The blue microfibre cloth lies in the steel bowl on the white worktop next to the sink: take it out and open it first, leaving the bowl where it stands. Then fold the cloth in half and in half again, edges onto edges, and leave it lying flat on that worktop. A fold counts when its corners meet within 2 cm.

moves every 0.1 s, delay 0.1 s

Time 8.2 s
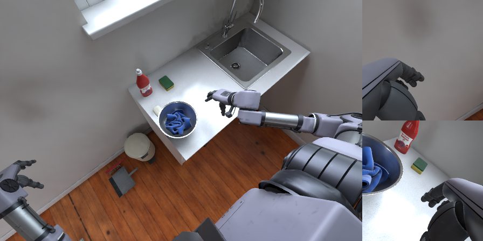C569 R546670337500600500436500577096t515488623i526605624m505606625r484606622l460602603e634604282 L350658252500600500564500423096t515512623i526395624m505394625r484394622l460398603e425635185 E460569

hold
R500497500e500497500 L500497500
R500490500e500490500 L500490500e500490500
R500482500e500480501 L500481500e500482500
R500476500e502465509 L500476500e499478500
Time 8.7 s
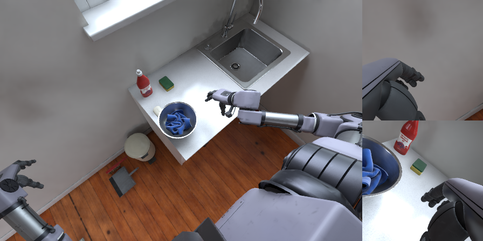C569 R547667336500600500437500577096t515488623i526605624m505606625r484606622l460602603e635601281 L351655253500600500563500423096t515512623i526395624m505394625r484394622l460398603e425633185 E460569

R500473500e503450520 L500474500e498477500
R500475501e502456516 L500476500e499478500
R500481500e500484496 L500480500e500479500
R500489499e497513477 L500488499e502483500
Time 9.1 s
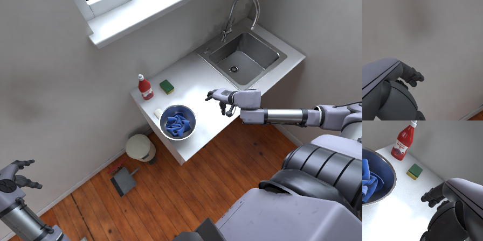C569 R543663338500600500436500577096t515488623i526605624m505606625r484606622l460602603e631592288 L347651253500600500564500423096t515512623i526395624m505394625r484394622l460398603e421629186 E460569

Re497516481 L500496500
hold
hold
R500499500
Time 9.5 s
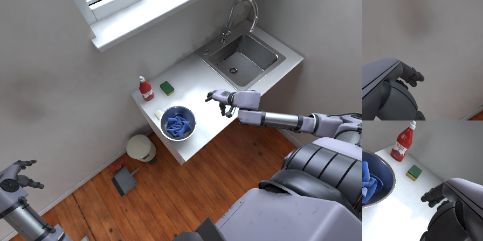C569 R545668336500600500436500576096t515488623i526605624m505606625r484606622l460602603e633602281 L350656250500600500564500423096t515512623i526395624m505394625r484394622l460398603e425634183 E460569

hold
hold
Lr501508501l500501501
Lr503538496l504520506
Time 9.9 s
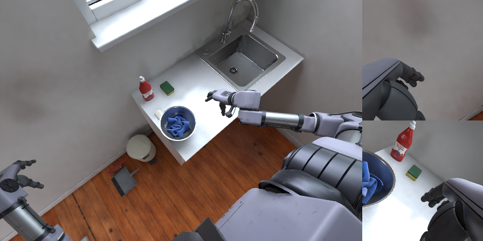C569 R545668336500600500436500576096t515488623i526605624m505606625r484606622l460602603e634601282 L350656250500600500564500424096t515512623i526395624m505394625r484395622l460398603e425634183 E460569

Lr505563470l511551498
Lr504554450l512562471
Lr502528453l508542452
Lr500505472l502515462
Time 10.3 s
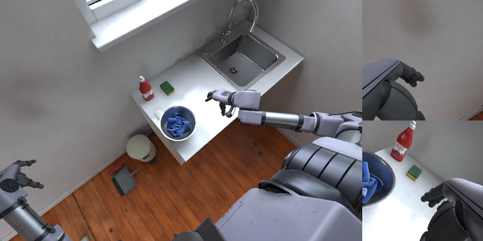C569 R545668336500600500436500576096t515488623i526605624m505606625r484606622l460602603e634601282 L350656250500600500564500424096t515512623i526395624m505394625r489460577l473463579e425634183 E460569

Lr500500491l500501483
Lr500500496l500500495
Lr500500498l500499496
Rr501492501l500499501
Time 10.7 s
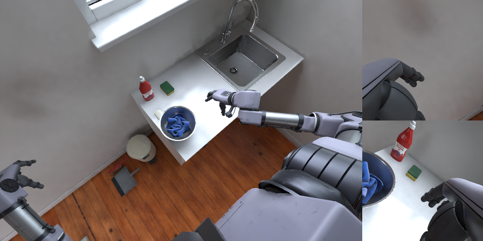C569 R545668336500600500436500576096t515488623i526605624m505606625r484606622l460602603e634601282 L350656250500600500564500424096t515512623i526395624m505394625r489460567l473463560e425634183 E460569

Rr503462496l504480506
Rr505437470l511449498
Rr504446450l512438471
Rr502472454l508458452
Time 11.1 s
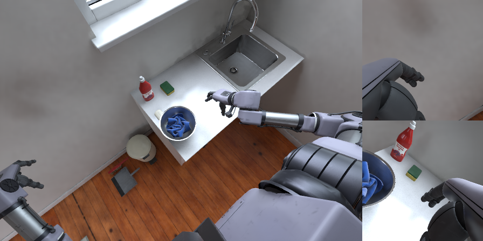C569 R545668336500600500436500576096t515488623i526605624m505606625r489545595l471552601e634601282 L350656250500600500564500424096t515512623i526395624m505394625r489460566l473462559e425634183 E460569

Rr500494475l502485462
Rr500498492l500499483
Rr500500495l500500495
Rr500501496l500501496 B500498500
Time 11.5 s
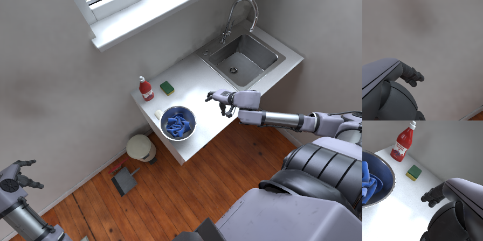C569 R545668336500600500436500576096t515488623i526605624m505606625r489538569l473536562e634601282 L350656250500600500564500424096t515512623i526395624m505394625r489460566l473462559e425634183 E460569

B500493500
B501484500
B501475500
B501467500
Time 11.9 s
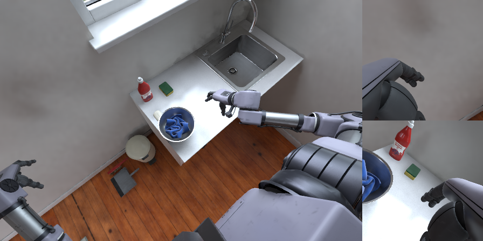C569 R548669338500600500436500577096t515488623i526605624m505606625r489540566l473538559e636603284 L352657253500600500564500423096t515512623i526395624m505394625r489460566l473462559e427635186 E460569

B501459501
B502452501
B502445501
B502439500
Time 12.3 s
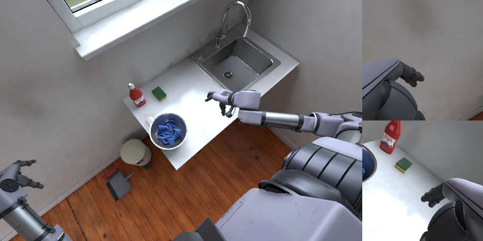C569 R551667338500600500436500577096t515488623i526605624m505606625r489540566l473538559e639600283 L355654253500600500564500423096t515512623i526395624m505394625r489460566l473462559e430632186 E460569

B502435500
B503432500
B503428501
B503426501
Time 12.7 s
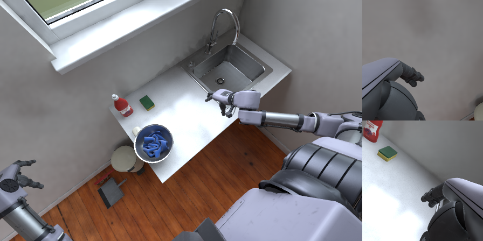C569 R553673342500600500437500578096t515488623i526605624m505606625r489540566l473538559e640607286 L355661260500600500563500422096t515512623i526395624m505394625r489460566l473462559e429639192 E460569

B502424501
B502425501
B503427501
B503428500
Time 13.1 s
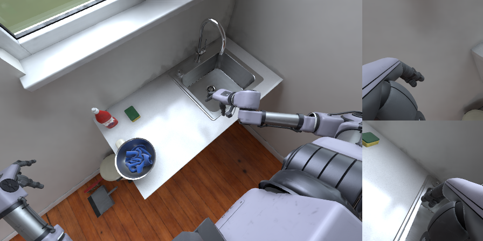C569 R549669340500600500437500577096t515488623i526605624m505606625r489540566l473538559e636602285 L352657257500600500563500423096t515512623i526395624m505394625r489460566l473462559e426635189 E460569

B503431500
B502438500
B502442501
B502448501
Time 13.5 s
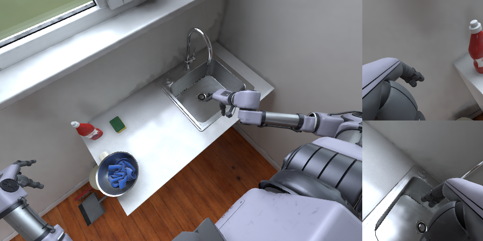C569 R551669341500600500436500577096t515488623i526605624m505606625r489540566l473538559e638602286 L354657257500600500564500423096t515512623i526395624m505394625r489460566l473462559e428634190 E460569

B502454501
B501461500
B501469500
B501477500
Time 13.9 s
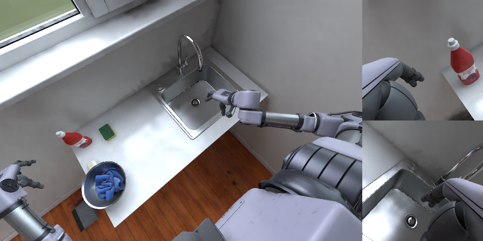C569 R549674338500600500436500577096t515488623i526605624m505606625r489540566l473538559e636607283 L352662254500600500564500423096t515512623i526395624m505394625r489460566l473462559e426640187 E460569

B501487500
hold
hold
hold
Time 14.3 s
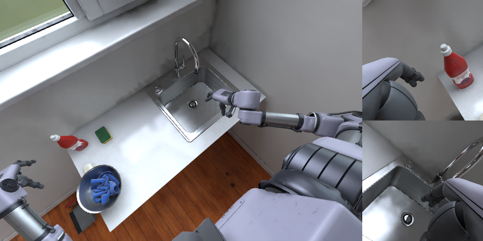C569 R548670336500600500436500577096t515488623i526605624m505606625r489540566l473538559e636603281 L352658252500600500564500423096t515512623i526395624m505394625r489460566l473462559e426635185 E460569

hold
L500500500
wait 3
E510499
E535497
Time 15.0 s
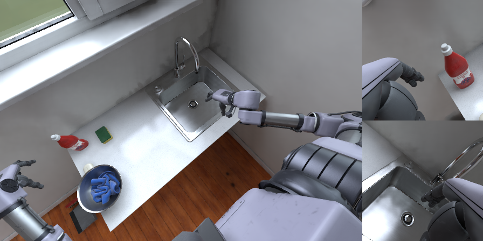C569 R549670336500600500436500577096t515488623i526605624m505606625r489540566l473538559e636603281 L352657252500600500564500423096t515512623i526395624m505394625r489460566l473462559e426635185 E461569

E569495
E601493
E619492
E618492
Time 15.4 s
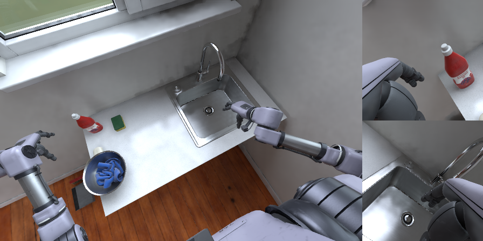C567 R566668326500600500454500589096t515488623i526605624m505606625r489540566l473538559e640601254 L357656286500600500546500411096t515512623i526395624m505394625r489460566l473462559e415633204 E480567

E598493
E562495
hold
hold
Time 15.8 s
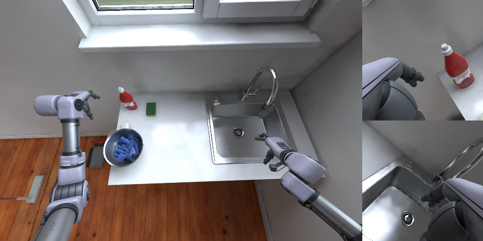C567 R596670285500600500496500600096t515488623i526605624m505606625r489540566l473538559e632603189 L389658338500600500504500400096t515512623i526395624m505394625r489460566l473462559e407635240 E500566

hold
hold
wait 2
L507506483500503499500t500498501i500501501m500502500
L515513466500507498500t500495501i500505501m500505500
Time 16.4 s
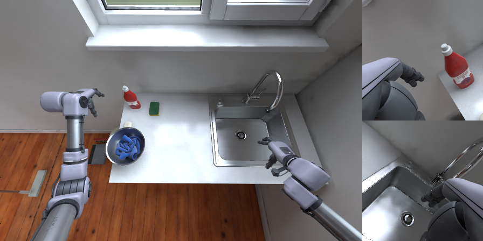C567 R598670281500600500500500600096t515488623i526605624m505606625r489540566l473538559e630603183 L393658342500600500499500400096t515512623i526395624m505394625r489460566l473462559e406636241 E500566

L519518455499508498500t500492501i499508501m500508500
L519517457499508498500t500490501i499509500m500510500
L519516458500508497500t500490500i500506499m500511500
L519517456499509497500t500489500m500511500
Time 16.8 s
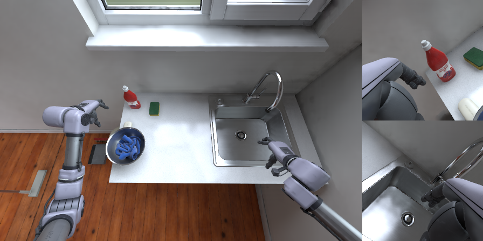C567 R598670282500600500500500600096t515488623i526605624m505606625r489540566l473538559e630603183 L402665323503600500487500401079t515501625i525407627m505405625r489460566l473462559e400640221 E500566

L519516457499509497500t500489500i500504499m500511500
L519516457499509497500t500489500i499507499m500511500
L519517456499508497500t500489500i499509500m500511500
L519516457499508497500t500496500i499510500m500505500
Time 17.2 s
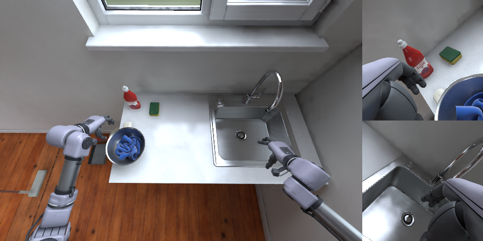C566 R598670281500600500500500600096t515488623i526605624m505606625r489540566l473538559e630603183 L408671307505600498476499403059t515489624i524413625m505417625r489460566l473462559e394638203 E500566

L519516457500508497500t500497500i499505500m500504500
L517515460500508498500t500498500i500505500
L511510474t500497500i500501500m500503500
L504504490499502499500t501486498i499507499m500508498r500499498l500500498
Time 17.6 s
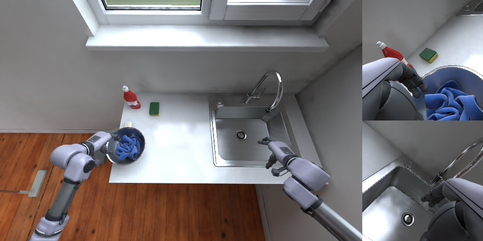C567 R598670281500600500500500600096t515488623i526605624m505606625r489540566l473538559e630603183 L416677290507600497466500406048t515485624i523421625m505423625r489460566l473462559e391634188 E500566

L500500500t500499500i500502500m500500499r500499500l500500501
Lm500498500r500500501l500500501
L502503501500500500500r500501501l500500501
L511516501501500502500
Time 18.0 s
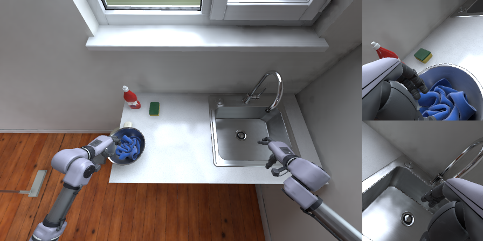C567 R598670281500600500500500600096t515488623i526605624m505606625r489540566l473538559e630603183 L416677289508600497465500406042t515481624i523424625m505424625r489460566l473462560e391634188 E500566

L522531502502500504500
L530540503502500505500
L529541503502500505500
L522535502501500504500
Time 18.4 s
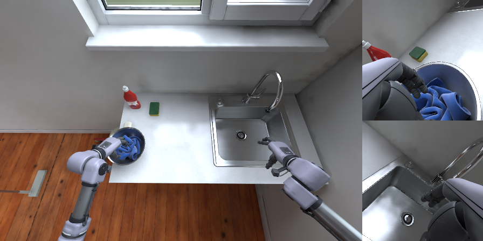C567 R598670281500600500500500600096t515488623i526605624m505606625r489540566l473538559e630603183 L425690290503600499465500406044t515483624i523424625m505423625r489460566l473462559e419648188 E500566

L514529501
L507526501
L503523501
L501515500
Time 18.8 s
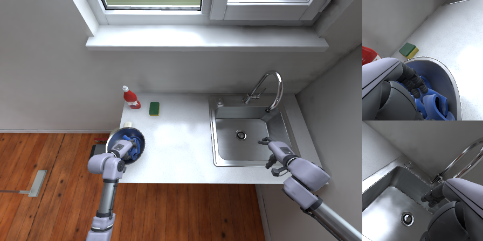C567 R598670281500600500500500600096t515488623i526605624m505606625r489540566l473538559e630603183 L430702291501600499465500406044t515483624i523424625m505423625r489460566l473462559e429651189 E500566

hold
hold
hold
Lt500497500i500502500m500501500
Lt500494500i500505500m500504500
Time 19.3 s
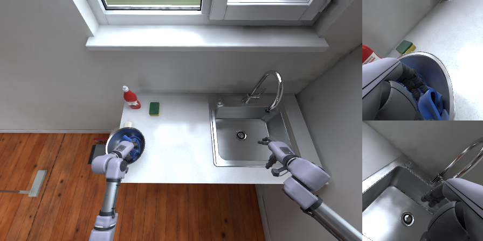C567 R598670281500600500500500600096t515488623i526605624m505606625r489540566l473538559e630603183 L430705291500600500465500406044t515483624i523424625m505423625r489460566l473462559e429651189 E500566

hold
Lt500495500i499505500m500504500
Lt500496500i499505500m500504500
Lt500496500i499505500m500504500
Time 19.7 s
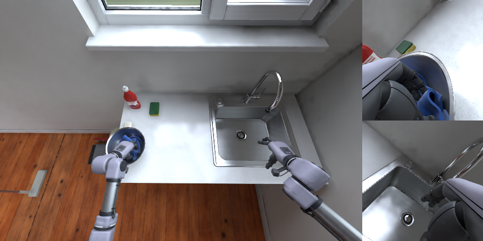C567 R598670281500600500500500600096t515488623i526605624m505606625r489540566l473538559e630603183 L430705291500600500465500406032t515476625i523430625m505428625r489460566l473462559e429651189 E500566

Lt500496500i499506500m500504500
Lt500496500i499506500m500504500
Lt500495500i499506500m500504501
Lt500495500i499506500m500504501
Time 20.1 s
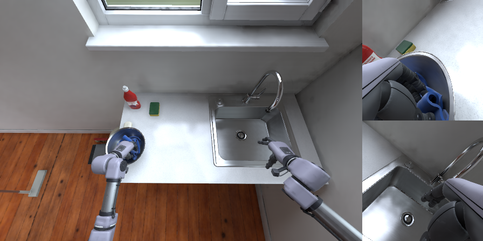C567 R598670281500600500500500600096t515488623i526605624m505606625r489540566l473538559e630603183 L430705291500600500465500406021t515472625i522437626m505433625r489460566l473462559e429651189 E500566

Lt500495500i499506500m500505500
Lt500495500i499506500m500506500
Lt499495500i499506500m500506500
Lt499495500i499507500m500506500
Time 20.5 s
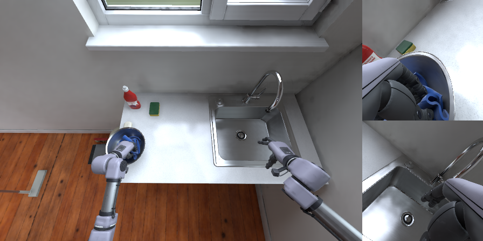C567 R598670281500600500500500600096t515488623i526605624m505606625r489540566l473538559e630603183 L430705291500600500465500406009t515466625i521444626m505439626r489460566l473462559e429651189 E500566

Lt500495499i499507499m500506499
Lt500494499i499508498m500507499
Lt500493499m500506499
Lt500497499i500504499m500506499
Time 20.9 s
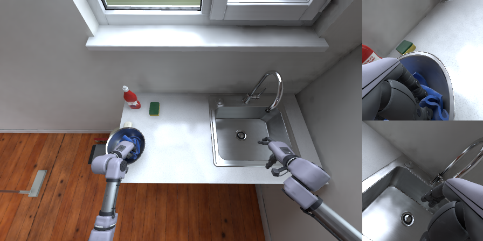C567 R598670281500600500500500600096t515488623i526605624m505606625r489540566l473538559e630603183 L430705291500600500465500406004t515465625i521448626m505445626r489460566l473462559e429651189 E500566

Lm500507499
hold
Lm500507499
Lt502481494i499510496m500508495r500499499l500500499
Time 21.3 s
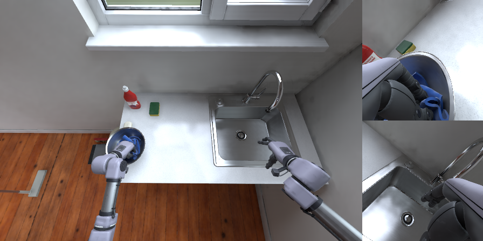C567 R598670281500600500500500600096t515488623i526605624m505606625r489540566l473538559e630603183 L430705291500600500465500406004t514468625i521449626m505449627r489460566l473462559e429651189 E500566

Lt504466486i499517493m500514491r500500497l500500497
Lt506456478i498522489m500519487
L500497500t506458478r500500497
L500483500r500500497l500500498
L499467500i498523489r500500497l500500498
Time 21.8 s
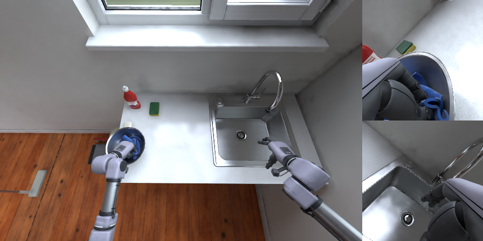C567 R598670281500600500500500600096t515488623i526605624m505606625r489540566l473538559e630603183 L430704291501600500465500406000t514464625i521450626m505449626r489460563l473462557e429651189 E500566

L499459500t506459478r500500497l500500498
L500457500r500499497l500500498
L500458500l500499498
L500457500r500499498l500499498
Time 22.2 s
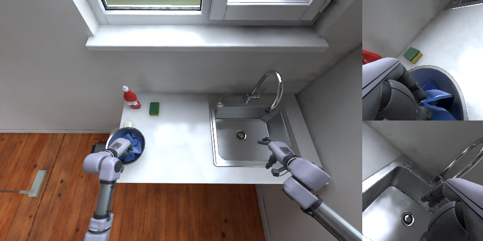C567 R598670281500600500500500600096t515488623i526605624m505606625r489540566l473538559e630603183 L430687291500600500466500406000t514465625i521450626m505449626r488459559l473462554e425650189 E500566

L500459500r500499498l500499498
L500461501
L500475501r500499499l500499499
L500490500r500499499l500499499
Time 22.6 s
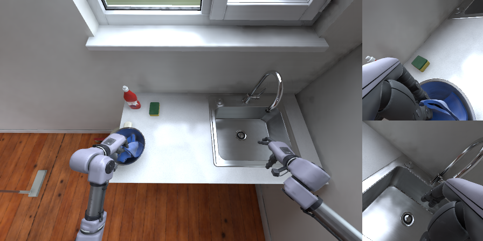C567 R598670281500600500500500600096t515488623i526605624m505606625r489540566l473538559e630603183 L430671291500600500465500406000t514465625i521450626m505449626r488458557l473461552e420649193 E500566

L501499500500500500500r500499499
Ll500499499
hold
hold
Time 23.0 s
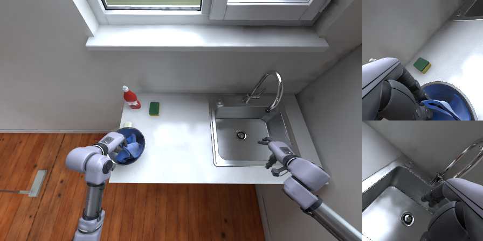C567 R598670281500600500500500600096t515488623i526605624m505606625r489540566l473538559e630603183 L430670291500600500466500406000t514465625i521450626m505449626r488457556l472460551e420650193 E500566

hold
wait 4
R499500501500500501500 L500497501500500499500
R493500506499499505500t500503501i500497501m500496500 L500480505501501493500
R485500512499499510500t500507501i499493501m500493500 L500462510502501486500
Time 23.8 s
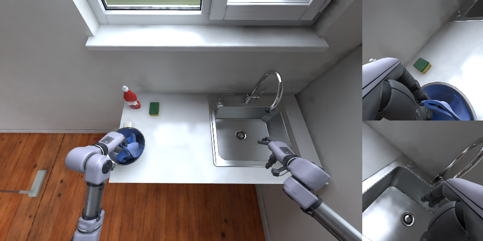C567 R596670283495600499499501600096t515489623i526604625m505604625r489540566l473538559e629605183 L431665292507600501465503406000t514464625i521450626m505449626r488457556l472460550e415648194 E500566

R479501516499498513500t500510501i499490501m500490500 L499452512503501482500
R480501516499498513500t500511501i499490500m500489500 L501452511502501480500
R482500516499498513500t500511500i499490500m500489500 L503452511502501479500
R481501516499498514500t500511500i499490500m500489500 L502453512502501480500
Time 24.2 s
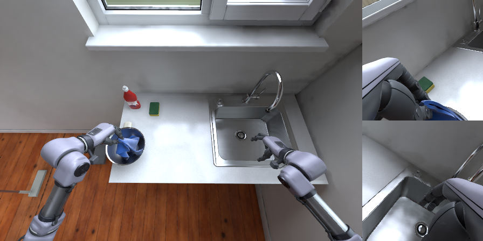C567 R588670289479598498497502600077t515501625i525592626m505592625r489540566l473538559e622618186 L431647297529596503466514407000t514464625i521450626m505449626r488457556l472460550e381627199 E500566

R481501516499498514500t500511500i499489500m500489500 L507455513502501480500
R480501516499499514500t500511500i499490500m500489500 L511457515502501480500
R478500518499498515500t500511500i499490500m500489500 L520460519502501482500
R476501521498498517500t500509500i500495500m500495500 L528464522501501486500
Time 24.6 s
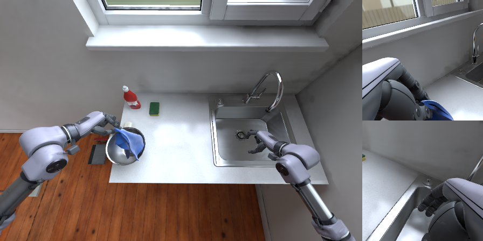C567 R577670296457590495493502600047t515516625i523578626m505577625r489540566l473538559e615628192 L438628304554584505470525408000t514464625i521450626m505449626r488457556l472460550e368610205 E500566

R476501522498497518500t500502500i500495500m500495500 L537468524501501488500
R474501522499497518500t500502500i500497500m500497500 L539471525501501489500
R475501520499498517500t500502499i500496499r500500499 L541476524501501489500
R475501520498498517500t501514497i499492498m500494498r500500498l500500498 L543480524500501489500
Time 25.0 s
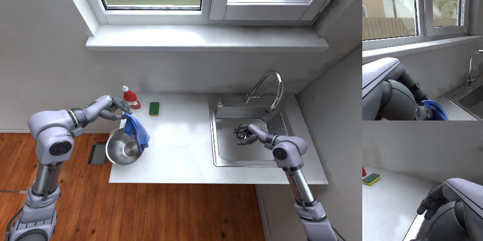C567 R568670304438578492489502599040t515519624i523574626m505574625r489540566l473538559e605637202 L453617313565576505473530409000t514464625i521450626m505449626r488457556l472460550e396637224 E500566

R477502519498498516500t500502500i500499500m500499500r500501500l500500501 L547486524500502487500
R480502518499498514500r500500501l500500501 L547493523500502486500
R480502516499499514500i500504501r500500501l500500501 L547499521500501485500
R481501515499499513500 L545500520500501485500
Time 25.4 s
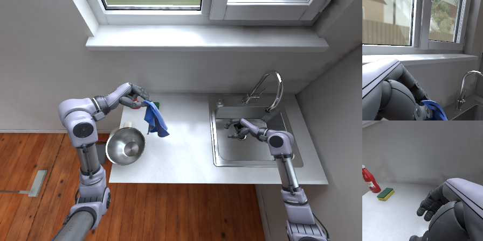C567 R558670312423562488486502599036t515522624i523573625m505573625r489540566l473538560e596642212 L473613322579561503477534409000t514464625i521450626m505449626r488457556l472460550e430646237 E500566

R485501512499499510500m500501500 L538501517500501487500
R487501510500499508500t500499500 L532501514500501490500
R490501508500499506500 L524501510500500493500
R492501506499499505500 L518501508500500494500
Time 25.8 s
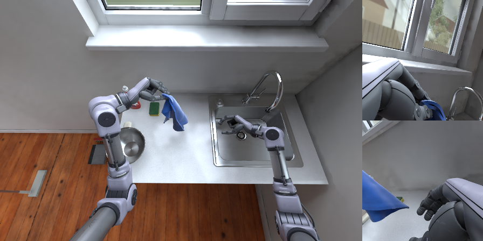C567 R552670316416552486484500599038t515521624i523573625m505573625r489540566l473538560e591644217 L487613328587549501481537409000t514464625i521450626m505449626r488457556l472460550e448646239 E500566

R493501506499499505500 L516501508500500494500
R494500505500500504500 L515501507500501495500
R496500503 L510501504500500497500
R498500501500500501500
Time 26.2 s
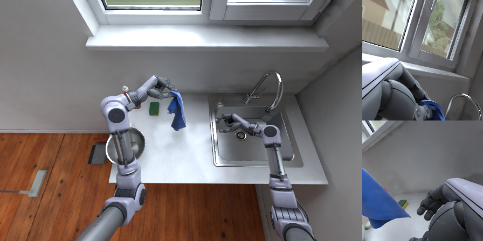C567 R549670318413547485483500599038t515520624i523573625m505573625r489540566l473538559e589645220 L493613330590543501482539409000t514464625i521450626m505449626r488457556l472460550e454645239 E500566

L500500500
hold
R501500500
hold
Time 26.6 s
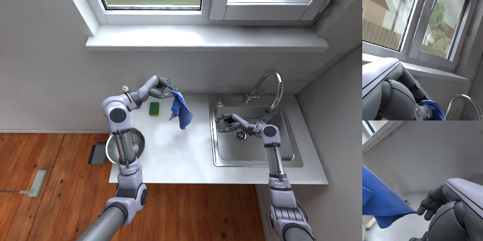C567 R549670318413547485483500599038t515520624i523573625m505573625r489540566l473538559e589645220 L493613330590543501483538409000t514464625i521450626m505449626r488457556l472460550e454645239 E500566

hold
hold
hold
hold
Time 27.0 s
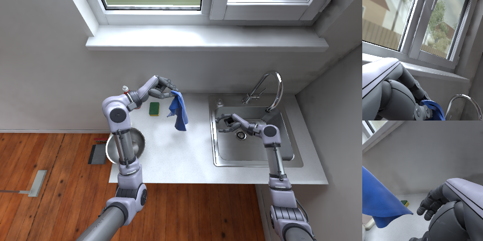C567 R549670318413547485483500599038t515520624i523573625m505573625r489540566l473538559e589645220 L493613330590543501483538409000t514464625i521450626m505449626r488457556l472460550e454645239 E500566

hold
hold
hold
hold
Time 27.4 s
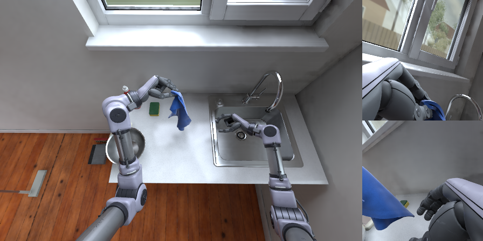C567 R549670318413547485483500599038t515520624i523573625m505573625r489540566l473538559e589645220 L493613330590543501483538409000t514464625i521450626m505449626r488457556l472460550e454645239 E500566

hold
hold
hold
hold
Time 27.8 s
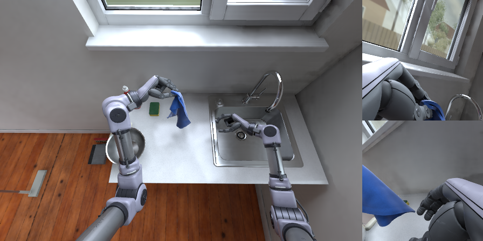C567 R549670318413547485483500599038t515520624i523573625m505573625r489540566l473538559e589645220 L493613330590543501483538409000t514464625i521450626m505449626r488457556l472460550e454645239 E500566

hold
hold
hold
hold
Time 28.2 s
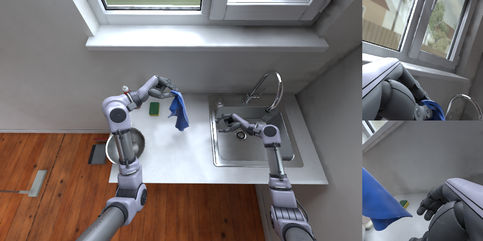C567 R549670318413547485483500599038t515520624i523573625m505573625r489540566l473538559e589645220 L493613330590543501483538409000t514464625i521450626m505449626r488457556l472460550e454645239 E500566

hold
hold
hold
hold
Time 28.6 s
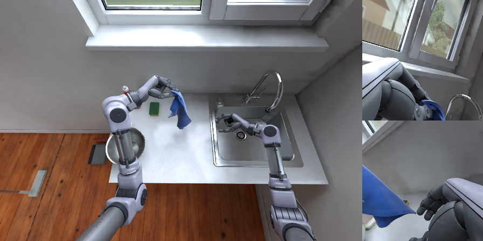C567 R549670318413547485483500599038t515520624i523573625m505573625r489540566l473538559e589645220 L493613330590543501483538409000t514464625i521450626m505449626r488457556l472460550e454645239 E500566

hold
hold
hold
hold
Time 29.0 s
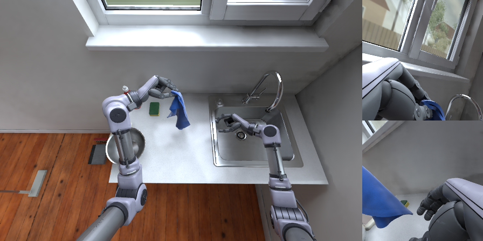C567 R549670318413547485483500599038t515520624i523573625m505573625r489540566l473538559e589645220 L493613330590543501483538409000t514464625i521450626m505449626r488457556l472460550e454645239 E500566

hold
hold
hold
hold
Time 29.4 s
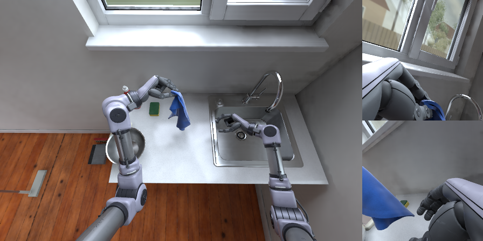C567 R549670318413547485483500599038t515520624i523573625m505573625r489540566l473538559e589645220 L493613330590543501483538409000t514464625i521450626m505449626r488457556l472460550e454645239 E500566

hold
hold
hold
hold
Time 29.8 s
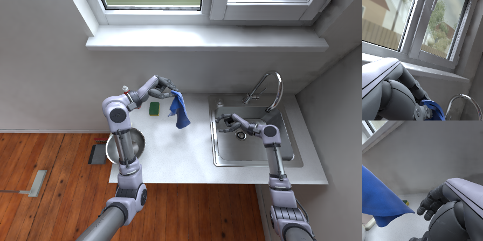C567 R549670318413547485483500599038t515520624i523573625m505573625r489540566l473538559e589645220 L493613330590543501483538409000t514464625i521450626m505449626r488457556l472460550e454645239 E500566

hold
hold
hold
hold
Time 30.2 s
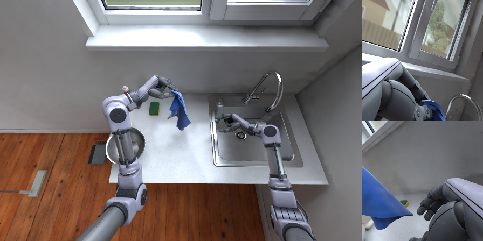C567 R549670318413547485483500599038t515520624i523573625m505573625r489540566l473538559e589645220 L493613330590543501483538409000t514464625i521450626m505449626r488457556l472460550e454645239 E500566

hold
hold
hold
hold
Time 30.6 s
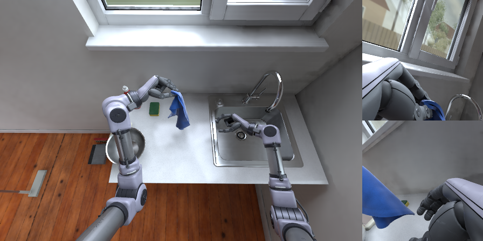C567 R549670318413547485483500599038t515520624i523573625m505573625r489540566l473538559e589645220 L493613330590543501483538409000t514464625i521450626m505449626r488457556l472460550e454645239 E500566

hold
hold
hold
R482487500500498502500
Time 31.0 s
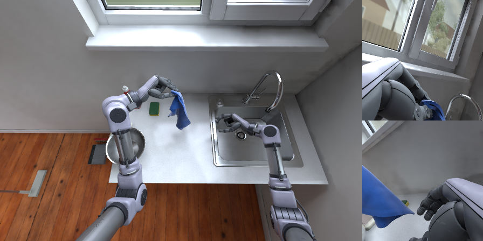C567 R549670318413547485483500599038t515520624i523573625m505573625r489540566l473538559e589645220 L493613330590543501483538409000t514464625i521450626m505449626r488457556l472460550e454645239 E500566

R464474500499497503500
R453467500499496504500
R456468499499496504500
R460470499499495504500
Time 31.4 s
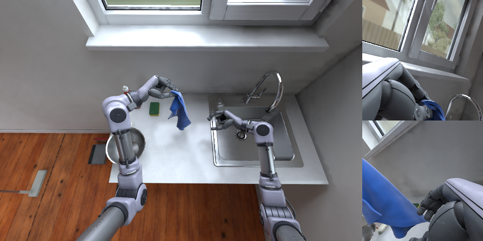C567 R533659317412542480478500598038t515520624i523573625m505573625r489540566l473538559e578648222 L493613330590543501483538409000t514464625i521450626m505449625r488457556l472460550e454645239 E500566

R463472500499496504500
R469478500499497503500
R475482500500497503500
R486490500
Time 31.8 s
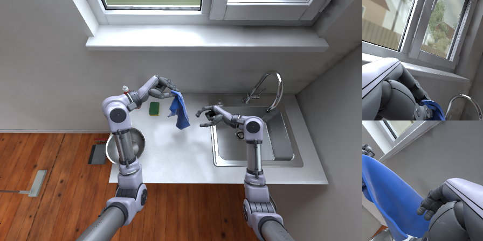C567 R520649317411538475473500596038t515520624i523573625m505573625r489540566l473538559e566650226 L493613330590543501483538409000t514464625i521450626m505449625r488457556l472460550e454645239 E500566

hold
hold
hold
hold
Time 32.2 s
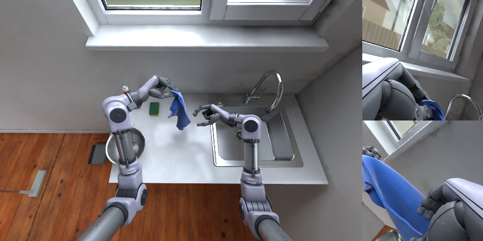C567 R518648317411537475473500596038t515520624i523573625m505573625r489540566l473538559e565650226 L493613330590543501483538409000t514464625i521450626m505449625r488457556l472460550e454645239 E500566

hold
hold
hold
hold
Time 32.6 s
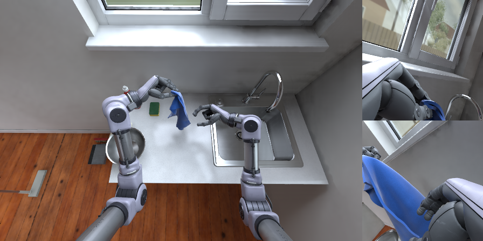C567 R518648317411537475473500596038t515520624i523573625m505573625r489540566l473538559e565650226 L493613330590543501483538409000t514464625i521450626m505449625r488457556l472460550e454645239 E500566

hold
hold
hold
hold
hold
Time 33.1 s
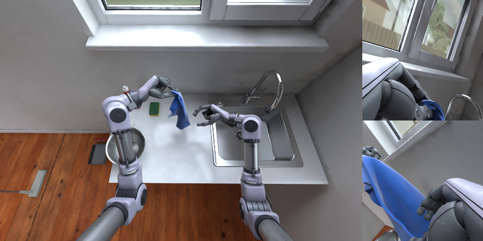C567 R518648317411537475473500596038t515520624i523573625m505573625r489540566l473538559e565650226 L493613330590543501483538409000t514464625i521450626m505449625r488457556l472460550e454645239 E500566

hold
hold
hold
hold
R490505502500496500500
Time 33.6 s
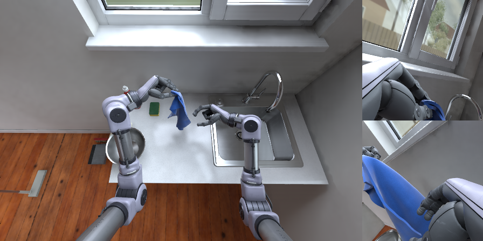C567 R518648317411537475473500596038t515520624i523573625m505573625r489540566l473538559e565650226 L493613330590543501483538409000t514464625i521450626m505449625r488457556l472460550e454645239 E500566

R481509504500491500500
R477510503500492500500
R480509499500495500500
R481509495
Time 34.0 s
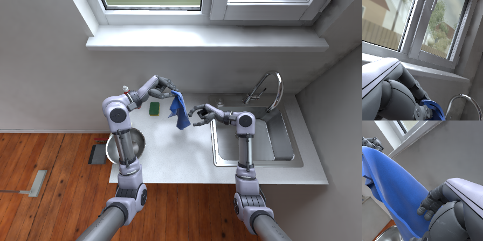C567 R511651318413537467464500593038t515520624i523573625m505573625r489540566l473538559e557649231 L493613331590543501483539409000t514464625i521450626m505449625r488457556l472460550e454645239 E500566

R483507495
R490505496
hold
hold
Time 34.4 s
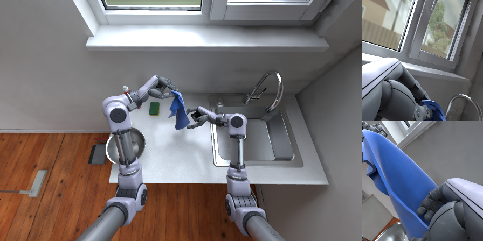C567 R506654316414537466463500593038t515520624i523573625m505573625r489540566l473538559e552649229 L493613330590543501483538409000t514464625i521450626m505449625r488457556l472460550e454645239 E500566

R500499500
hold
hold
hold
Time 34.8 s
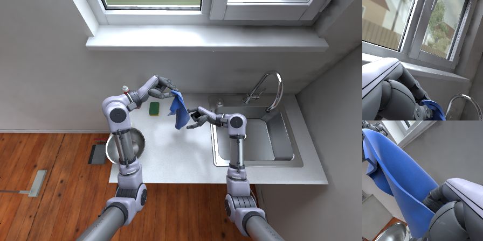C567 R506654316414537466463500593038t515520624i523573625m505573625r489540566l473538559e552649229 L493613330590543501483538409000t514464625i521450626m505449625r488457556l472460550e454645239 E500566

hold
hold
hold
Rt500501500i500499500m500499500
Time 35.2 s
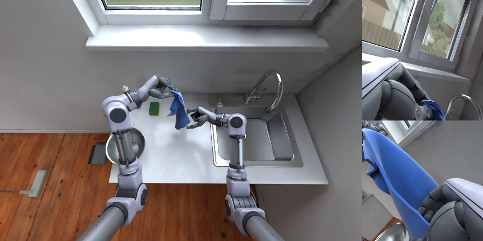C567 R506654316414537466463500593038t515520624i523573625m505573625r489540566l473538559e552649229 L493613330590543501483538409000t514464625i521450626m505449625r488457556l472460550e454645239 E500566

Rt500504500i500495500m500496500
Rt500505500m500495500
Rt500505500i499495500m500495500
Rt500504500i499494500m500495500
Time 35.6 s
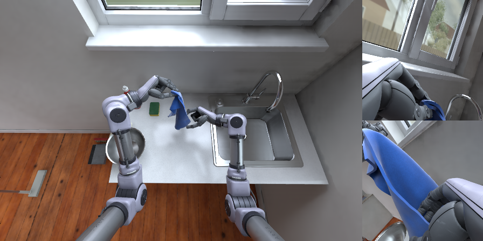C567 R506654316414537466463500593029t515525624i522569625m505569625r489540566l473538559e552649229 L493613330590543501483538409000t514464625i521450626m505449625r488457556l472460550e454645239 E500566

Rt500504500m500495500
Rt500504500i499494500m500495500
Rt500504500i499494500m500495500
Rt500504500i499494500m500495500
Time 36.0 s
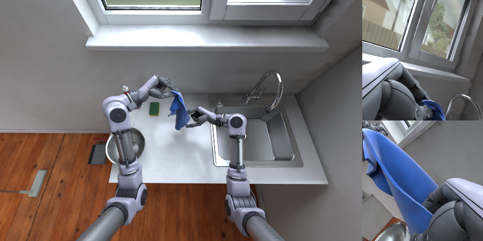C567 R506654316414537466463500593018t515529624i522562626m505563625r489540566l473538559e552649229 L493613330590543501483538409000t514464625i521450626m505449625r488457556l472460550e454645239 E500566

Rt500504500i499494500m500495500
Rt500505500i499494500m500495500
Rt500505500i499494500m500495500
Rt500505500i499493499m500495500
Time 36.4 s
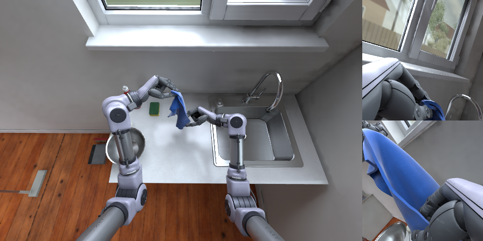C567 R506654316414537466463500593008t515534624i521555626m505557625r489540566l473538559e552649229 L493613330590543501483538409000t514464625i521450626m505449625r488457556l472460550e454645239 E500566

Rt500505500i499493499m500495500
Rt500505500m500495500
Rt500506500i500495499m500495500
Rt500508499m500494499
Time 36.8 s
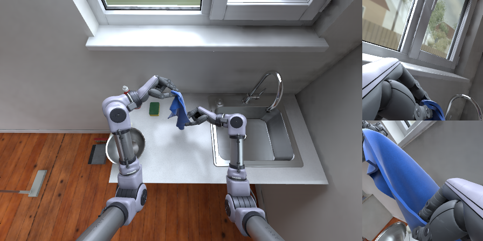C567 R506654316414537466463500593000t515536625i521552626m505552626r489540566l473538559e552649229 L493613330590543501483538409000t514464625i521450626m505449625r488457556l472460550e454645239 E500566

Rt501514496i499492497m500495497r500500499
Rt503529488i499484494m500488493r500500497l500500498
Rt506541478i498477489m500482488
Rt506543477i498477489m500481488r500500497l500500497
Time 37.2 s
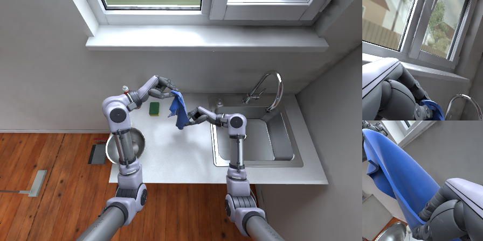C567 R506654316414537466463500593000t514538625i521550626m505549625r489540564l473538558e552649229 L493613330590543501483538409000t514464625i521450626m505449625r488457556l472460550e454645239 E500566

R502497504505497499500r500500497 L498501502503503501500
R505492508512494498500l500500498 L494504504507507504500
R506488512516491498500t507541477r500500497l500500498 L491505507510510507500
R507487512517490499500r500500497l500500498 L491505506511510507500
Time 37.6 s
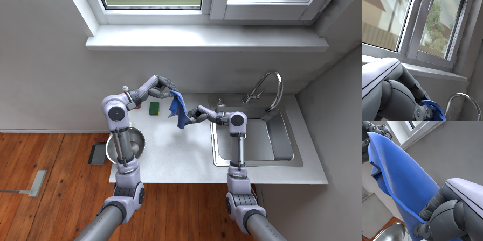C567 R507652318416542465458491590000t514539625i521550626m505549625r489540561l473538556e555648234 L492614331589546498476543413000t514464625i521450626m505450625r488457556l472460550e448644242 E500566

R507487512517490499500l500500498 L491505506511510507500
R508487512518491498500r500501497l500501498 L491505506511510507500
R507488512517491498500l500501498 L491505507511510507500
R507487512517490499500l500501498 L491505506511510507500
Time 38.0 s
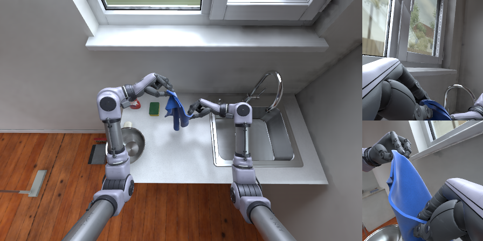C567 R510647323422553466446471579000t514539625i521550626m505549625r488541557l473538553e559644243 L488617334583556494459553425000t515464625i521450626m505450625r488457556l472460550e440641249 E500566

R507488512517490499500r500501499 L492505506510510506500
R507487512518490498500r500502499l500501499 L492505506510510507500
R506488511517491498500 L492506505510510507500
R507487511517491498500l500501499 L491506505511510507500
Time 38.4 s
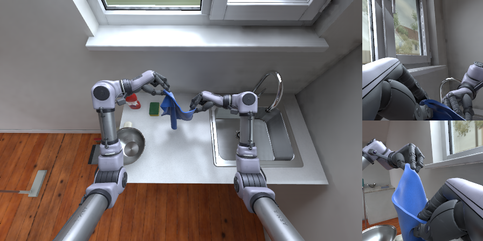C567 R513642328428563470435455561000t514540625i521550626m505549625r488542556l472539552e561639251 L484619336576564492444558441000t515464625i521450626m505451625r488457556l472460550e435637255 E500566

R507488511517491499500 L491505506511510507500
R507488511517490499500 L492505506511511507500
R507488511517490498500 L492505506511511507500
R507487511517490498500 L492505505511510507500t505459478
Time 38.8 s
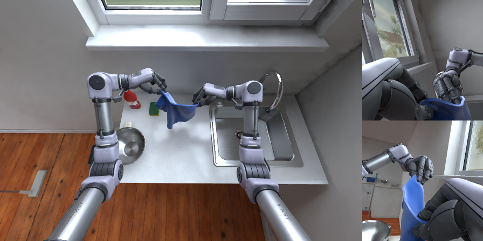C567 R516638333433571477427444539000t514540625i521550626m505549625r488543556l472540551e563633259 L480622338568573492431560459000t515464625i521450626m505451625r488457556l472460550e433631261 E500566

R507488511517490498500 L492505505510510507500
R507488511518491498500 L492506505510510508500
R507488511518491498500 L492506506511510508500
R507488510517490498500 L492506505511510507500
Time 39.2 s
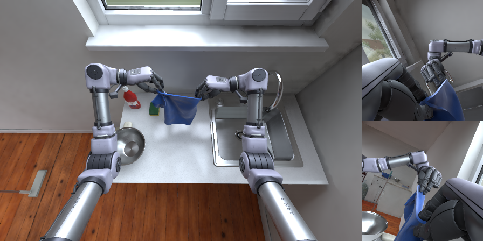C567 R520632338438578488421439511000t515540625i521550626m505549625r488543556l472540551e564626266 L476625341558581495419556481000t516464625i521450626m505451625r488457556l472460550e433626266 E500566

R507488511517490498500 L492505505511510507500
R508488511516491499500 L491505505510510507500
R507492508512493499500 L493504504507507505500
Ri498476488 L495502502503503503500
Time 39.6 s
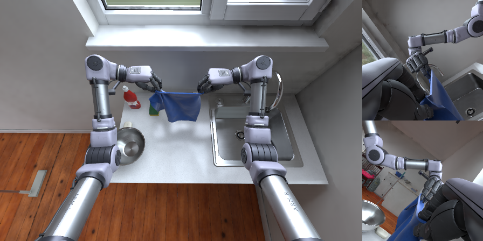C567 R522628342440580498421440489000t515540625i521551626m505549625r488543556l472540551e564619272 L474627343551586499414551499000t516463625i521448626m505451625r488457556l472460550e434622270 E500566

hold
hold
hold
hold
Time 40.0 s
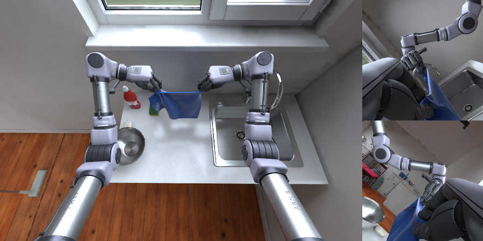C567 R522628343441580499420441486000t515541625i521552626m505549625r488543556l472540551e564619272 L474628343550586500414550501000t516463625i521448626m505451625r488457556l472460550e434622270 E500566

L496500500
hold
hold
hold
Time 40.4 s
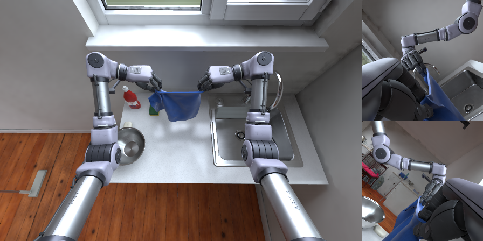C567 R522628343441580499420441486000t515541625i521552626m505549625r488543556l472540551e564619272 L474628343550586500414550501000t516463625i521448626m505451625r488457556l472460550e434622270 E500566

hold
hold
hold
hold
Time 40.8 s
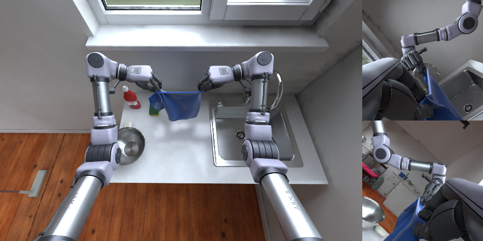C567 R522628343441580499420441486000t515541625i521552626m505549625r488543556l472540551e564619272 L474628343550586500414550501000t516463625i521448626m505451625r488457556l472460550e434622270 E500566

hold
hold
hold
hold
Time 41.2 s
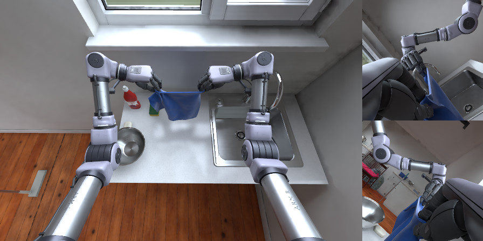C567 R522628343441580499420441486000t515541625i521552626m505549625r488543556l472540551e564619272 L474628343550586500414550501000t516463625i521448626m505451625r488457556l472460550e434622270 E500566

hold
hold
hold
hold
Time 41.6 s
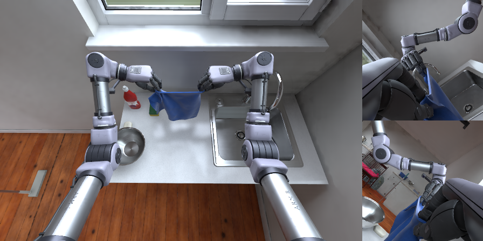C567 R522628343441580499420441486000t515541625i521552626m505549625r488543556l472540551e564619272 L474628343550586500414550501000t516463625i521448626m505451625r488457556l472460550e434622270 E500566

hold
hold
hold
hold
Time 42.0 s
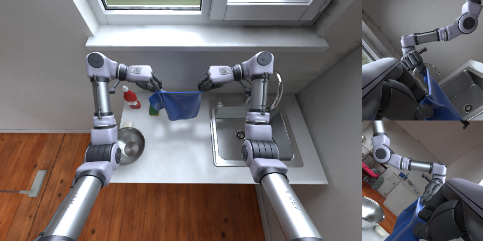C567 R522628343441580499420441486000t515541625i521552626m505549625r488543556l472540551e564619272 L474628343550586500414550501000t516463625i521448626m505451625r488457556l472460550e434622270 E500566

hold
hold
hold
hold
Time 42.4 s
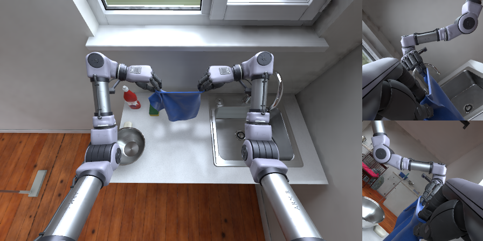C567 R522628343441580499420441486000t515541625i521552626m505549625r488543556l472540551e564619272 L474628343550586500414550501000t516463625i521448626m505451625r488457556l472460550e434622270 E500566

hold
hold
hold
hold
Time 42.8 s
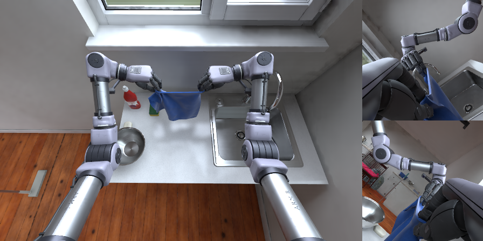C567 R522628343441580499420441486000t515541625i521552626m505549625r488543556l472540551e564619272 L474628343550586500414550501000t516463625i521448626m505451625r488457556l472460550e434622270 E500566

hold
hold
hold
hold
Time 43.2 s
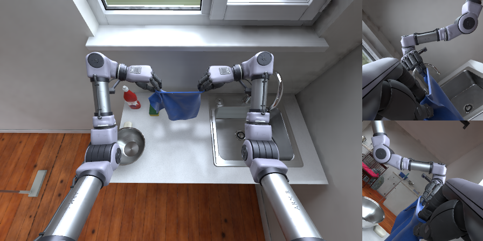C567 R522628343441580499420441486000t515541625i521552626m505549625r488543556l472540551e564619272 L474628343550586500414550501000t516463625i521448626m505451625r488457556l472460550e434622270 E500566

hold
hold
hold
hold
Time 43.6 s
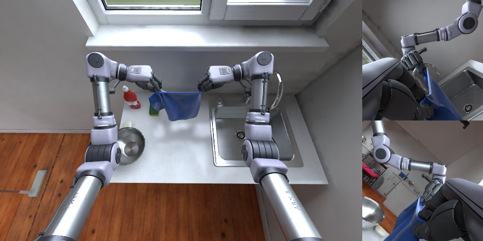C567 R522628343441580499420441486000t515541625i521552626m505549625r488543556l472540551e564619272 L474628343550586500414550501000t516463625i521448626m505451625r488457556l472460550e434622270 E500566

hold
R506515491500500498500 L499515492
R507531483500500497500 L501531483500499502500
R508541476499500497500 L503541476
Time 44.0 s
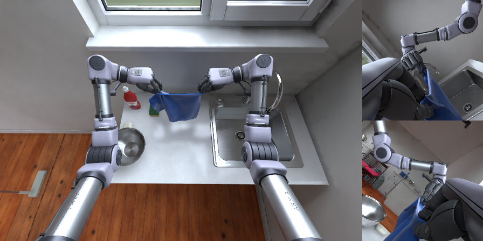C566 R523634340442582499419443486000t515541625i521552626m505549625r488543556l472540551e564624268 L475634340550587500413550500000t516463625i521448626m505451625r488457556l472460550e435626266 E500566

R508538478499501497500 L504539478500499502500
R508537477499501497500 L504537478
R508537474499500497500 L504536475
R508536471499500496500 L503535471499499502500
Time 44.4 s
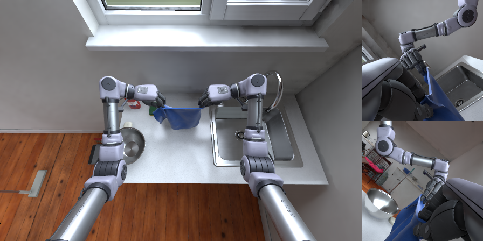C567 R525649330445583499417445487000t515541625i521552626m505549625r488543556l472540551e565633258 L477649331549587501413549500000t516463625i521448626m505451625r488457556l472460550e437636256 E500566

R508533470499500496500 L504533470
R508531469499500496500 L504531469500499502500
R508531467499500496500 L504531467500499503500
R508531466499500496500 L504531466
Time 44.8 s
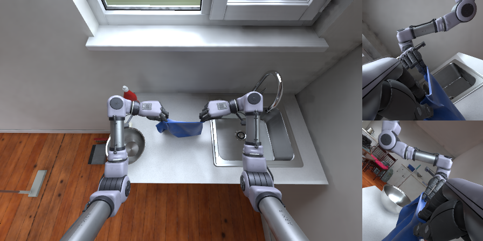C567 R527662318449586499415450488000t515541625i521552626m505549625r488543556l472540551e567642245 L480662318546589501411546498000t516463625i521448626m505451625r488457556l472460550e440645242 E500566

R508531466499501495500 L504531467499499502500
R508530467499501495500 L504530468499498502500
R508530467499500496500 L504530467500499502500
R509531466499500496500 L505531466500499503500
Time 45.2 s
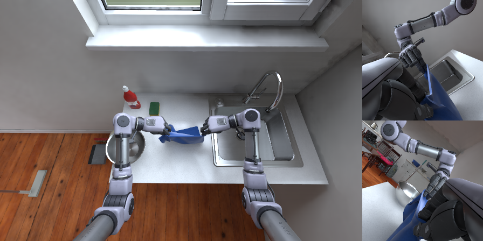C567 R529674305454589499412454489000t515541625i521552626m505549625r488543556l472540551e568648231 L482674305545589502411545497000t516463625i521448626m505451625r488457556l472460550e443650227 E500566

R509531467499500496500 L505531467
R509531468499501495500 L505531468499499501500
R509532468499501494500 L504532468499498500500
R509532468498500494500 L505532469
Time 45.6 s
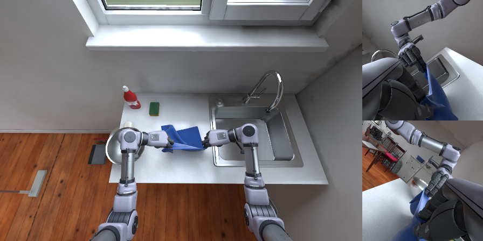C567 R532687292459591499409460490000t515541625i521552626m505549625r488543556l472540551e569651218 L485687292544590502410544495000t516463625i521448626m505451625r488457556l472460550e447653213 E500566

R509532468499500495500 L505533469500498500500
R510532468499501494500 L506532469
R510532468499501494500 L505532468500498500500
R509531468499501494500 L505532468
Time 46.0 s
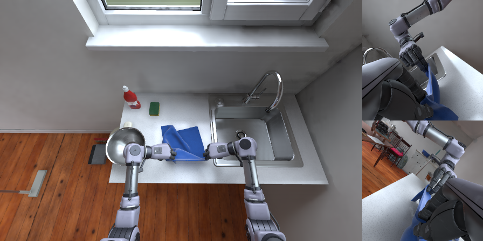C567 R535700279466594499406466491000t515541625i521552626m505549625r488543556l472540551e569652206 L488700279545589503411545493000t516463625i521448626m505451625r488457556l472460550e450653201 E500566

R509530468499500495500 L504531468499499501500
R509531466499500495500 L504531467499499502500
R508529469499500496500 L504528469500499503500
R506519479 L502518480500499502500
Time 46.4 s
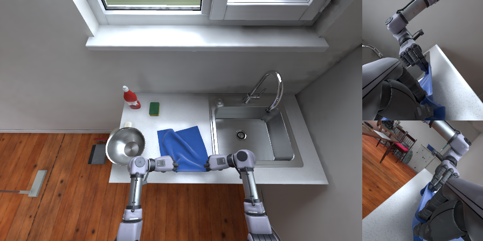C567 R538712266471596498405471492000t515541625i521552626m505549625r488543556l472540551e568652196 L491712266544590503411544491000t516463625i521448626m505451625r488457556l472460550e453652191 E500566

R504507491500500498500 L499507492
L497501500
hold
hold
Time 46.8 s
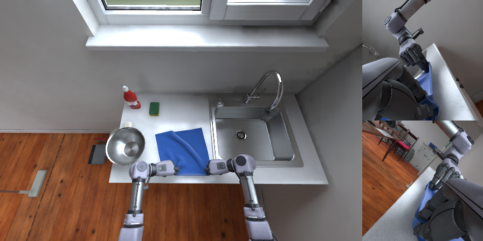C566 R539714264472596498404472492000t515541625i521552626m505549625r488543556l472540551e568652194 L491714264544590504411544491000t516463625i521448626m505451625r488457556l472460550e453652190 E500566

Rt506538478m500482489 Lt504461479m500516489
Rt503527486i499485493m500491493r500499502l500499502 Lt502472487i499514494m500508494r500501502l500501502
R502500499t501502497i500504499m500509499r500499505l501498505 Lt500496497i500495499m500491499r500501505l501503505
Rt500483500i502517499m500517500r500496508l500499506 Lt499513499i502484500m500482500r500502509l500501506
Rt500479501i502517500m500521501r500498507l500500506 Lt498517500i502483499m500479501r500502508l500502507
Rt499478501i502516498m500517501r500499505l500499505 Lt498520501i502484498m500482501r500501505
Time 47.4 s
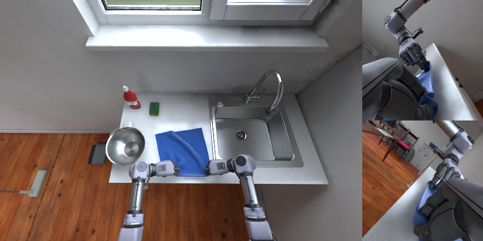C567 R539714264473596498404473491012t516535624i522562626m505561624r489540562l473538556e568652194 L491714264543590504410543491013t516466623i522438626m505438624r489459562l473462556e453652190 E500566

Rt499491500i501507499m500508500r500501503l500499503 Lt499514500i501493499m500493501r500500502
Rt500499500i500501499m500501500 Lt499511500i500499500r500500501l500500501
R500499500r500500501 L500499499m500502500
R501491500 L498492499m500502500
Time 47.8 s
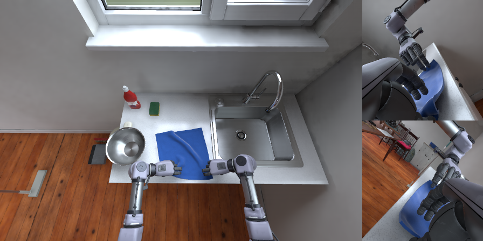C567 R539714264473596498404473492036t515521624i523573625m505572625r489540566l473538560e568652194 L491714264543590504410543491037t515480623i523428625m505427625r489460566l473463559e453652190 E500566

R502479500 L495481499t500505501
R504464502 L491465501t500501501
R505455507 L488455505500500501500t501494501
R501461523500502497500 L484461519499498505500t501493500
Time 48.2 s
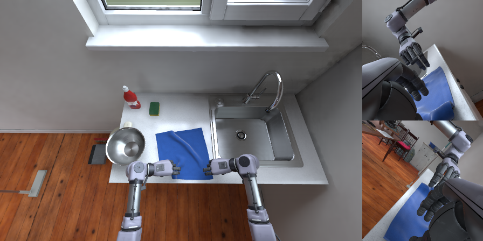C567 R540703265473596498404473492035t515522625i523572625m505571625r489540566l473538560e573650192 L488704264543590504410543491041t514485624i523428626m505429625r489460566l473463560e452651186 E500566

R496474541500503494500 L480474533498495509500
R490486554500504492500 L477485544497493512500t500497500
R489493557500504492500 L477493547497493513500
R488497557500504491500 L478497548497494513500
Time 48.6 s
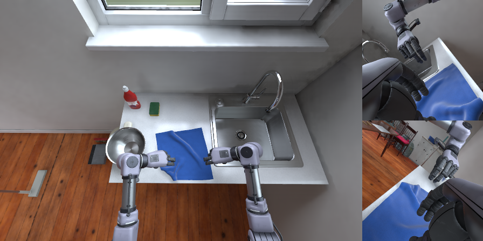C567 R539694282481598499402481496035t515522625i523572625m505571625r489540566l473538560e564653210 L479694278530595503406530483035t515478624i523428626m505429625r489460566l473463560e450653199 E500566

R488498557500504491500 L479497548498494513500
R488498557500504491500 L478497548498493513500
R489497556501503491500 L479497547498493513500
R488497557501503491500 L478497548497493514500
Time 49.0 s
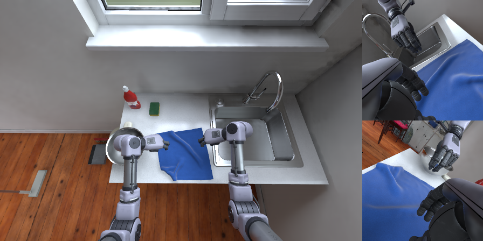C566 R535693305493600499400493502035t515522625i523572625m505571625r489540566l473538560e551648233 L469693298512599501404512474034t515478625i523428626m505429625r489460566l473463560e450652218 E500566

R489498553501504491500 L480497544498494513500
R493499534 L488498528499496508500
R497500512 L496500509
R500501499
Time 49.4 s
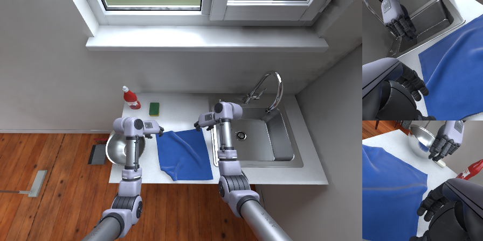C566 R531692323502600499400502505035t515522625i523572625m505571625r489540566l473538560e546642246 L462692313498600499406497467034t515478625i523428626m505429625r489460566l473463560e450649230 E500566

hold
R499502501t500502500m500499500 L500502502t500498500i500502500m500502500
R497515504t500503500i500497500m500497500 L502515506500501500500t500496499
R493529508t500509498m500496499r500500499l500500499 L504528511500502500500t501487497i499507498m500506498r500500498l500500498
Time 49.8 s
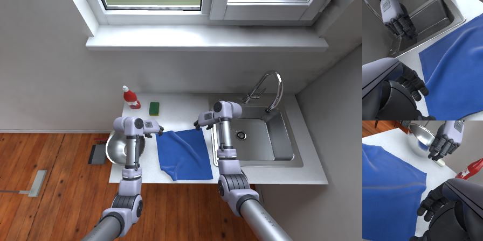C567 R531693323502600500400502506033t515523625i523572625m505571625r489540566l473538560e546641247 L462694313498600499406497467032t515477625i523429626m505430625r489460566l473463560e450649230 E500566

R491535511t500501500i500501500m500499500r500500499l500500499 L506535514500502500500t500499500i500501500m500501500r500500501l500499500
R491536510i500499500m500499500r500500501l500499500 L505536513500502500500t500493499i500504499m500504499r500500499l500500499
R494531508t500506499i500497500m500497500r500500499l500500499 L504532510t499505502i500498501m500498501r500500501l500500501
R496527505t500499500i500500501m500500501r500500501l500500501 L503527507501501500500
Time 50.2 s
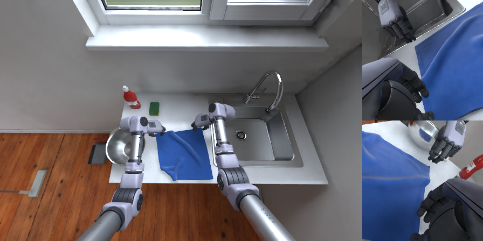C567 R528708327502600499400502505029t515526624i523570625m505568625r489540566l473537559e545637254 L464708318498600498405497470022t515470623i522433625m505433625r489460566l473462559e450646237 E500566

R498523503t500501500i500501500m500500501 L502523503t500505501m500498501
R499520501t500496501i500500501m500502500l500500501 L500519501
R500512500i500499500 L499512500
Rt500498500
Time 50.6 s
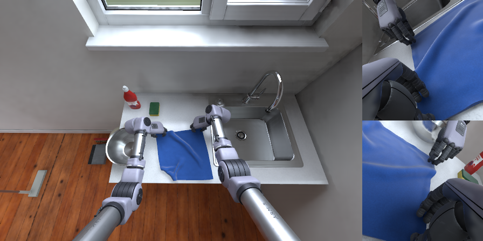C567 R527717328502600500400502505027t515527624i522569626m505568625r489540566l473537560e546633259 L465717320498600499405498470028t515475625i522432625m505432625r489460566l473462559e450645240 E500566

hold
Rm500501501
Rt500501500i500498500m500500501 Lt500497500i500501500m500501500
Rt500504500i500495500m500496500 L500503499t500494500i500505500m500505500
R501503499m500495500 L500504499
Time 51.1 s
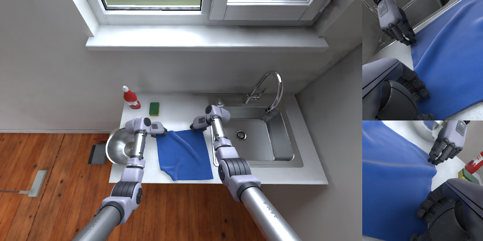C566 R527717329502600500400502505023t515528624i522566625m505566625r489540567l473537560e546633259 L465717320498600500405498470022t515471625i522434625m505435625r489460566l473462559e450645240 E500566

Rt500504500i499495500 Lt500495500i500505500m500505500
R501503498t500504500i500495500m500496500 Lt500495500i500505500m500504500
Ri500495500m500496500 Lt500495500m500504500
Rt500503500i499495500m500496500 Lt500495499i500504500m500504500
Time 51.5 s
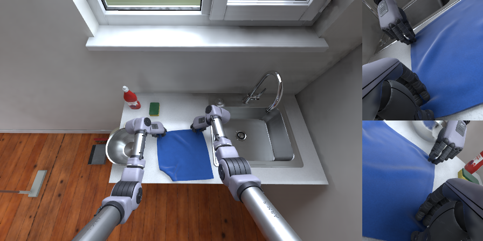C566 R527717329502600500400502505015t515531624i522561625m505561625r489540567l473537560e546633259 L465717320498600500405498470012t515467625i522439625m505440625r489460566l473462559e450645240 E500566

Rt500504500i499495500m500496501 Lt500495499i500505500m500504500
Ri499494499m500496500 Lt500495500m500504500
Rt500504500i499493499m500495500 Li499506500m500505500
Rt500504500i499493500m500495500 Lt500495500i500500499m500505500
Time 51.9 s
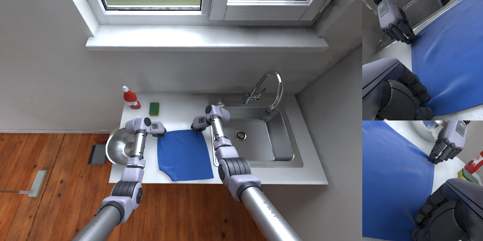C566 R526717329502600500400502505007t515535624i521557626m505556625r489540567l473537560e546633259 L466717320498600500405498470007t515464625i521442626m505443626r489460566l473462559e450645240 E500566

Rt500504500m500495500 Lt500493499i500500499m500506499
Rt500505500i500499499m500494500 Lt500491499m500504499
Rt500506500m500494500 Lt501490497i500505499m500505498
R502501497t500507499m500493499 L498502496t503476490i499512496m500512494r500500498l500500498
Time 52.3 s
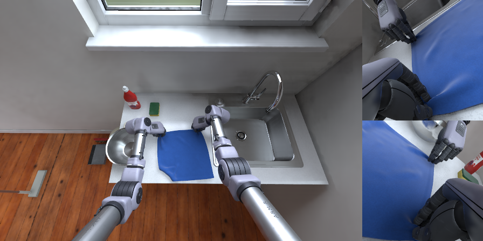C566 R526716329502600500400502505003t515537625i521556626m505553627r489540567l473537560e546633259 L466717320498600500405498470003t515460625i522441625m505443626r489460566l473462559e450645240 E500566

R502488492t500508499m500498498 L499488491t505466482i498519493m500518490r500500497
R502473485t500508499m500499498 L500472486t506463478i498520491m500521488l500500497
R503461480500501501500 L502460483500501499500r500500497
R506456477500504505500t501510497i500495498m500493497r500500499 L503456484501504495500r500500497l500500498
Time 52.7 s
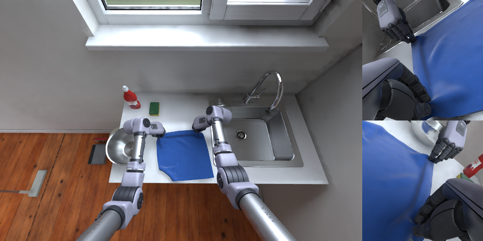C567 R527707324502600501400502506000t515541626i521557626m505555627r489540567l473537560e545640248 L466707316498600500404498471000t515458624i521444625m505444626r489460563l473462557e451648233 E500566

R509456474500505508500t502523490i499487495m500485493r500500497l500500498 L503456484501506492500l500500498
R510456472500506509500t505536481i498480492m500479489 L503456483501506491500t506463479r500500497l500500498
R510455471501506510500t506540477i498478490m500478487r500500497l500500497 L503455483501506490500l500500498
R509457471501506510500t506539477r500500497 L503456483501506491500r500499497l500499498
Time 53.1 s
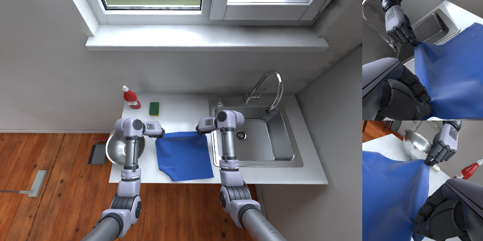C567 R530689313490599503402490514000t515543625i521555626m505552626r489540564l473537558e550648233 L467689309510599502403510478000t515458624i521444625m505444626r489460559l473462554e448650227 E500566

R509457471500505510500m500479487r500500497l500500498 L503457482501507491500l500499498
R508457470500505510500r500500497l500500498 L502457480501506491500r500499498l500499498
R507457468500503510500r500500497l500500498 L501458476501504491500r500499498
R505459467501502510500l500500498 L500458471501502491500r500499499l500499499
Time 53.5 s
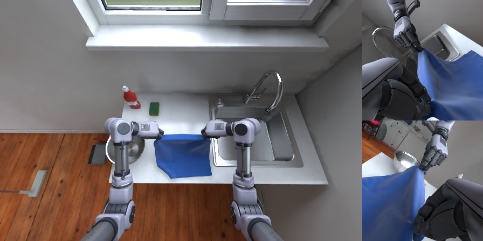C566 R533671301477597506405476520000t515543625i521555626m505552626r489540560l473537555e561652220 L469671301522597504404522486000t515458624i521444625m505444626r488459557l473461552e441651223 E500566

R503460467501500510500r500501497l500501498 L500459468500501491500r500498499
R502459465501500511500l500501498 L499459466500501492500l500499499
R502460465501500511500l500501498 L498460466501501492500
R502460464501499511500r500501499l500501498 L499461465501500492500
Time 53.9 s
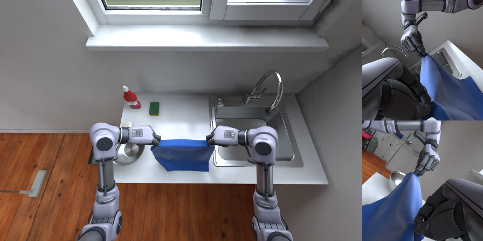C567 R533654288464593509409463521000t515543625i521555626m505552626r488541557l473538553e580649208 L469654288532594506406533487000t515458624i521443625m505444626r488457556l472460551e428651213 E500566

R500464464500499512500 L499464465500500490500
R501470466500499513500r500501499l500501499 L499470467500501487500
R500477470500499514500r500501499l500501499 L498477470500501484500
R500482474500499514500 L498483474500501482500
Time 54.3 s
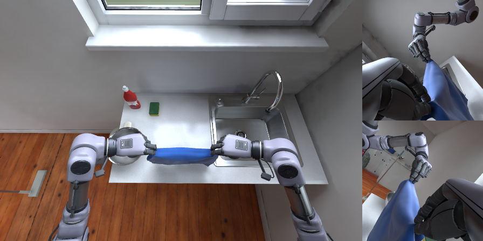C567 R533641274447585509418447519000t515543625i521555626m505551626r488543556l472540551e609633197 L469641274550586506414550488000t515457624i521443625m505444626r488457556l472460551e401642202 E500566

R501485475500500515500 L498486475500501480500
R501487475501500515500 L498488476500501480500
R501488475500500514500 L499488476499500480500
R501489476500500513500 L498489477499500480500m500521488
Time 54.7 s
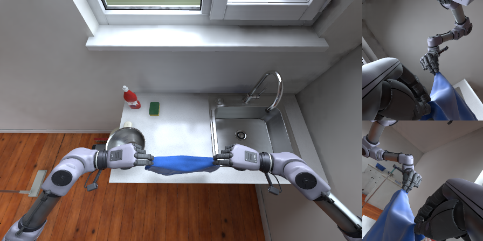C567 R533635265434574510428433518000t515544625i521555626m505551626r488543555l472540551e632604196 L469635265569573506428569489000t515457624i521443625m505444626r488457556l472460551e375619194 E500566

R501491481500500511500 L498491482499499484500
R501494491 L498495490500499491500
R500497497
hold
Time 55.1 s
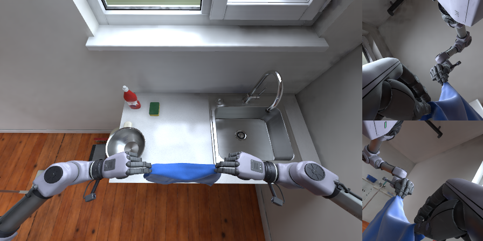C567 R533633260427568511435427518000t515544625i521555626m505551626r488543555l472540551e637591200 L468633261578562507439578488000t515457624i521443625m505444626r488457556l472460551e368608194 E500566

hold
hold
hold
hold
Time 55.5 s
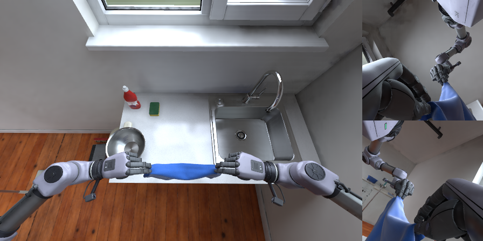C567 R533633260427568510435427518000t515544625i521555626m505551626r488543555l472540551e637591200 L468633261578562506439578488000t515457624i521443625m505444626r488457556l472460551e368608194 E500566

hold
hold
hold
hold
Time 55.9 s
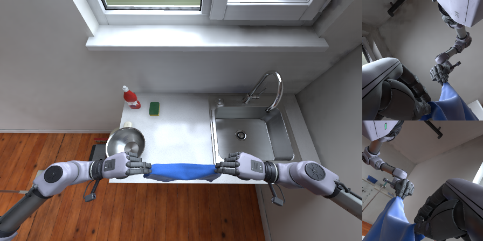C567 R533633260427568510435427518000t515544625i521555626m505551626r488543555l472540551e637591200 L468633261578562506439578488000t515457624i521443625m505444626r488457556l472460551e368608194 E500566

hold
hold
hold
hold
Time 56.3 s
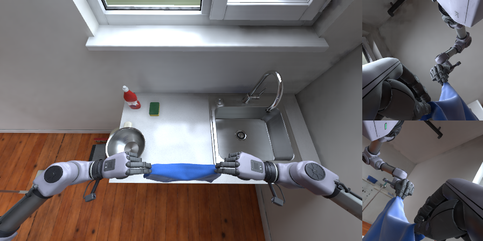C567 R533633260427568510435427518000t515544625i521555626m505551626r488543555l472540551e637591200 L468633261578562506439578488000t515457624i521443625m505444626r488457556l472460551e368608194 E500566

hold
hold
hold
hold
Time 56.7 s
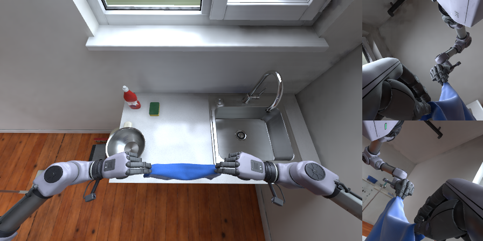C567 R533633260427568510435427518000t515544625i521555626m505551626r488543555l472540551e637591200 L468633261578562506439578488000t515457624i521443625m505444626r488457556l472460551e368608194 E500566

hold
hold
hold
hold
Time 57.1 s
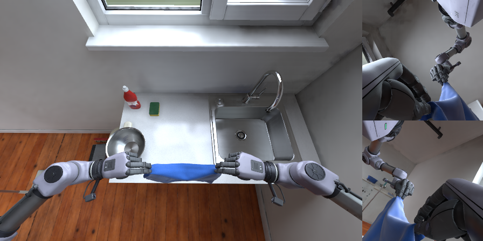C567 R533633260427568510435427518000t515544625i521555626m505551626r488543555l472540551e637591200 L468633261578562506439578488000t515457624i521443625m505444626r488457556l472460551e368608194 E500566

hold
hold
hold
hold
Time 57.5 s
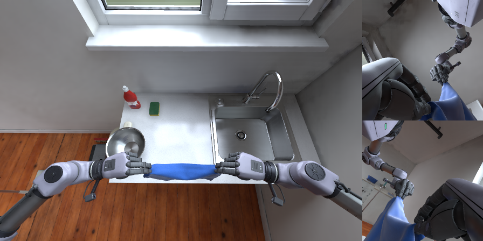C567 R533633260427568510435427518000t515544625i521555626m505551626r488543555l472540551e637591200 L468633261578562506439578488000t515457624i521443625m505444626r488457556l472460551e368608194 E500566

hold
hold
hold
hold
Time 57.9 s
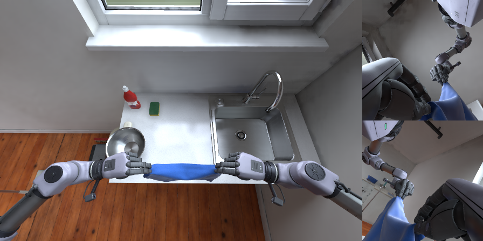C567 R533633260427568510435427518000t515544625i521555626m505551626r488543555l472540551e637591200 L468633261578562506439578488000t515457624i521443625m505444626r488457556l472460551e368608194 E500566

hold
hold
hold
hold
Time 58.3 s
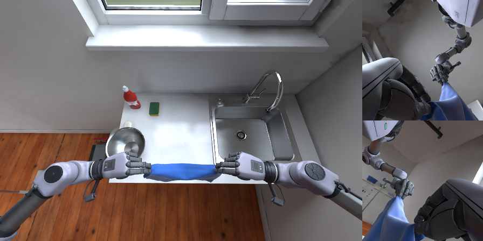C567 R533633260427568510435427518000t515544625i521555626m505551626r488543555l472540551e637591200 L468633261578562506439578488000t515457624i521443625m505444626r488457556l472460551e368608194 E500566

hold
hold
hold
R500512504500500496500 L501512504500500507500
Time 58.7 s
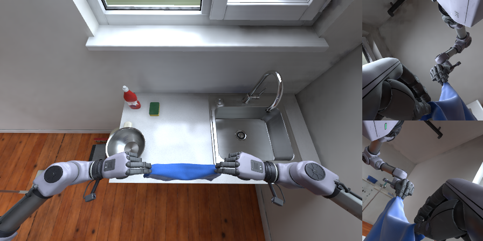C567 R533633260427568510435427518000t515544625i521555626m505551626r488543555l472540551e637591200 L468633261578562506439578488000t515457624i521443625m505444626r488457556l472460551e368608194 E500566

R499524509499500492500 L502523509500501514500
R498531512499500490500 L503530512499500518500
R498532515499500488500 L502531515499499520500
R500535518500501487500 L502533518500499519500
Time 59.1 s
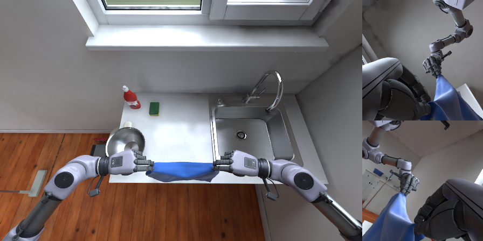C567 R533644265436576508426435518000t515544625i521555626m505551626r488543555l472540551e623618189 L469644265563578505423563488000t515457624i521443625m505444626r488457556l472460551e385629190 E500566

R500536521499501486500 L501535522500499517500
R499537525499500487500 L501537526500500515500
R498538530499500487500 L501538530499500513500
R498538532499500487500 L501538532499500511500
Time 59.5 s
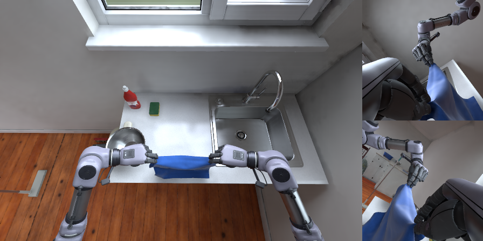C567 R533661275450586508416450520000t515544625i521555626m505551626r488543555l472540551e594643191 L469660275545589505412546487000t515457624i521444625m505444626r488457556l472460551e414648196 E500566

R498537531499500487500 L502537531499500511500
R498537531499500487500 L502538531500500511500
R498537532499500487500 L502537531500500511500
R497536532499500487500 L501536532500500510500
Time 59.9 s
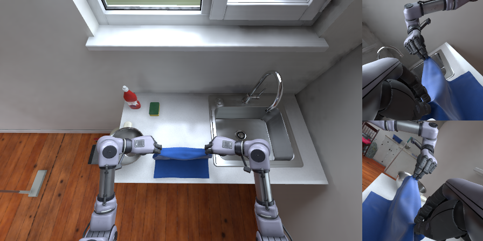C567 R533677288466594506408465520000t515544625i521555625m505551626r488543555l472540551e571652204 L469677288532595504406533487000t515457624i521444625m505444626r488457556l472460551e434653208 E500566

R497536533499500488500 L502536534500500510500
R498535535499500489500 L502535535499500510500
R499534537499500491500 L502534537499500509500
R499532539499500492500 L501532538500500508500
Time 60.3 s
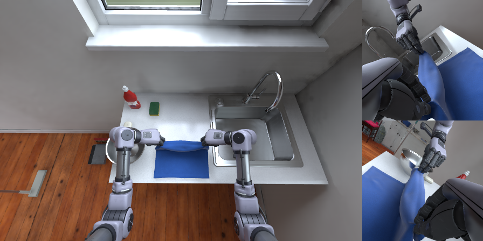C567 R532692302480598503404479521000t515544625i521555625m505551626r488543555l472540551e557652219 L470692302520598502403520487000t515457624i521444625m505444626r488457556l472460551e444651222 E500566

R499532539500500492500 L501532538500500508500
R499532539500500492500 L501532539500499508500
R498531538499501492500 L501531540500499508500
R499528536499501492500 L501529537500499508500
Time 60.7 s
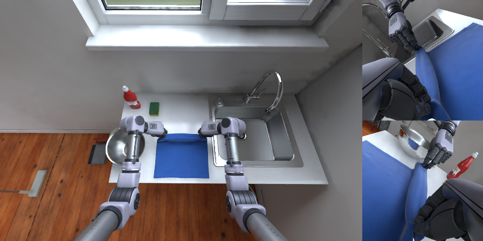C567 R532705318490599501403490521000t515544625i521555625m505551626r488543555l472540551e552647237 L470705318510599500401510487000t515458624i521444625m505445626r488457556l472460551e448645240 E500566

R499525533500501493500 L501525533500500507500
R500521527500500493500 L501521527500500506500
R500517522500500494500 L500516522501499505500
R500509514 L500510513501499504500
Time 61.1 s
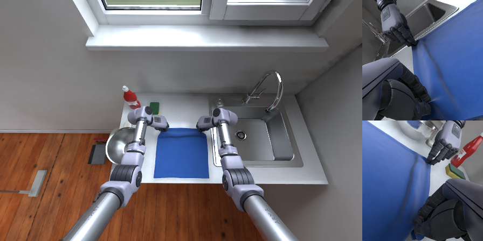C567 R532714330499600500402499521000t515544625i521555625m505551626r488543555l472540551e550637254 L470714330502600500401502487000t515458624i521444625m505445626r488457556l472460551e450635257 E500566

hold
L500501500
hold
hold
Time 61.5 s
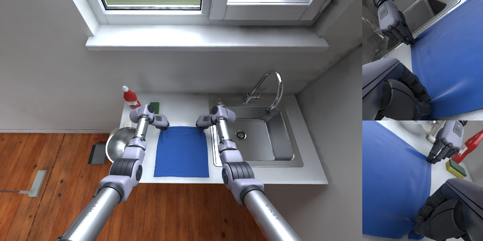C567 R532715331500600500402500521000t515544625i521555625m505551626r488543555l472540551e549636256 L470715331500600500401500487000t515458624i521444625m505445626r488457556l472460551e451633259 E500566

hold
R500501500
Rt505532482i499483492m500484490r500500501l500500501 Lt505468483i499516493m500517490r500501501l500500501
Rt502512493i500496497m500498496r500499505l500499504 Lt502488494i500504498m500504496r500502504l500501504
Rt500489499i501509500m500513499r500500507 Lt501510500i501492500m500491499r500504507l501502507
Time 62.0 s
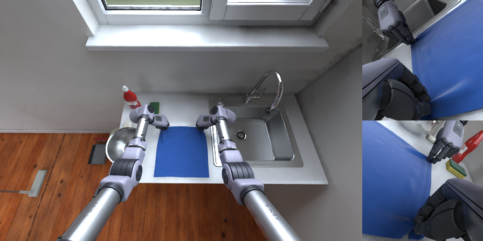C567 R532715331500600500402500521000t515543624i521555625m505551626r488542557l472540552e549636256 L470715331500600500401500487000t515458624i521443625m505444626r488458557l472460552e451634259 E500566

Rt500482500i501513500m500517500r500498508l501497506 Lt500517500i501488500m500488499r500501506l500501506
Rt500479501i501513501m500518501r500498506l500498506 Lt500519501i501487501m500487500r500501506l500501505
Rt500487501i501507500m500509500 Lt500512501i501493501m500493501r500500504
Rt500496500i500502500m500502500 Lt500504500i500498500
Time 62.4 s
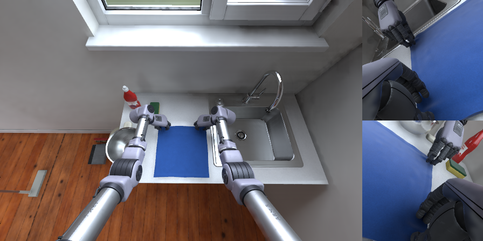C567 R532715331500600501402500521030t515524624i522569625m505570625r489540565l473537559e549636256 L470715331500600500401500487029t515475624i522431625m505431625r489460565l473462559e451634259 E500566

Rt500501500r500500501 Li500501500m500501500
R500493500i500499500 L500493500t500499500m500501500
R500482499 L498482499
R502471497499500499500 L494471498500498501500
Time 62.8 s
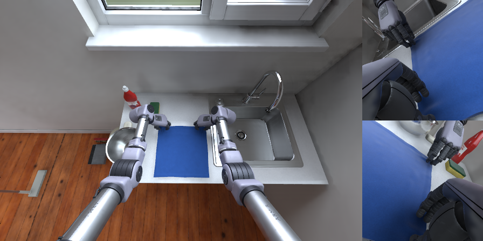C567 R532712331500600501402500521029t515525624i522568625m505569625r489540566l473537560e549637254 L470712331500600500401500487029t515475624i522432625m505432625r489460566l473462559e451635257 E500566

R503465494499500497500 L489466495499494502500
R503472495 L490473494499494502500
R501486497 L493486496
R501498499 L498497499499499501500
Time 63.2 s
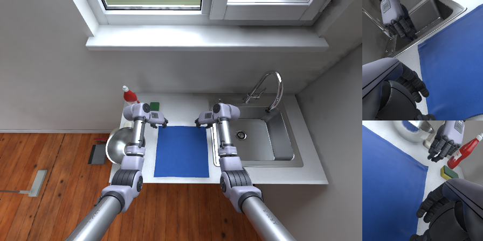C567 R533701329502600500402502521028t515525624i522568625m505569625r489540566l473537560e548641249 L466702329498600500402498480028t515475624i522432625m505432625r489460566l473462559e450640249 E500566

hold
hold
R500502500 L501502500
R500513503 L502513504
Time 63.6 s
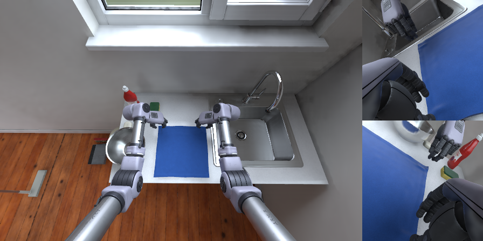C567 R533702329502600500402502521028t515525624i522568625m505569625r489540566l473537560e548640249 L466702329497600499402497480028t515475624i522432625m505432625r489460566l473462559e451640250 E500566

R501524507500501500500 L504525508
R501529508 L503529509
R501527506 L503526507
R500523502 L501522504
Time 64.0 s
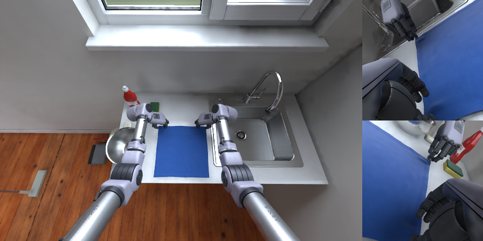C567 R534712332502600499402502522028t515525624i522568625m505569625r489540566l473537560e549636255 L468712332497600499402497480028t515475624i522432625m505432625r489460566l473462559e450635257 E500566

R500519501 L501519501
R500511500 L500511500
hold
hold
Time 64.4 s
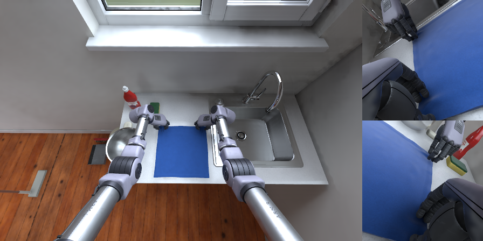C566 R533717332502600500402502522028t515525624i522567625m505568625r489540566l473537560e550634258 L468717333497600499402497480027t515475624i522432625m505432625r489460566l473462559e450632260 E500566

L499502498500501500500
Ri500501500 Li500499500
Ri500502501 L499502498500500500500
Rm500501501 Lm500499501
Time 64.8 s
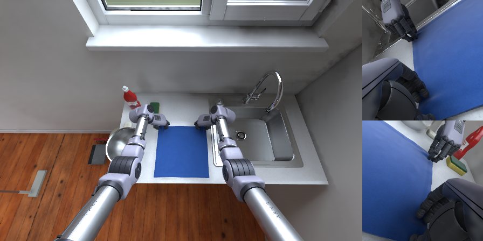C566 R533717332502600500402502522028t515525624i522568625m505568625r489540566l473537560e550634258 L468717333498600500402498481028t515475624i522432625m505432625r489460566l473462559e450632260 E500566

Li500498501
Rt500501500i500499500m500499500 Lt500498500i500500501m500501501
Rt500504500i500496500m500496500 Lt500495500i500504500m500504500
Ri500495500m500495500 Li500505500m500505500
Rt500504500 Lt500495500i499506500m500506500
Rt500504500i499495500m500495500 Lt500496500i499505500m500505500
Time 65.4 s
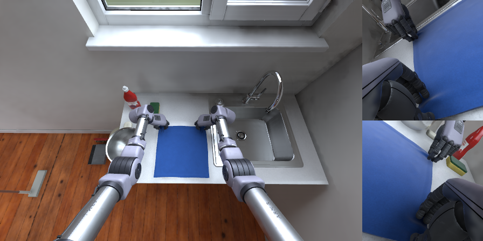C566 R533717332502600500402502522022t515528624i522565626m505565625r489540566l473537560e549634258 L468717333498600500402498480021t515471624i522435626m505436626r489460566l473462559e450632260 E500566

Rt500504500i499494500m500495500 Lt500496500i499506500m500506500
Rt500504500i499494500m500494500 L498503498t500496500i499507499m500506499
Rt500504500i499493499m500494499 Lt500495500i499508499m500507499
Rt500504500i500497499m500493499 Lt500495500i499508499m500507499
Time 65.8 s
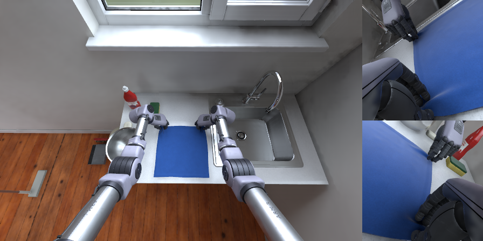C566 R533716333502600500402501522015t515533624i522562626m505562626r489540566l473537560e549634258 L468717333498600500402498480012t515466625i522439626m505440626r489460566l473462559e450632260 E500566

Rt500504500m500493499 Lt500495500i500503499
Rt500504500m500494500 Lt500494500i500502499m500507499
Rt500505500m500498499 Lt500493500m500502499
Rt500505500m500499499 Lt500492499
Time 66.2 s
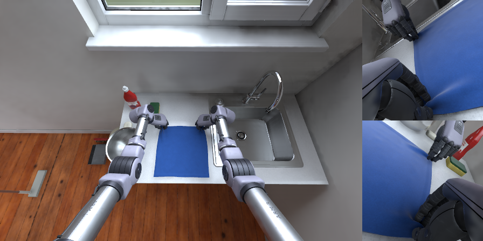C566 R533716333502600500402501522009t515536625i522561626m505558627r489540566l473537560e549634258 L469717333498600500402498480007t515463625i522439626m505443627r489460566l473462559e450632260 E500566

Rt500505500 Lt500491499
Rt500506499 Lt501493499i500504499m500503499
R502504497499500499500t500507499 Lt503481493i499512496m500511495r500500499l500500499
Lt505468484i498520493m500518491r500500497l500500497
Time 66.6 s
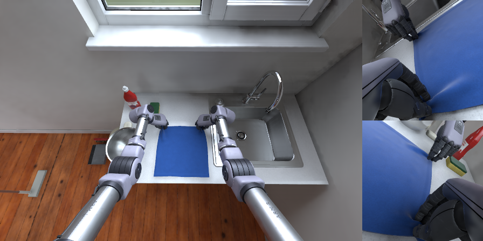C566 R533717333502600500402502522006t515540625i522562626m505560626r489540566l473537560e549634258 L468717333498600500402498480005t514460626i522439626m505441626r489460566l473462559e450632260 E500566

Lt507459476i498525490m500523488
R502504497 Lr500500497
Rt502516494i499489497m500490496r500500498l500501499 Lr500500497l500500498
Rt504530485i499482493m500483492r500500497l500500497 Ll500500498
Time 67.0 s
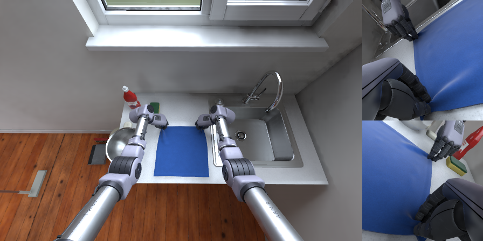C566 R533716333502600500402502522005t515542625i522562626m505560626r489540566l473537560e549634258 L468717333498600500402498480000t513457625i521442626m505443626r489460562l473462556e450632260 E500566

Rt506538477i498477490m500479488 Lr500500497l500500498
R503502496500500499500i498478491m500480489r500500497l500500497 L497502497500500501500r500499497l500499498
R502495492504500500500r500500497l500500498 L497494493504500500500l500499498
R502485487508500501500t506535479l500500498 L498484487508500499500r500499498l500499498
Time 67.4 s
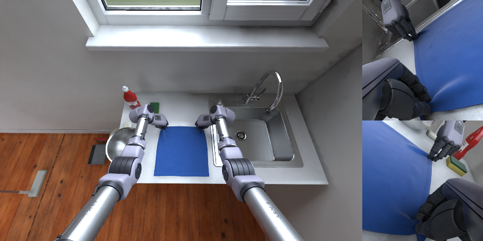C566 R533716332502600501402502522000t514545624i522560625m505559625r489540563l473538556e549636255 L468716333498600501402498481000t513457625i521442626m505444626r488459558l473462554e450635257 E500566

R502479483510501502500r500500497l500500498 L498478483510500498500r500499498l500499498
R502474479511501502500l500501498 L498474479511499497500
R502471471512501503500r500501497l500501498 L497471472512499496500r500499499
R502471462513501504500l500501498 L497472461512499496500r500499499l500499499
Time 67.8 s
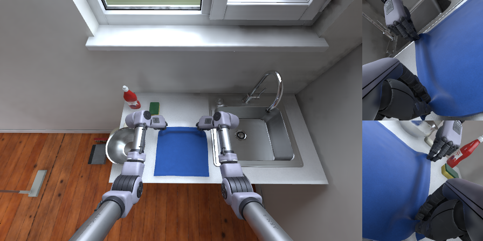C567 R533707326499599516403495522000t514545624i522560626m505559625r489540559l473538554e549648234 L468706327502599516402505480000t513457625i521442626m505444626r488458556l472461552e450647236 E500566

R502474459512501505500r500501498l500501498 L497474459512499496500
R502476459511501505500r500501498 L498476458512499495500
R501478457511501504500l500501499 L498478457511499495500
R501484455512501504500r500501499l500501499 L498485455511499496500
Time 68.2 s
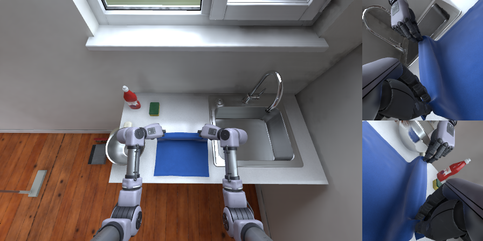C567 R533695308493594534404484522000t514546624i522559626m505558625r488542556l472539551e550653210 L468695308508594534403516480000t513457625i521442626m505444626r488457555l472460551e449653211 E500566

R501492453513501504500 L497493453513499496500
R501503451513502504500r500501500 L498503450514499496500
R500511453513502503500 L498511452513498497500
R501516454514502503500 L498516454513498497500
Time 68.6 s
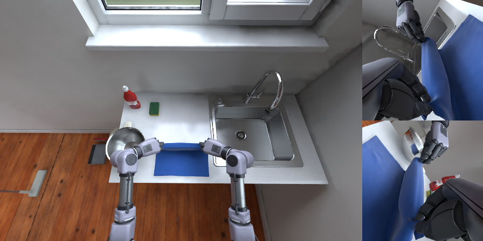C567 R533694292489587549405476521000t514546623i521559625m505558625r488543556l472540551e553651183 L467694292512586549405524482000t513457625i521442626m505444626r488457555l472460551e447651185 E500566

R501519455514502502500 L498519455514498497500
R501521459514502502500 L498520459514498498500
R501520466513503502500 L498520466512497498500
R501518474511502501500 L499518475511498498500
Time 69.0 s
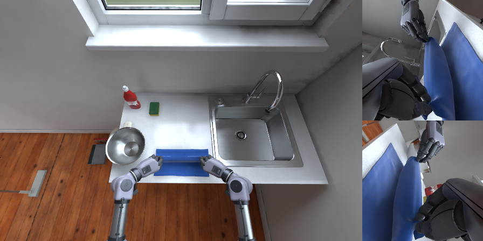C567 R533703274488574566407469518000t514546623i521559625m505559625r488543556l472540551e558644165 L467703274513574566406531484000t513457625i521442626m505444626r488457555l472460551e441644166 E500566

R500516479509502501500 L499516479509498499500
R500510486506501501500 L499510486506499500500
L500504493
R501500499
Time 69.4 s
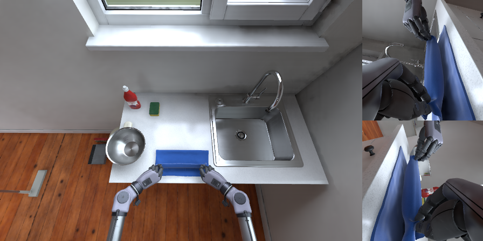C567 R533707268489568573407466517000t514546623i521559625m505559625r488543556l472540551e561641160 L467707269512568572407533485000t513457625i521442626m505444626r488457555l472460551e438642161 E500566

hold
hold
R500497502 L499497502
R500485511496499499500 L500485512497501500500
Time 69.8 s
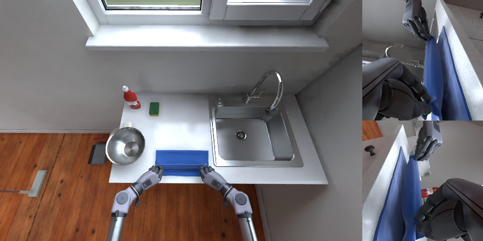C567 R533707268489568573407466517000t514546623i521559625m505559625r488543556l472540551e561641160 L466707269513568572407533485000t513457625i521442626m505443626r488457555l472460551e438642162 E500566

R500472522492498499500 L500472522493502501500
R501466531491498499500 L500465531491502501500
R501467533490498499500 L500466533489502502500
R501471535488498498500 L500471536488502502500
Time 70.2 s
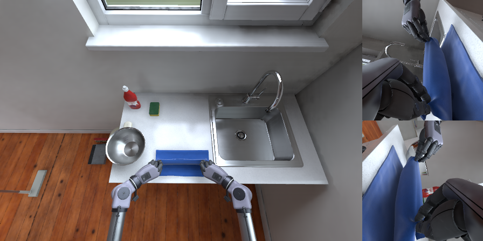C567 R533695279487576564406469518000t514546623i521559625m505558625r488543556l472540551e556646168 L467695279514576563406530484000t513457625i521442626m505444626r488457555l472460551e442646169 E500566

R501475538487498497500 L500476538488501503500
R501480541487499497500 L500480541487501503500
R501484541487499497500 L501484540487502503500
R500487537488498497500 L500486538488502503500
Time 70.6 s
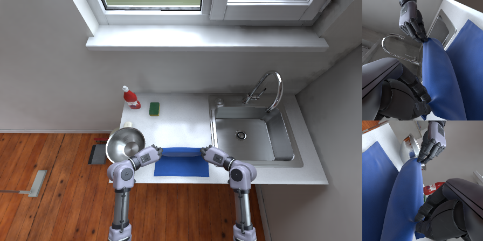C566 R533688294489587548405476521000t514546623i521559625m505558625r488543556l472540551e552652189 L467687294512587548405524482000t513457625i521442626m505444626r488457555l472460551e447652190 E500566

R500490529491498498500 L500491530491501502500
R500507503499500500500 L500507503499500501500
R501523478507501501500 L500524478507499499500
R500531460511502502500 L499531460511499498500
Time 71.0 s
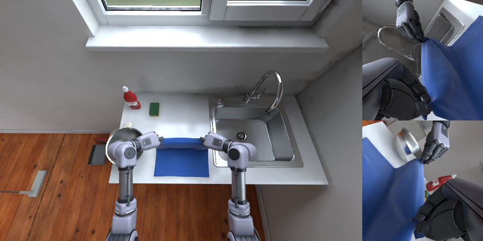C566 R533687299490589544405479521000t514546623i521559625m505558625r488543556l472540551e552653194 L467687300511589544404521481000t513457625i521442626m505444626r488457555l472460551e448653195 E500566

R500529458513502502500 L498529458513498497500
R500525458514502503500 L498524458514498497500
R501523457514502503500 L499524457514497497500
R501521462513503502500 L500522462513498498500
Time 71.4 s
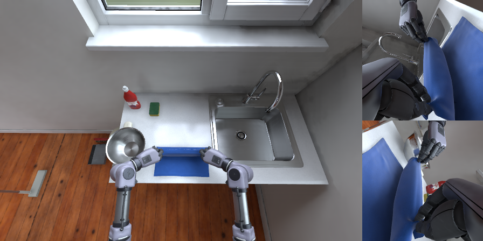C566 R533699281488579561406471519000t514546623i521559625m505558625r488543556l472540551e556647172 L467699282513578561406529483000t513457625i521442626m505444626r488457555l472460551e443648174 E500566

R500520471512503501500 L499520470512498499500
R500518477510502501500 L498517477510498499500
R501515481508502501500 L498514481508498499500
R502509488 L499510488
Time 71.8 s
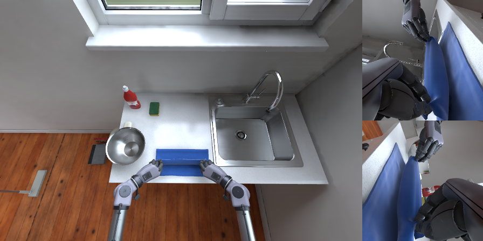C567 R533705273488570571407467517000t514546623i521559625m505558625r488543556l472540551e560643163 L467705273513570570407532485000t513457625i521442626m505444626r488457555l472460551e439643164 E500566

R501504495502501500500 L499505494502499500500
hold
hold
R501500498
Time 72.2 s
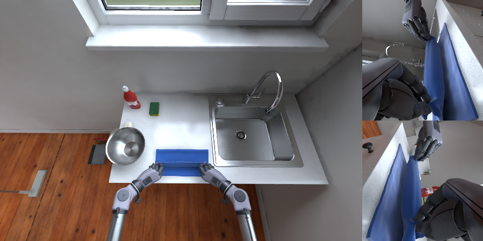C566 R533707271489568573407466517000t514546623i521559625m505558625r488543556l472540551e560643163 L467707272513568573407533485000t513457625i521442626m505444626r488457555l472460551e438643164 E500566

Ri498481491m500481490 Lt507462478
Rt505522488i499487494m500487493r500499502l500499502 Lt505473486i499514494m500514492r500501502l500501502
Rt502498498i500500499m500500498r500499505l500499504 Lt503498497i500500498m500499497r500501505l500501504
Rt501481501i501509500m500509500r500497509l500499506 Lt502515500i501490500m500489499r500502509l501503506
Rt501478501i501510500m500510500l500500506 Lt502518500i501489500m500488499r500502508l500502507
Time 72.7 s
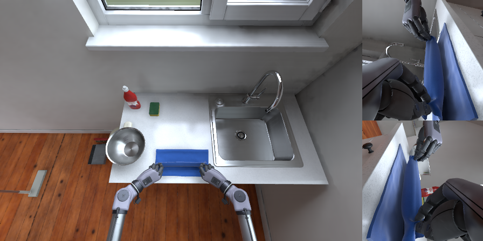C567 R533707271489568573407466517003t515542623i522561625m505560624r488541561l473539554e560643163 L467707272513568573407533485004t515460624i522440625m505441625r488459560l473461555e438643164 E500566

Rt500479502i501510501m500510501r500499505l500499505 Lt501520500i501489500m500489500r500501505
Rt500491500i500504500m500504500 Lt500509500i500496500m500496500r500500502
Rt500499500i500501500 Lt500502500r500500501
R501499499i500499500m500499500 L499498499i500501500
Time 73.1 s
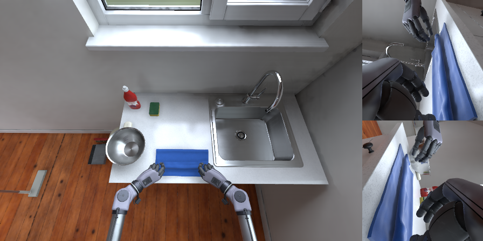C567 R533707271489568573407466517031t515524624i523570625m505569625r489540566l473538559e561642162 L466707271512568573407533485031t515477624i523430625m505431625r489460565l473462559e438643163 E500566

R504493495i500499500 L496492495t500498500i500501500
R509484490 L491484490
R516474485 L484473484
R521467484 L479465482499500500500
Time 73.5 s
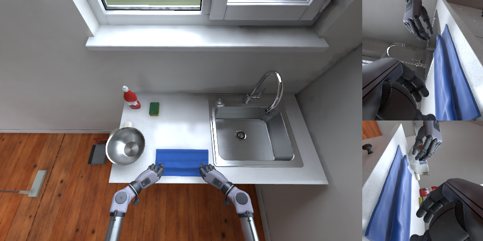C566 R536702268489568573407467517029t515525624i522569625m505568625r489540566l473538559e566639157 L464702268512568573407533485029t516475624i522431625m505431625r489460566l473462560e432639158 E500566

R518472492495498499500 L480468487494499499500
R515479501488496498500 L483473494489498498500
R511487509484495497500 L485479502485497498500
R510490510482494496500 L486481503483496498500
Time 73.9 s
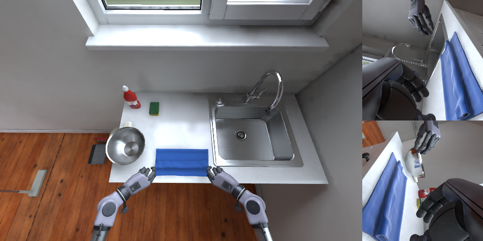C567 R543692266487577562406471517029t515525624i522569625m505568625r489540566l473538559e576636157 L455689264513577563408533479029t516475624i522431625m505431625r489460566l473462560e421634154 E500566

R510491510481494496500 L486482503482496498500
R511491512481495496500 L485482504482496498500
R511492513481495497500 L485482504482496497500
R510492514481494497500 L484482504482496497500
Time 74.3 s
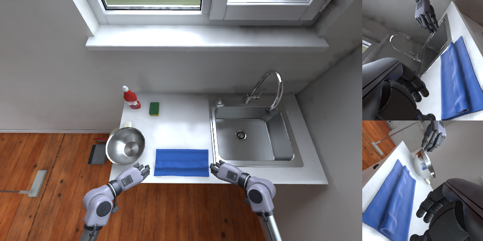C567 R547689269488590541403479516029t515525624i522569625m505568625r489540566l473538559e582642170 L450683264512589544410529467029t515475624i522431625m505431625r489460566l473462560e411633159 E500566

R510493513481494497500 L485482505482496498500
R510493513481494496500 L485482505482496498500
R511492514481494496500 L485482505482496498500
R510492514483494497500 L485483504483497498500
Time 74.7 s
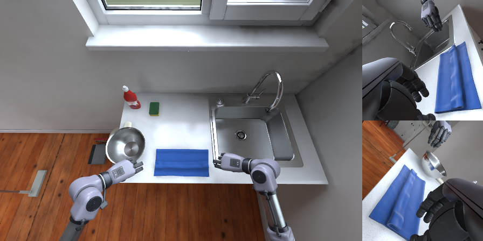C567 R551686273490598515401488512029t515525624i522569625m505568625r489540566l473538559e585646189 L444676265513597521413522456029t515475624i522431625m505431625r489460566l473462560e392628170 E500566

R507495509489496498500 L491489503489498498500
hold
hold
R500500499 L500500499500500500500
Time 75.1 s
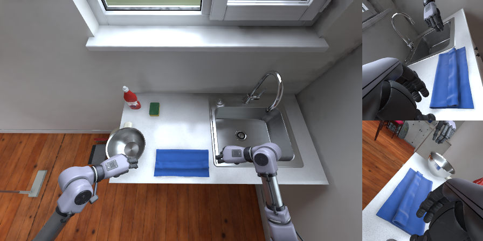C566 R554685275492600501401492509029t515525624i522569625m505568625r489540566l473538559e585648196 L441673266515599509414517451029t515475624i522431625m505431625r489460566l473462560e384624176 E500566

hold
hold
hold
hold
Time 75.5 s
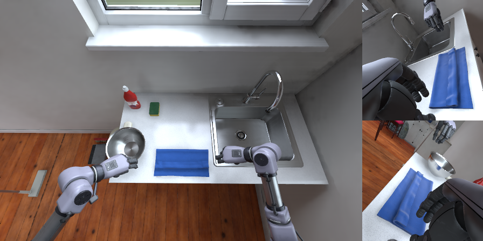C567 R554685275492600501401492509029t515525624i522569625m505568625r489540566l473538559e585648196 L440672266515599509414517451029t515475624i522431625m505431625r489460566l473462560e384623176 E500566

R491506504499501500500 L510512508500504502500
R483513507499502499500 L520523515499508503500
R480515510500503498500 L529528521498510503500
R477516511500503498500 L529530522498511504500
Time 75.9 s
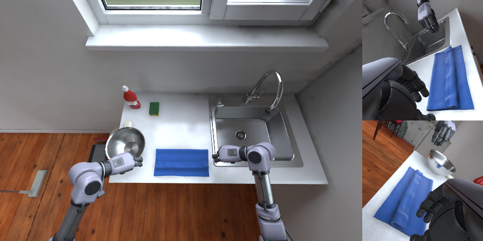C567 R547690278493600501401493512029t515525624i522569625m505568625r489540566l473538559e573651198 L448682272512599506409513460028t515475624i522431625m505431625r489460566l473462560e409643180 E500566

R475518512500503498500 L531532523498512505500
R475518512500503498500 L532532523498512505500
R476518511500503498500 L531532522498512505500
R478520509500503498500 L530534521498512505500
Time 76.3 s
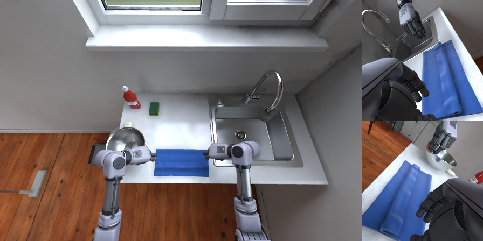C567 R538697282495600501401495516029t515525624i522569625m505568625r489540566l473538559e555653203 L459694279507600502404507474028t515475624i522431625m505431625r489460566l473462560e441653196 E500566

R482522508 L525533517499510504500
R487522506 L516528511
R492522503 L507525504500501501500
R495523502 L504524502
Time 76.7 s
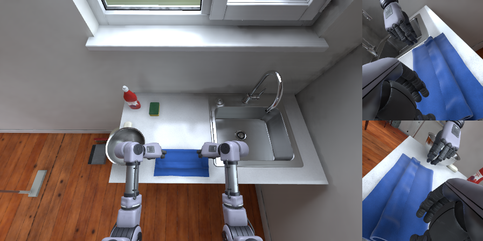C566 R533706285496600500402496517029t515525624i522569625m505568625r489540566l473538559e547653205 L467706284504600500401504483028t515475624i522431625m505431625r489460566l473462560e452653205 E500566

R497523501 L502522501
R499520501 L502520501
R499513500 L501513500
R500506500 L500506500
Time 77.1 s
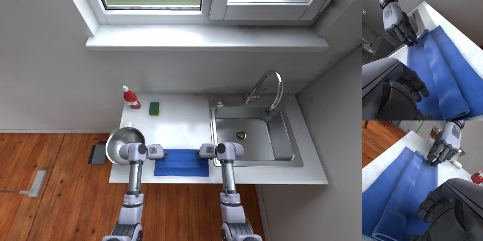C567 R532714285496600501402496517029t515525624i522569625m505568625r489540566l473538559e547653206 L468714285504600500402504483028t515475624i522431625m505431625r489460566l473462560e452653206 E500566

R500501495 L500501496
R500500488 L500500488
R500500482 L500500482
R500500481 L499500480
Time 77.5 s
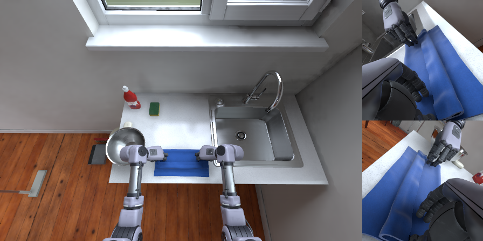C566 R532714281496600501402496517029t515525624i522569625m505568625r489540566l473538559e547653202 L468714281503600501402504483028t515475624i522431625m505431625r489460566l473462560e452653202 E500566

R500500481 L499500481
R500500481 L500500481
R499499480 L500499480
R499499480 L500499480
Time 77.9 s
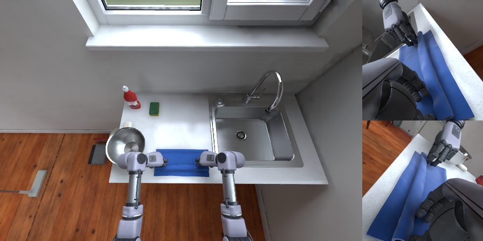C567 R532714273496600501402496517029t515525624i522569625m505568625r489540566l473538559e546652195 L467714273503600501402504483028t515475624i522431625m505431625r489460566l473462560e453652194 E500566

R500497480 L500497480
R502494479 L499494479
R504485483 L496485484500501499500
R507474489500500502500 L493474489500501498500
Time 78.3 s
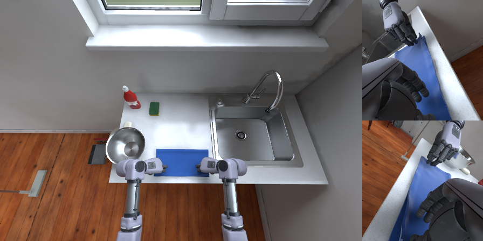C567 R532711265496600501402496517029t515525624i522569625m505568625r489540566l473538559e546651186 L467711265504600501402504483028t516475624i522431625m505431625r489460566l473462560e453651186 E500566

R510467496 L489466495500499498500
R514467501500500502500 L485464497500497497500
R517472506500498502500 L478463500501493496500
R522476512500497502500 L471463502501489496500
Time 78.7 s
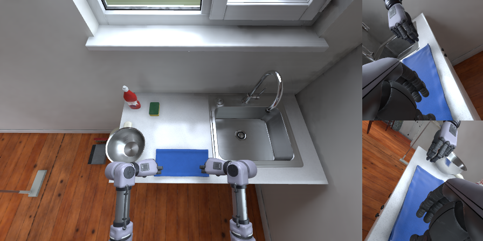C567 R538698265494600502402494517029t515525624i522569625m505568625r489540566l473538559e555651184 L461696263508600502403508479028t515475624i522431625m505431625r489460566l473462560e442650181 E500566

R526478516500497501500 L467462504501486496500
R527479518500497501500 L466461504501485495500
R526480517500496501500 L466462503502486495500
R524482516500496501500 L468464503502487496500
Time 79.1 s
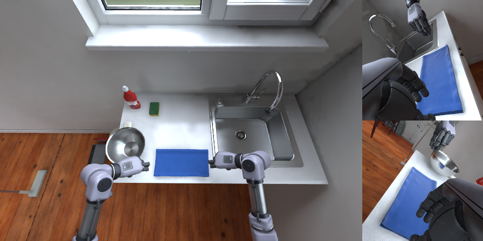C567 R548689272492600501401492512029t515525624i522569625m505568625r489540566l473538559e575650192 L447680265512599506409514460028t515475624i522431625m505431625r489460566l473462560e406640175 E500566

R520486513 L475471503501489496500
R511492508500499501500 L486483502
R504497502
L500500500500499499500
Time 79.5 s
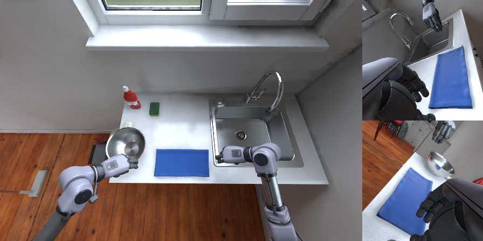C566 R554685275491600501401491509029t515525624i522569625m505568625r489540566l473538559e585648196 L441672266515599508414517452028t515475624i522431625m505431625r489460566l473462560e384624176 E500566

hold
R499501500
hold
hold
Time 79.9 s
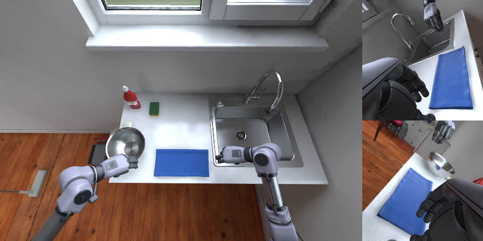C567 R554685275491600501401491509029t515525624i522569625m505568625r489540566l473538559e585647196 L441672266515598508414517451028t515475624i522431625m505431625r489460566l473462560e384623176 E500566

B500505500
B500515500
B500529500
B500541500
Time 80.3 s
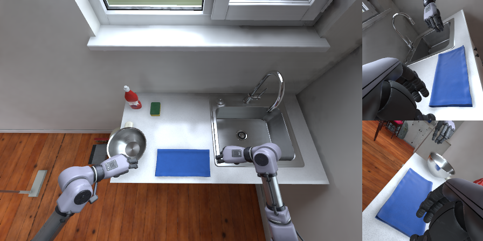C566 R553681274491600501401491509029t515525624i522569625m505568625r489540566l473538559e584644195 L440669264515598508415517451028t515475624i522431625m505431625r489460566l473462560e383620174 E500566

B500551501
B500560501
B500565501
B500568500
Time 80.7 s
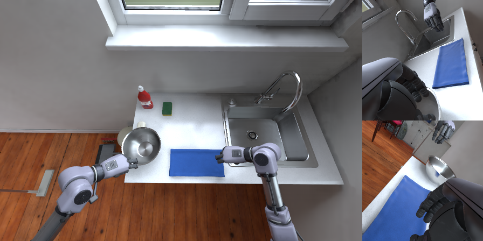C566 R548685276491600501401491509029t515525624i522569625m505568625r489540566l473538559e579648196 L435673266515598508414517451028t515475624i522431625m505431625r489460566l473462560e378624176 E500566

B500567500
B500564500
B500558501
B500549500
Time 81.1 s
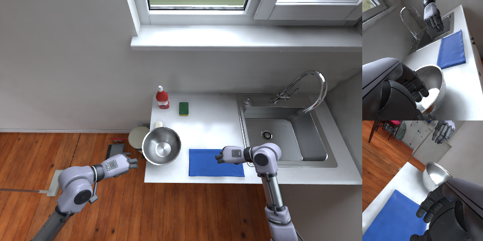C567 R548686278491600501401491509029t515525624i522569625m505568625r489540566l473538559e580648199 L435673268515598508414517451028t515475624i522431625m505431625r489460566l473462560e379624179 E500566

B500540500
B500527500
B500515500
hold
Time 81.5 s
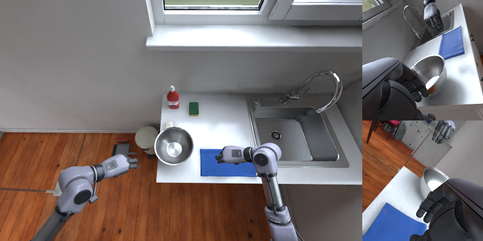C566 R552686276491600501401491509029t515525624i522569625m505568625r489540566l473538559e584648197 L439673266515598508415517451028t515475624i522431625m505431625r489460566l473462560e383624177 E500566

hold
hold
hold
hold
R498502498t500499500i500501500m500501500
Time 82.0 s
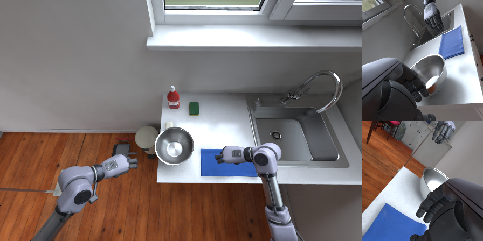C566 R556685276491600501401491509029t515525624i522569625m505568625r489540566l473538559e588647197 L443672266515598508415517451028t515475624i522431625m505431625r489460566l473462560e387623176 E500566

R488512490500500497500
R476524482499500494500
R468531477499500493500
R469533478499500493500
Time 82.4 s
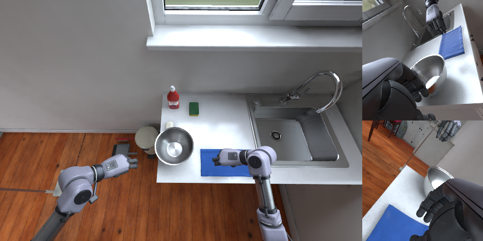C566 R550691271496600501400496509030t515524624i522569625m505569625r489540566l473538559e568652192 L443672266515598508415517451028t515475624i522431625m505431625r489460566l473462560e387623176 E500566

R474536483499500495500
R477539489499500497500
R482537495500500498500
R488532498
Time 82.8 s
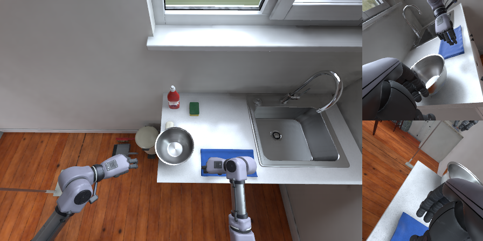C566 R539709265502600499400502509030t515524624i522570625m505569625r489540566l473538559e550651189 L443672266515599508415517451028t515475624i522431625m505431625r489460566l473462560e387623176 E500566

R495524500
R498519500
R500511501
hold
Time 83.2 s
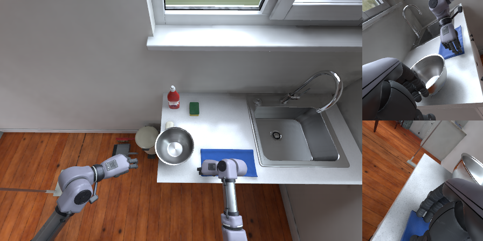C566 R537716265502600499400502509030t515524624i522569625m505569625r489540566l473538559e548651190 L443672266515598508415517451028t515475624i522431625m505431625r489460566l473462560e387623176 E500566

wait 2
Rt500503500i500498500m500498501
Rt500504500i500496500m500496501
Rt500504500
Rt500504500i500496500m500496500
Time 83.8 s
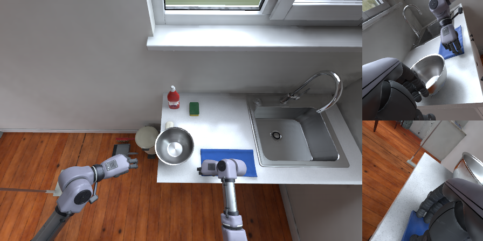C566 R537716265502600500400502509025t515526624i522566625m505566625r489540566l473538559e548651190 L443672266515598508415517451028t515475624i522431625m505431625r489460566l473462560e387623176 E500566

Rt500504500i500496500m500496500
R500503499t500504500m500496500
Rt500505500i500496501m500496501
Rt500505500m500496501
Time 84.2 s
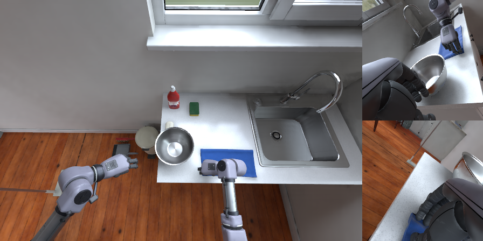C566 R537716265502600500400502509018t515529625i522562625m505561625r489540566l473538559e548651190 L443672266515598508415517451028t515475624i522431625m505431625r489460566l473462560e387623176 E500566

Rt500506500i500496501m500496501
Rt500506500i499494500m500495500
Rt500506500i499493500m500495500
Rt500507499i499493499m500495500
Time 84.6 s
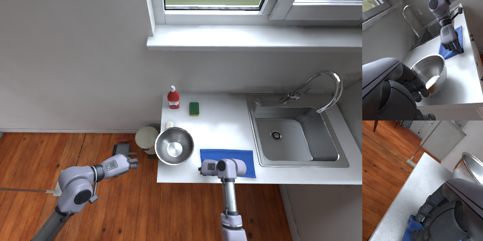C566 R537716265502600500400502509009t515532625i521557626m505556625r489540566l473538559e548651190 L443672266515598508415517451028t515475624i522431625m505431625r489460566l473462560e387623176 E500566

Rt500503499i499492499m500495500
Ri500496499m500494500
Rm500494500
Rt501506499i500495499m500498499
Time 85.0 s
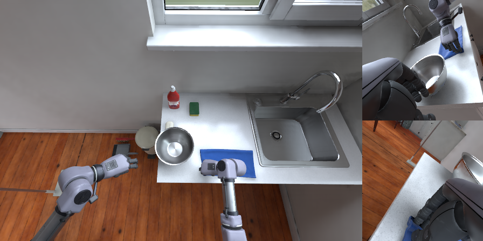C566 R537716265502600500400502509007t514531625i521554626m505551626r489540566l473538559e548651190 L443672266515598508415517451028t515475624i522431625m505431625r489460566l473462560e387623176 E500566

Rt502520494i499488496m500493496r500500499l500500499
Rt504534486i498481492m500487491r500500497l500500497
Rt506543478i498476488m500482488
Rr500500497
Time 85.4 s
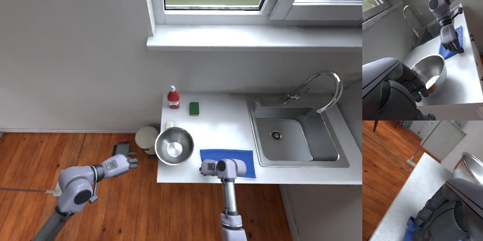C566 R537716265502600500400502509003t513534625i521552626m505550625r489540564l473538557e548651190 L443672266515598508415517451028t515475624i522431625m505431625r489460566l473462560e387623176 E500566

R506496502499501503500r500500497l500500498
R515483508499502508500i498477489l500500498
R525475514499504512500m500482489r500500497l500500498
R530474518499507513500r500501497l500501498
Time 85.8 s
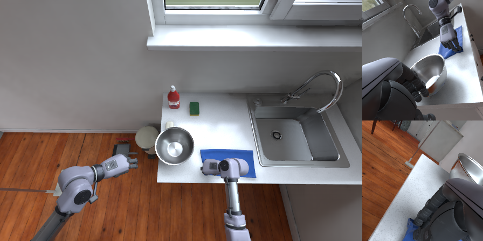C566 R542711268494600499401494512002t513535624i521552626m505551625r489540560l473538555e560652191 L443672266515598508415517451028t515475624i522431625m505431625r489460566l473462560e386623176 E500566

R533479519498509514500t507541479l500501498
R535483520499510513500m500481488r500501498l500501498
R537486519499512513500i498476489r500501498l500501498
R536490516499513512500m500480488l500501498
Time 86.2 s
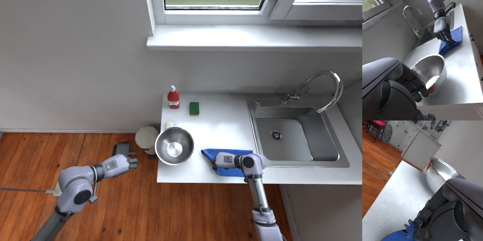C566 R555703276476597499406477526002t513535624i521552626m505551626r488542557l472539552e587647194 L443672266515598508415518451028t515475624i522431625m505431625r489460566l473462560e386623176 E500566

R536493512499514512500r500501499
R536496509498515511500r500501499l500501499
R534498506498516511500t508541479m500479487
R533500505498516510500
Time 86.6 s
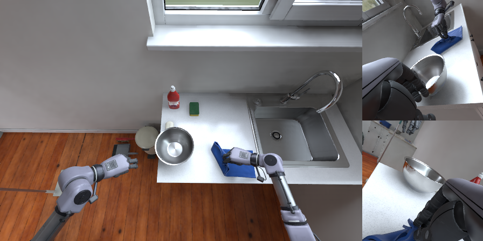C566 R569701280461592503418464545001t512535624i521550626m505552626r488543556l472540551e605638195 L443672266515598508415517451028t515475624i522431625m505431625r489460566l473462560e386623176 E500566

R527500503499512508500
R514500502499506504500
R503500501500502501500
Rt509541479
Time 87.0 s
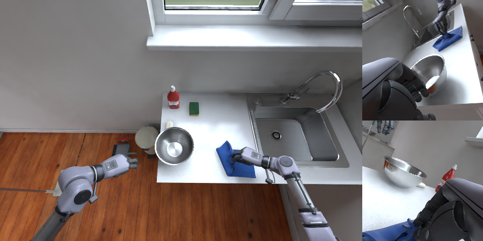C566 R575701281456589506426460554001t511536624i521550626m505552627r488543556l472541551e611634195 L443672266515598508415517451028t515475624i522431625m505431625r489460566l473462560e386623176 E500566

hold
hold
hold
R507501495499507503500
R515501491499514505500
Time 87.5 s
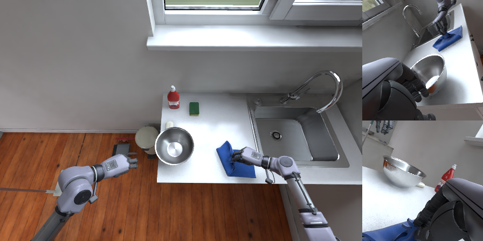C566 R576701281455589508429459556001t511536624i521550626m505552627r488543556l472541551e612633194 L443672266515598508415517451028t515475624i522431625m505431625r489460566l473462560e387623176 E500566

R520502487498517506500
R518502488499517506500
R519503488499518507500
R521503486498518507500
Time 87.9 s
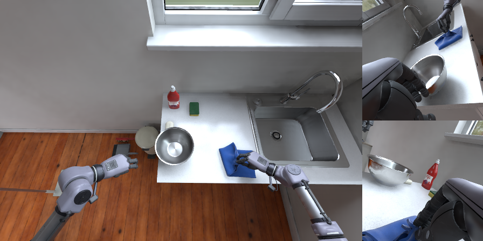C566 R584702276450585518449455573000t510536624i521550626m505553627r488543556l472541551e619625187 L443672266515598508415517451028t515475624i522431625m505431625r489460566l473462560e386623176 E500566

R521503485498517507500
R520503485499516506500m500477485
R513502491499510504500t510540479
R505501497
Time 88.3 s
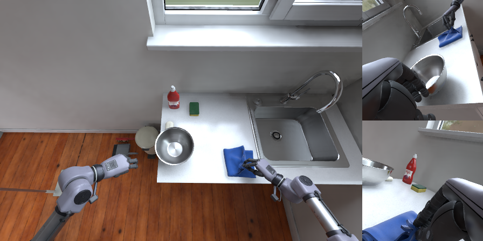C566 R591702271449582526468453582000t510537624i521550625m505553628r488543556l472541551e623619183 L443672266515598508415517451028t515475624i522431625m505431625r489460566l473462560e386623176 E500566

R500500500
R499500500500500500500
hold
R500500500
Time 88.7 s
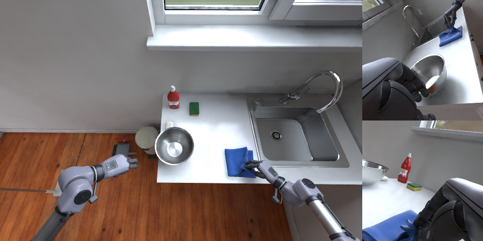C566 R591703271448581527470453583000t509537624i521550625m505553628r488543556l472541551e622619183 L443672266515598508415517451028t515475624i522431625m505431625r489460566l473462560e387623176 E500566

hold
hold
Ri498478489
R501500500
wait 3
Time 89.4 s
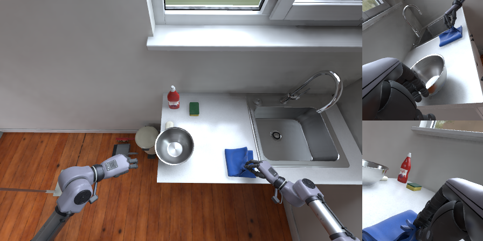C566 R592703271448581527469453583000t509537624i521550625m505553628r488543556l472541551e623619183 L443672266515598508415517451028t515475624i522431625m505431625r489460566l473462560e387623176 E500566

R502500496500501500500
R503500493500502501500
R504500491500502501500
R504500492500502501500
R503500495
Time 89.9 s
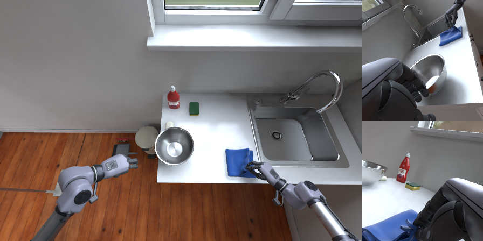C566 R593703268448581528472453584000t509537624i521549625m505553628r488543556l472541551e624617182 L443672266515598508415517451028t515475624i522431625m505431625r489460566l473462560e387623176 E500566

R501500498
hold
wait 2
R504504498500501501500
R507508495500502501500
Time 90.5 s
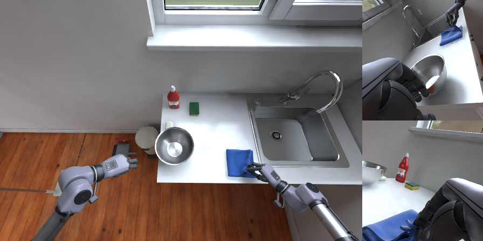C566 R594703268448581528473453584000t509537624i521549625m505553628r488543556l472541551e624617182 L443672266515598508415517451028t515475624i522431625m505431625r489460566l473462560e387623176 E500566

R508512495499502502500
R507513496499502502500
R507514497499502502500
R506513497499502502500
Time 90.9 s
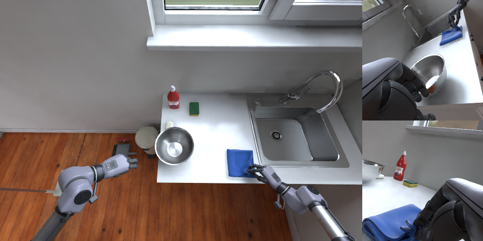C566 R597707266447580529477453585000t509537624i521549625m505553628r488543556l472541551e621621182 L443672266515598508415517451028t515475624i522431625m505431625r489460566l473462560e387623176 E500566

R504508498
hold
R501501500500500500500
hold
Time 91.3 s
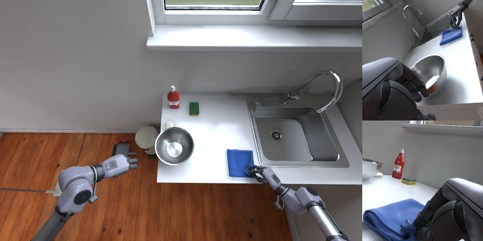C566 R598710265446579529478453586000t509537624i521549625m505553628r488543556l472541551e619623183 L443672266515598508415517451028t515475624i522431625m505431625r489460566l473462560e387623176 E500566

hold
Rt511539480
Rt509528487i499488494m500486490r500499502l500499502
Rt507506497i501507500m500503496r500499505l501497505
Rt506489500i502518500m500514497r500497507l500498505
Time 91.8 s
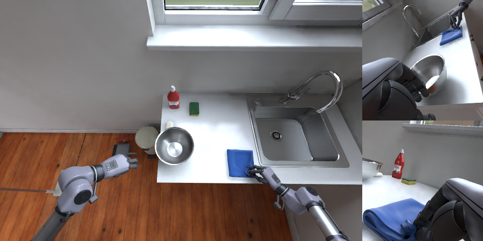C566 R598710265446579529478453586000t509537624i521550626m505554627r488542557l472540552e619623183 L443672266515598508415517451028t515475624i522431625m505431625r489460566l473462560e387623176 E500566

Rt506486501i502518500m500515498r500498507l501498506
Rt504484502i502517499m500514500r500499505l500500505
Rt501493501i501507500m500506501r500500504
Rt500499500i500501500m500501501r500500502
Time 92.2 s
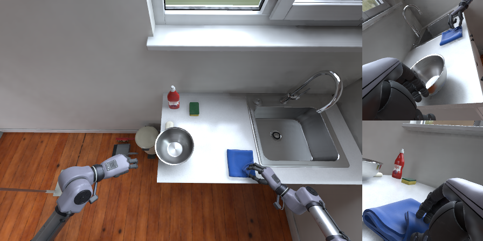C566 R598710265446579529478453586034t516523625i523572625m505571625r489540565l473538559e619623183 L443672266515598508415517451028t515475624i522431625m505431625r489460566l473462560e387623176 E500566

R501498500
R506493499i500498500m500499500
R512486497500499499500m500499500
R518479496498494496500
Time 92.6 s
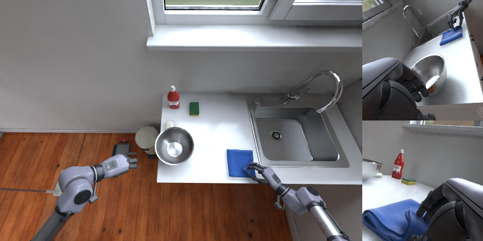C566 R600709265446579529478453586031t516524624i523570625m505570625r489540566l473538560e622620183 L443672266515598508415517451028t515475624i522431625m505431625r489460566l473462560e387623176 E500566

R521475497496489493500
R526470500494486491500
R530467502494485490500
R534465507494485489500
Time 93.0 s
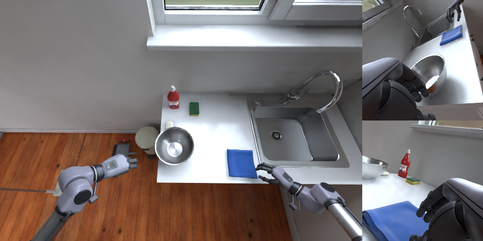C566 R609698264451586516461462584031t515524624i523570625m505569626r489540566l473538560e634603189 L443672266515598508415517451028t515475624i522431625m505431625r489460566l473462560e386623176 E500566

R536465511495486489500
R537465513495487489500
R534467512496488490500
R520480508497492494500
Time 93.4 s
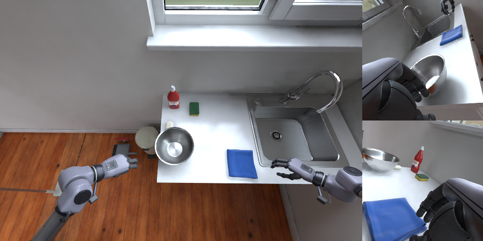C566 R625684267464593501440476576031t515524624i523570625m505569626r489540566l473538560e642583202 L443672266515598508415518451028t515475624i522431625m505431625r489460566l473462560e386623176 E500566

R507493503
hold
R500500500
hold
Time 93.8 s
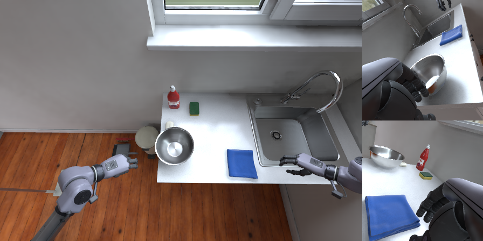C566 R628680269467594498435479573031t515524624i523570625m505569626r489540566l473538560e642582203 L443672266515598508415517451028t515475624i522431625m505431625r489460566l473462560e387623176 E500566

hold
hold
hold
hold
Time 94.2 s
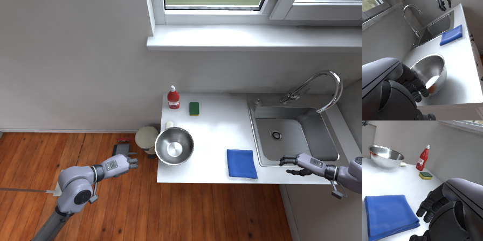C566 R628680269467594498435479573031t515524624i523570625m505569626r489540566l473538560e642582203 L443672266515598508415517451028t515475624i522431625m505431625r489460566l473462560e387623176 E500566

hold
hold
hold
hold
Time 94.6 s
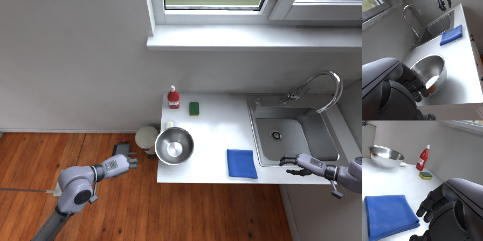C566 R628680269467594498435479573031t515524624i523570625m505569626r489540566l473538560e642582203 L443672266515598508415517451028t515475624i522431625m505431625r489460566l473462560e387623176 E500566

done
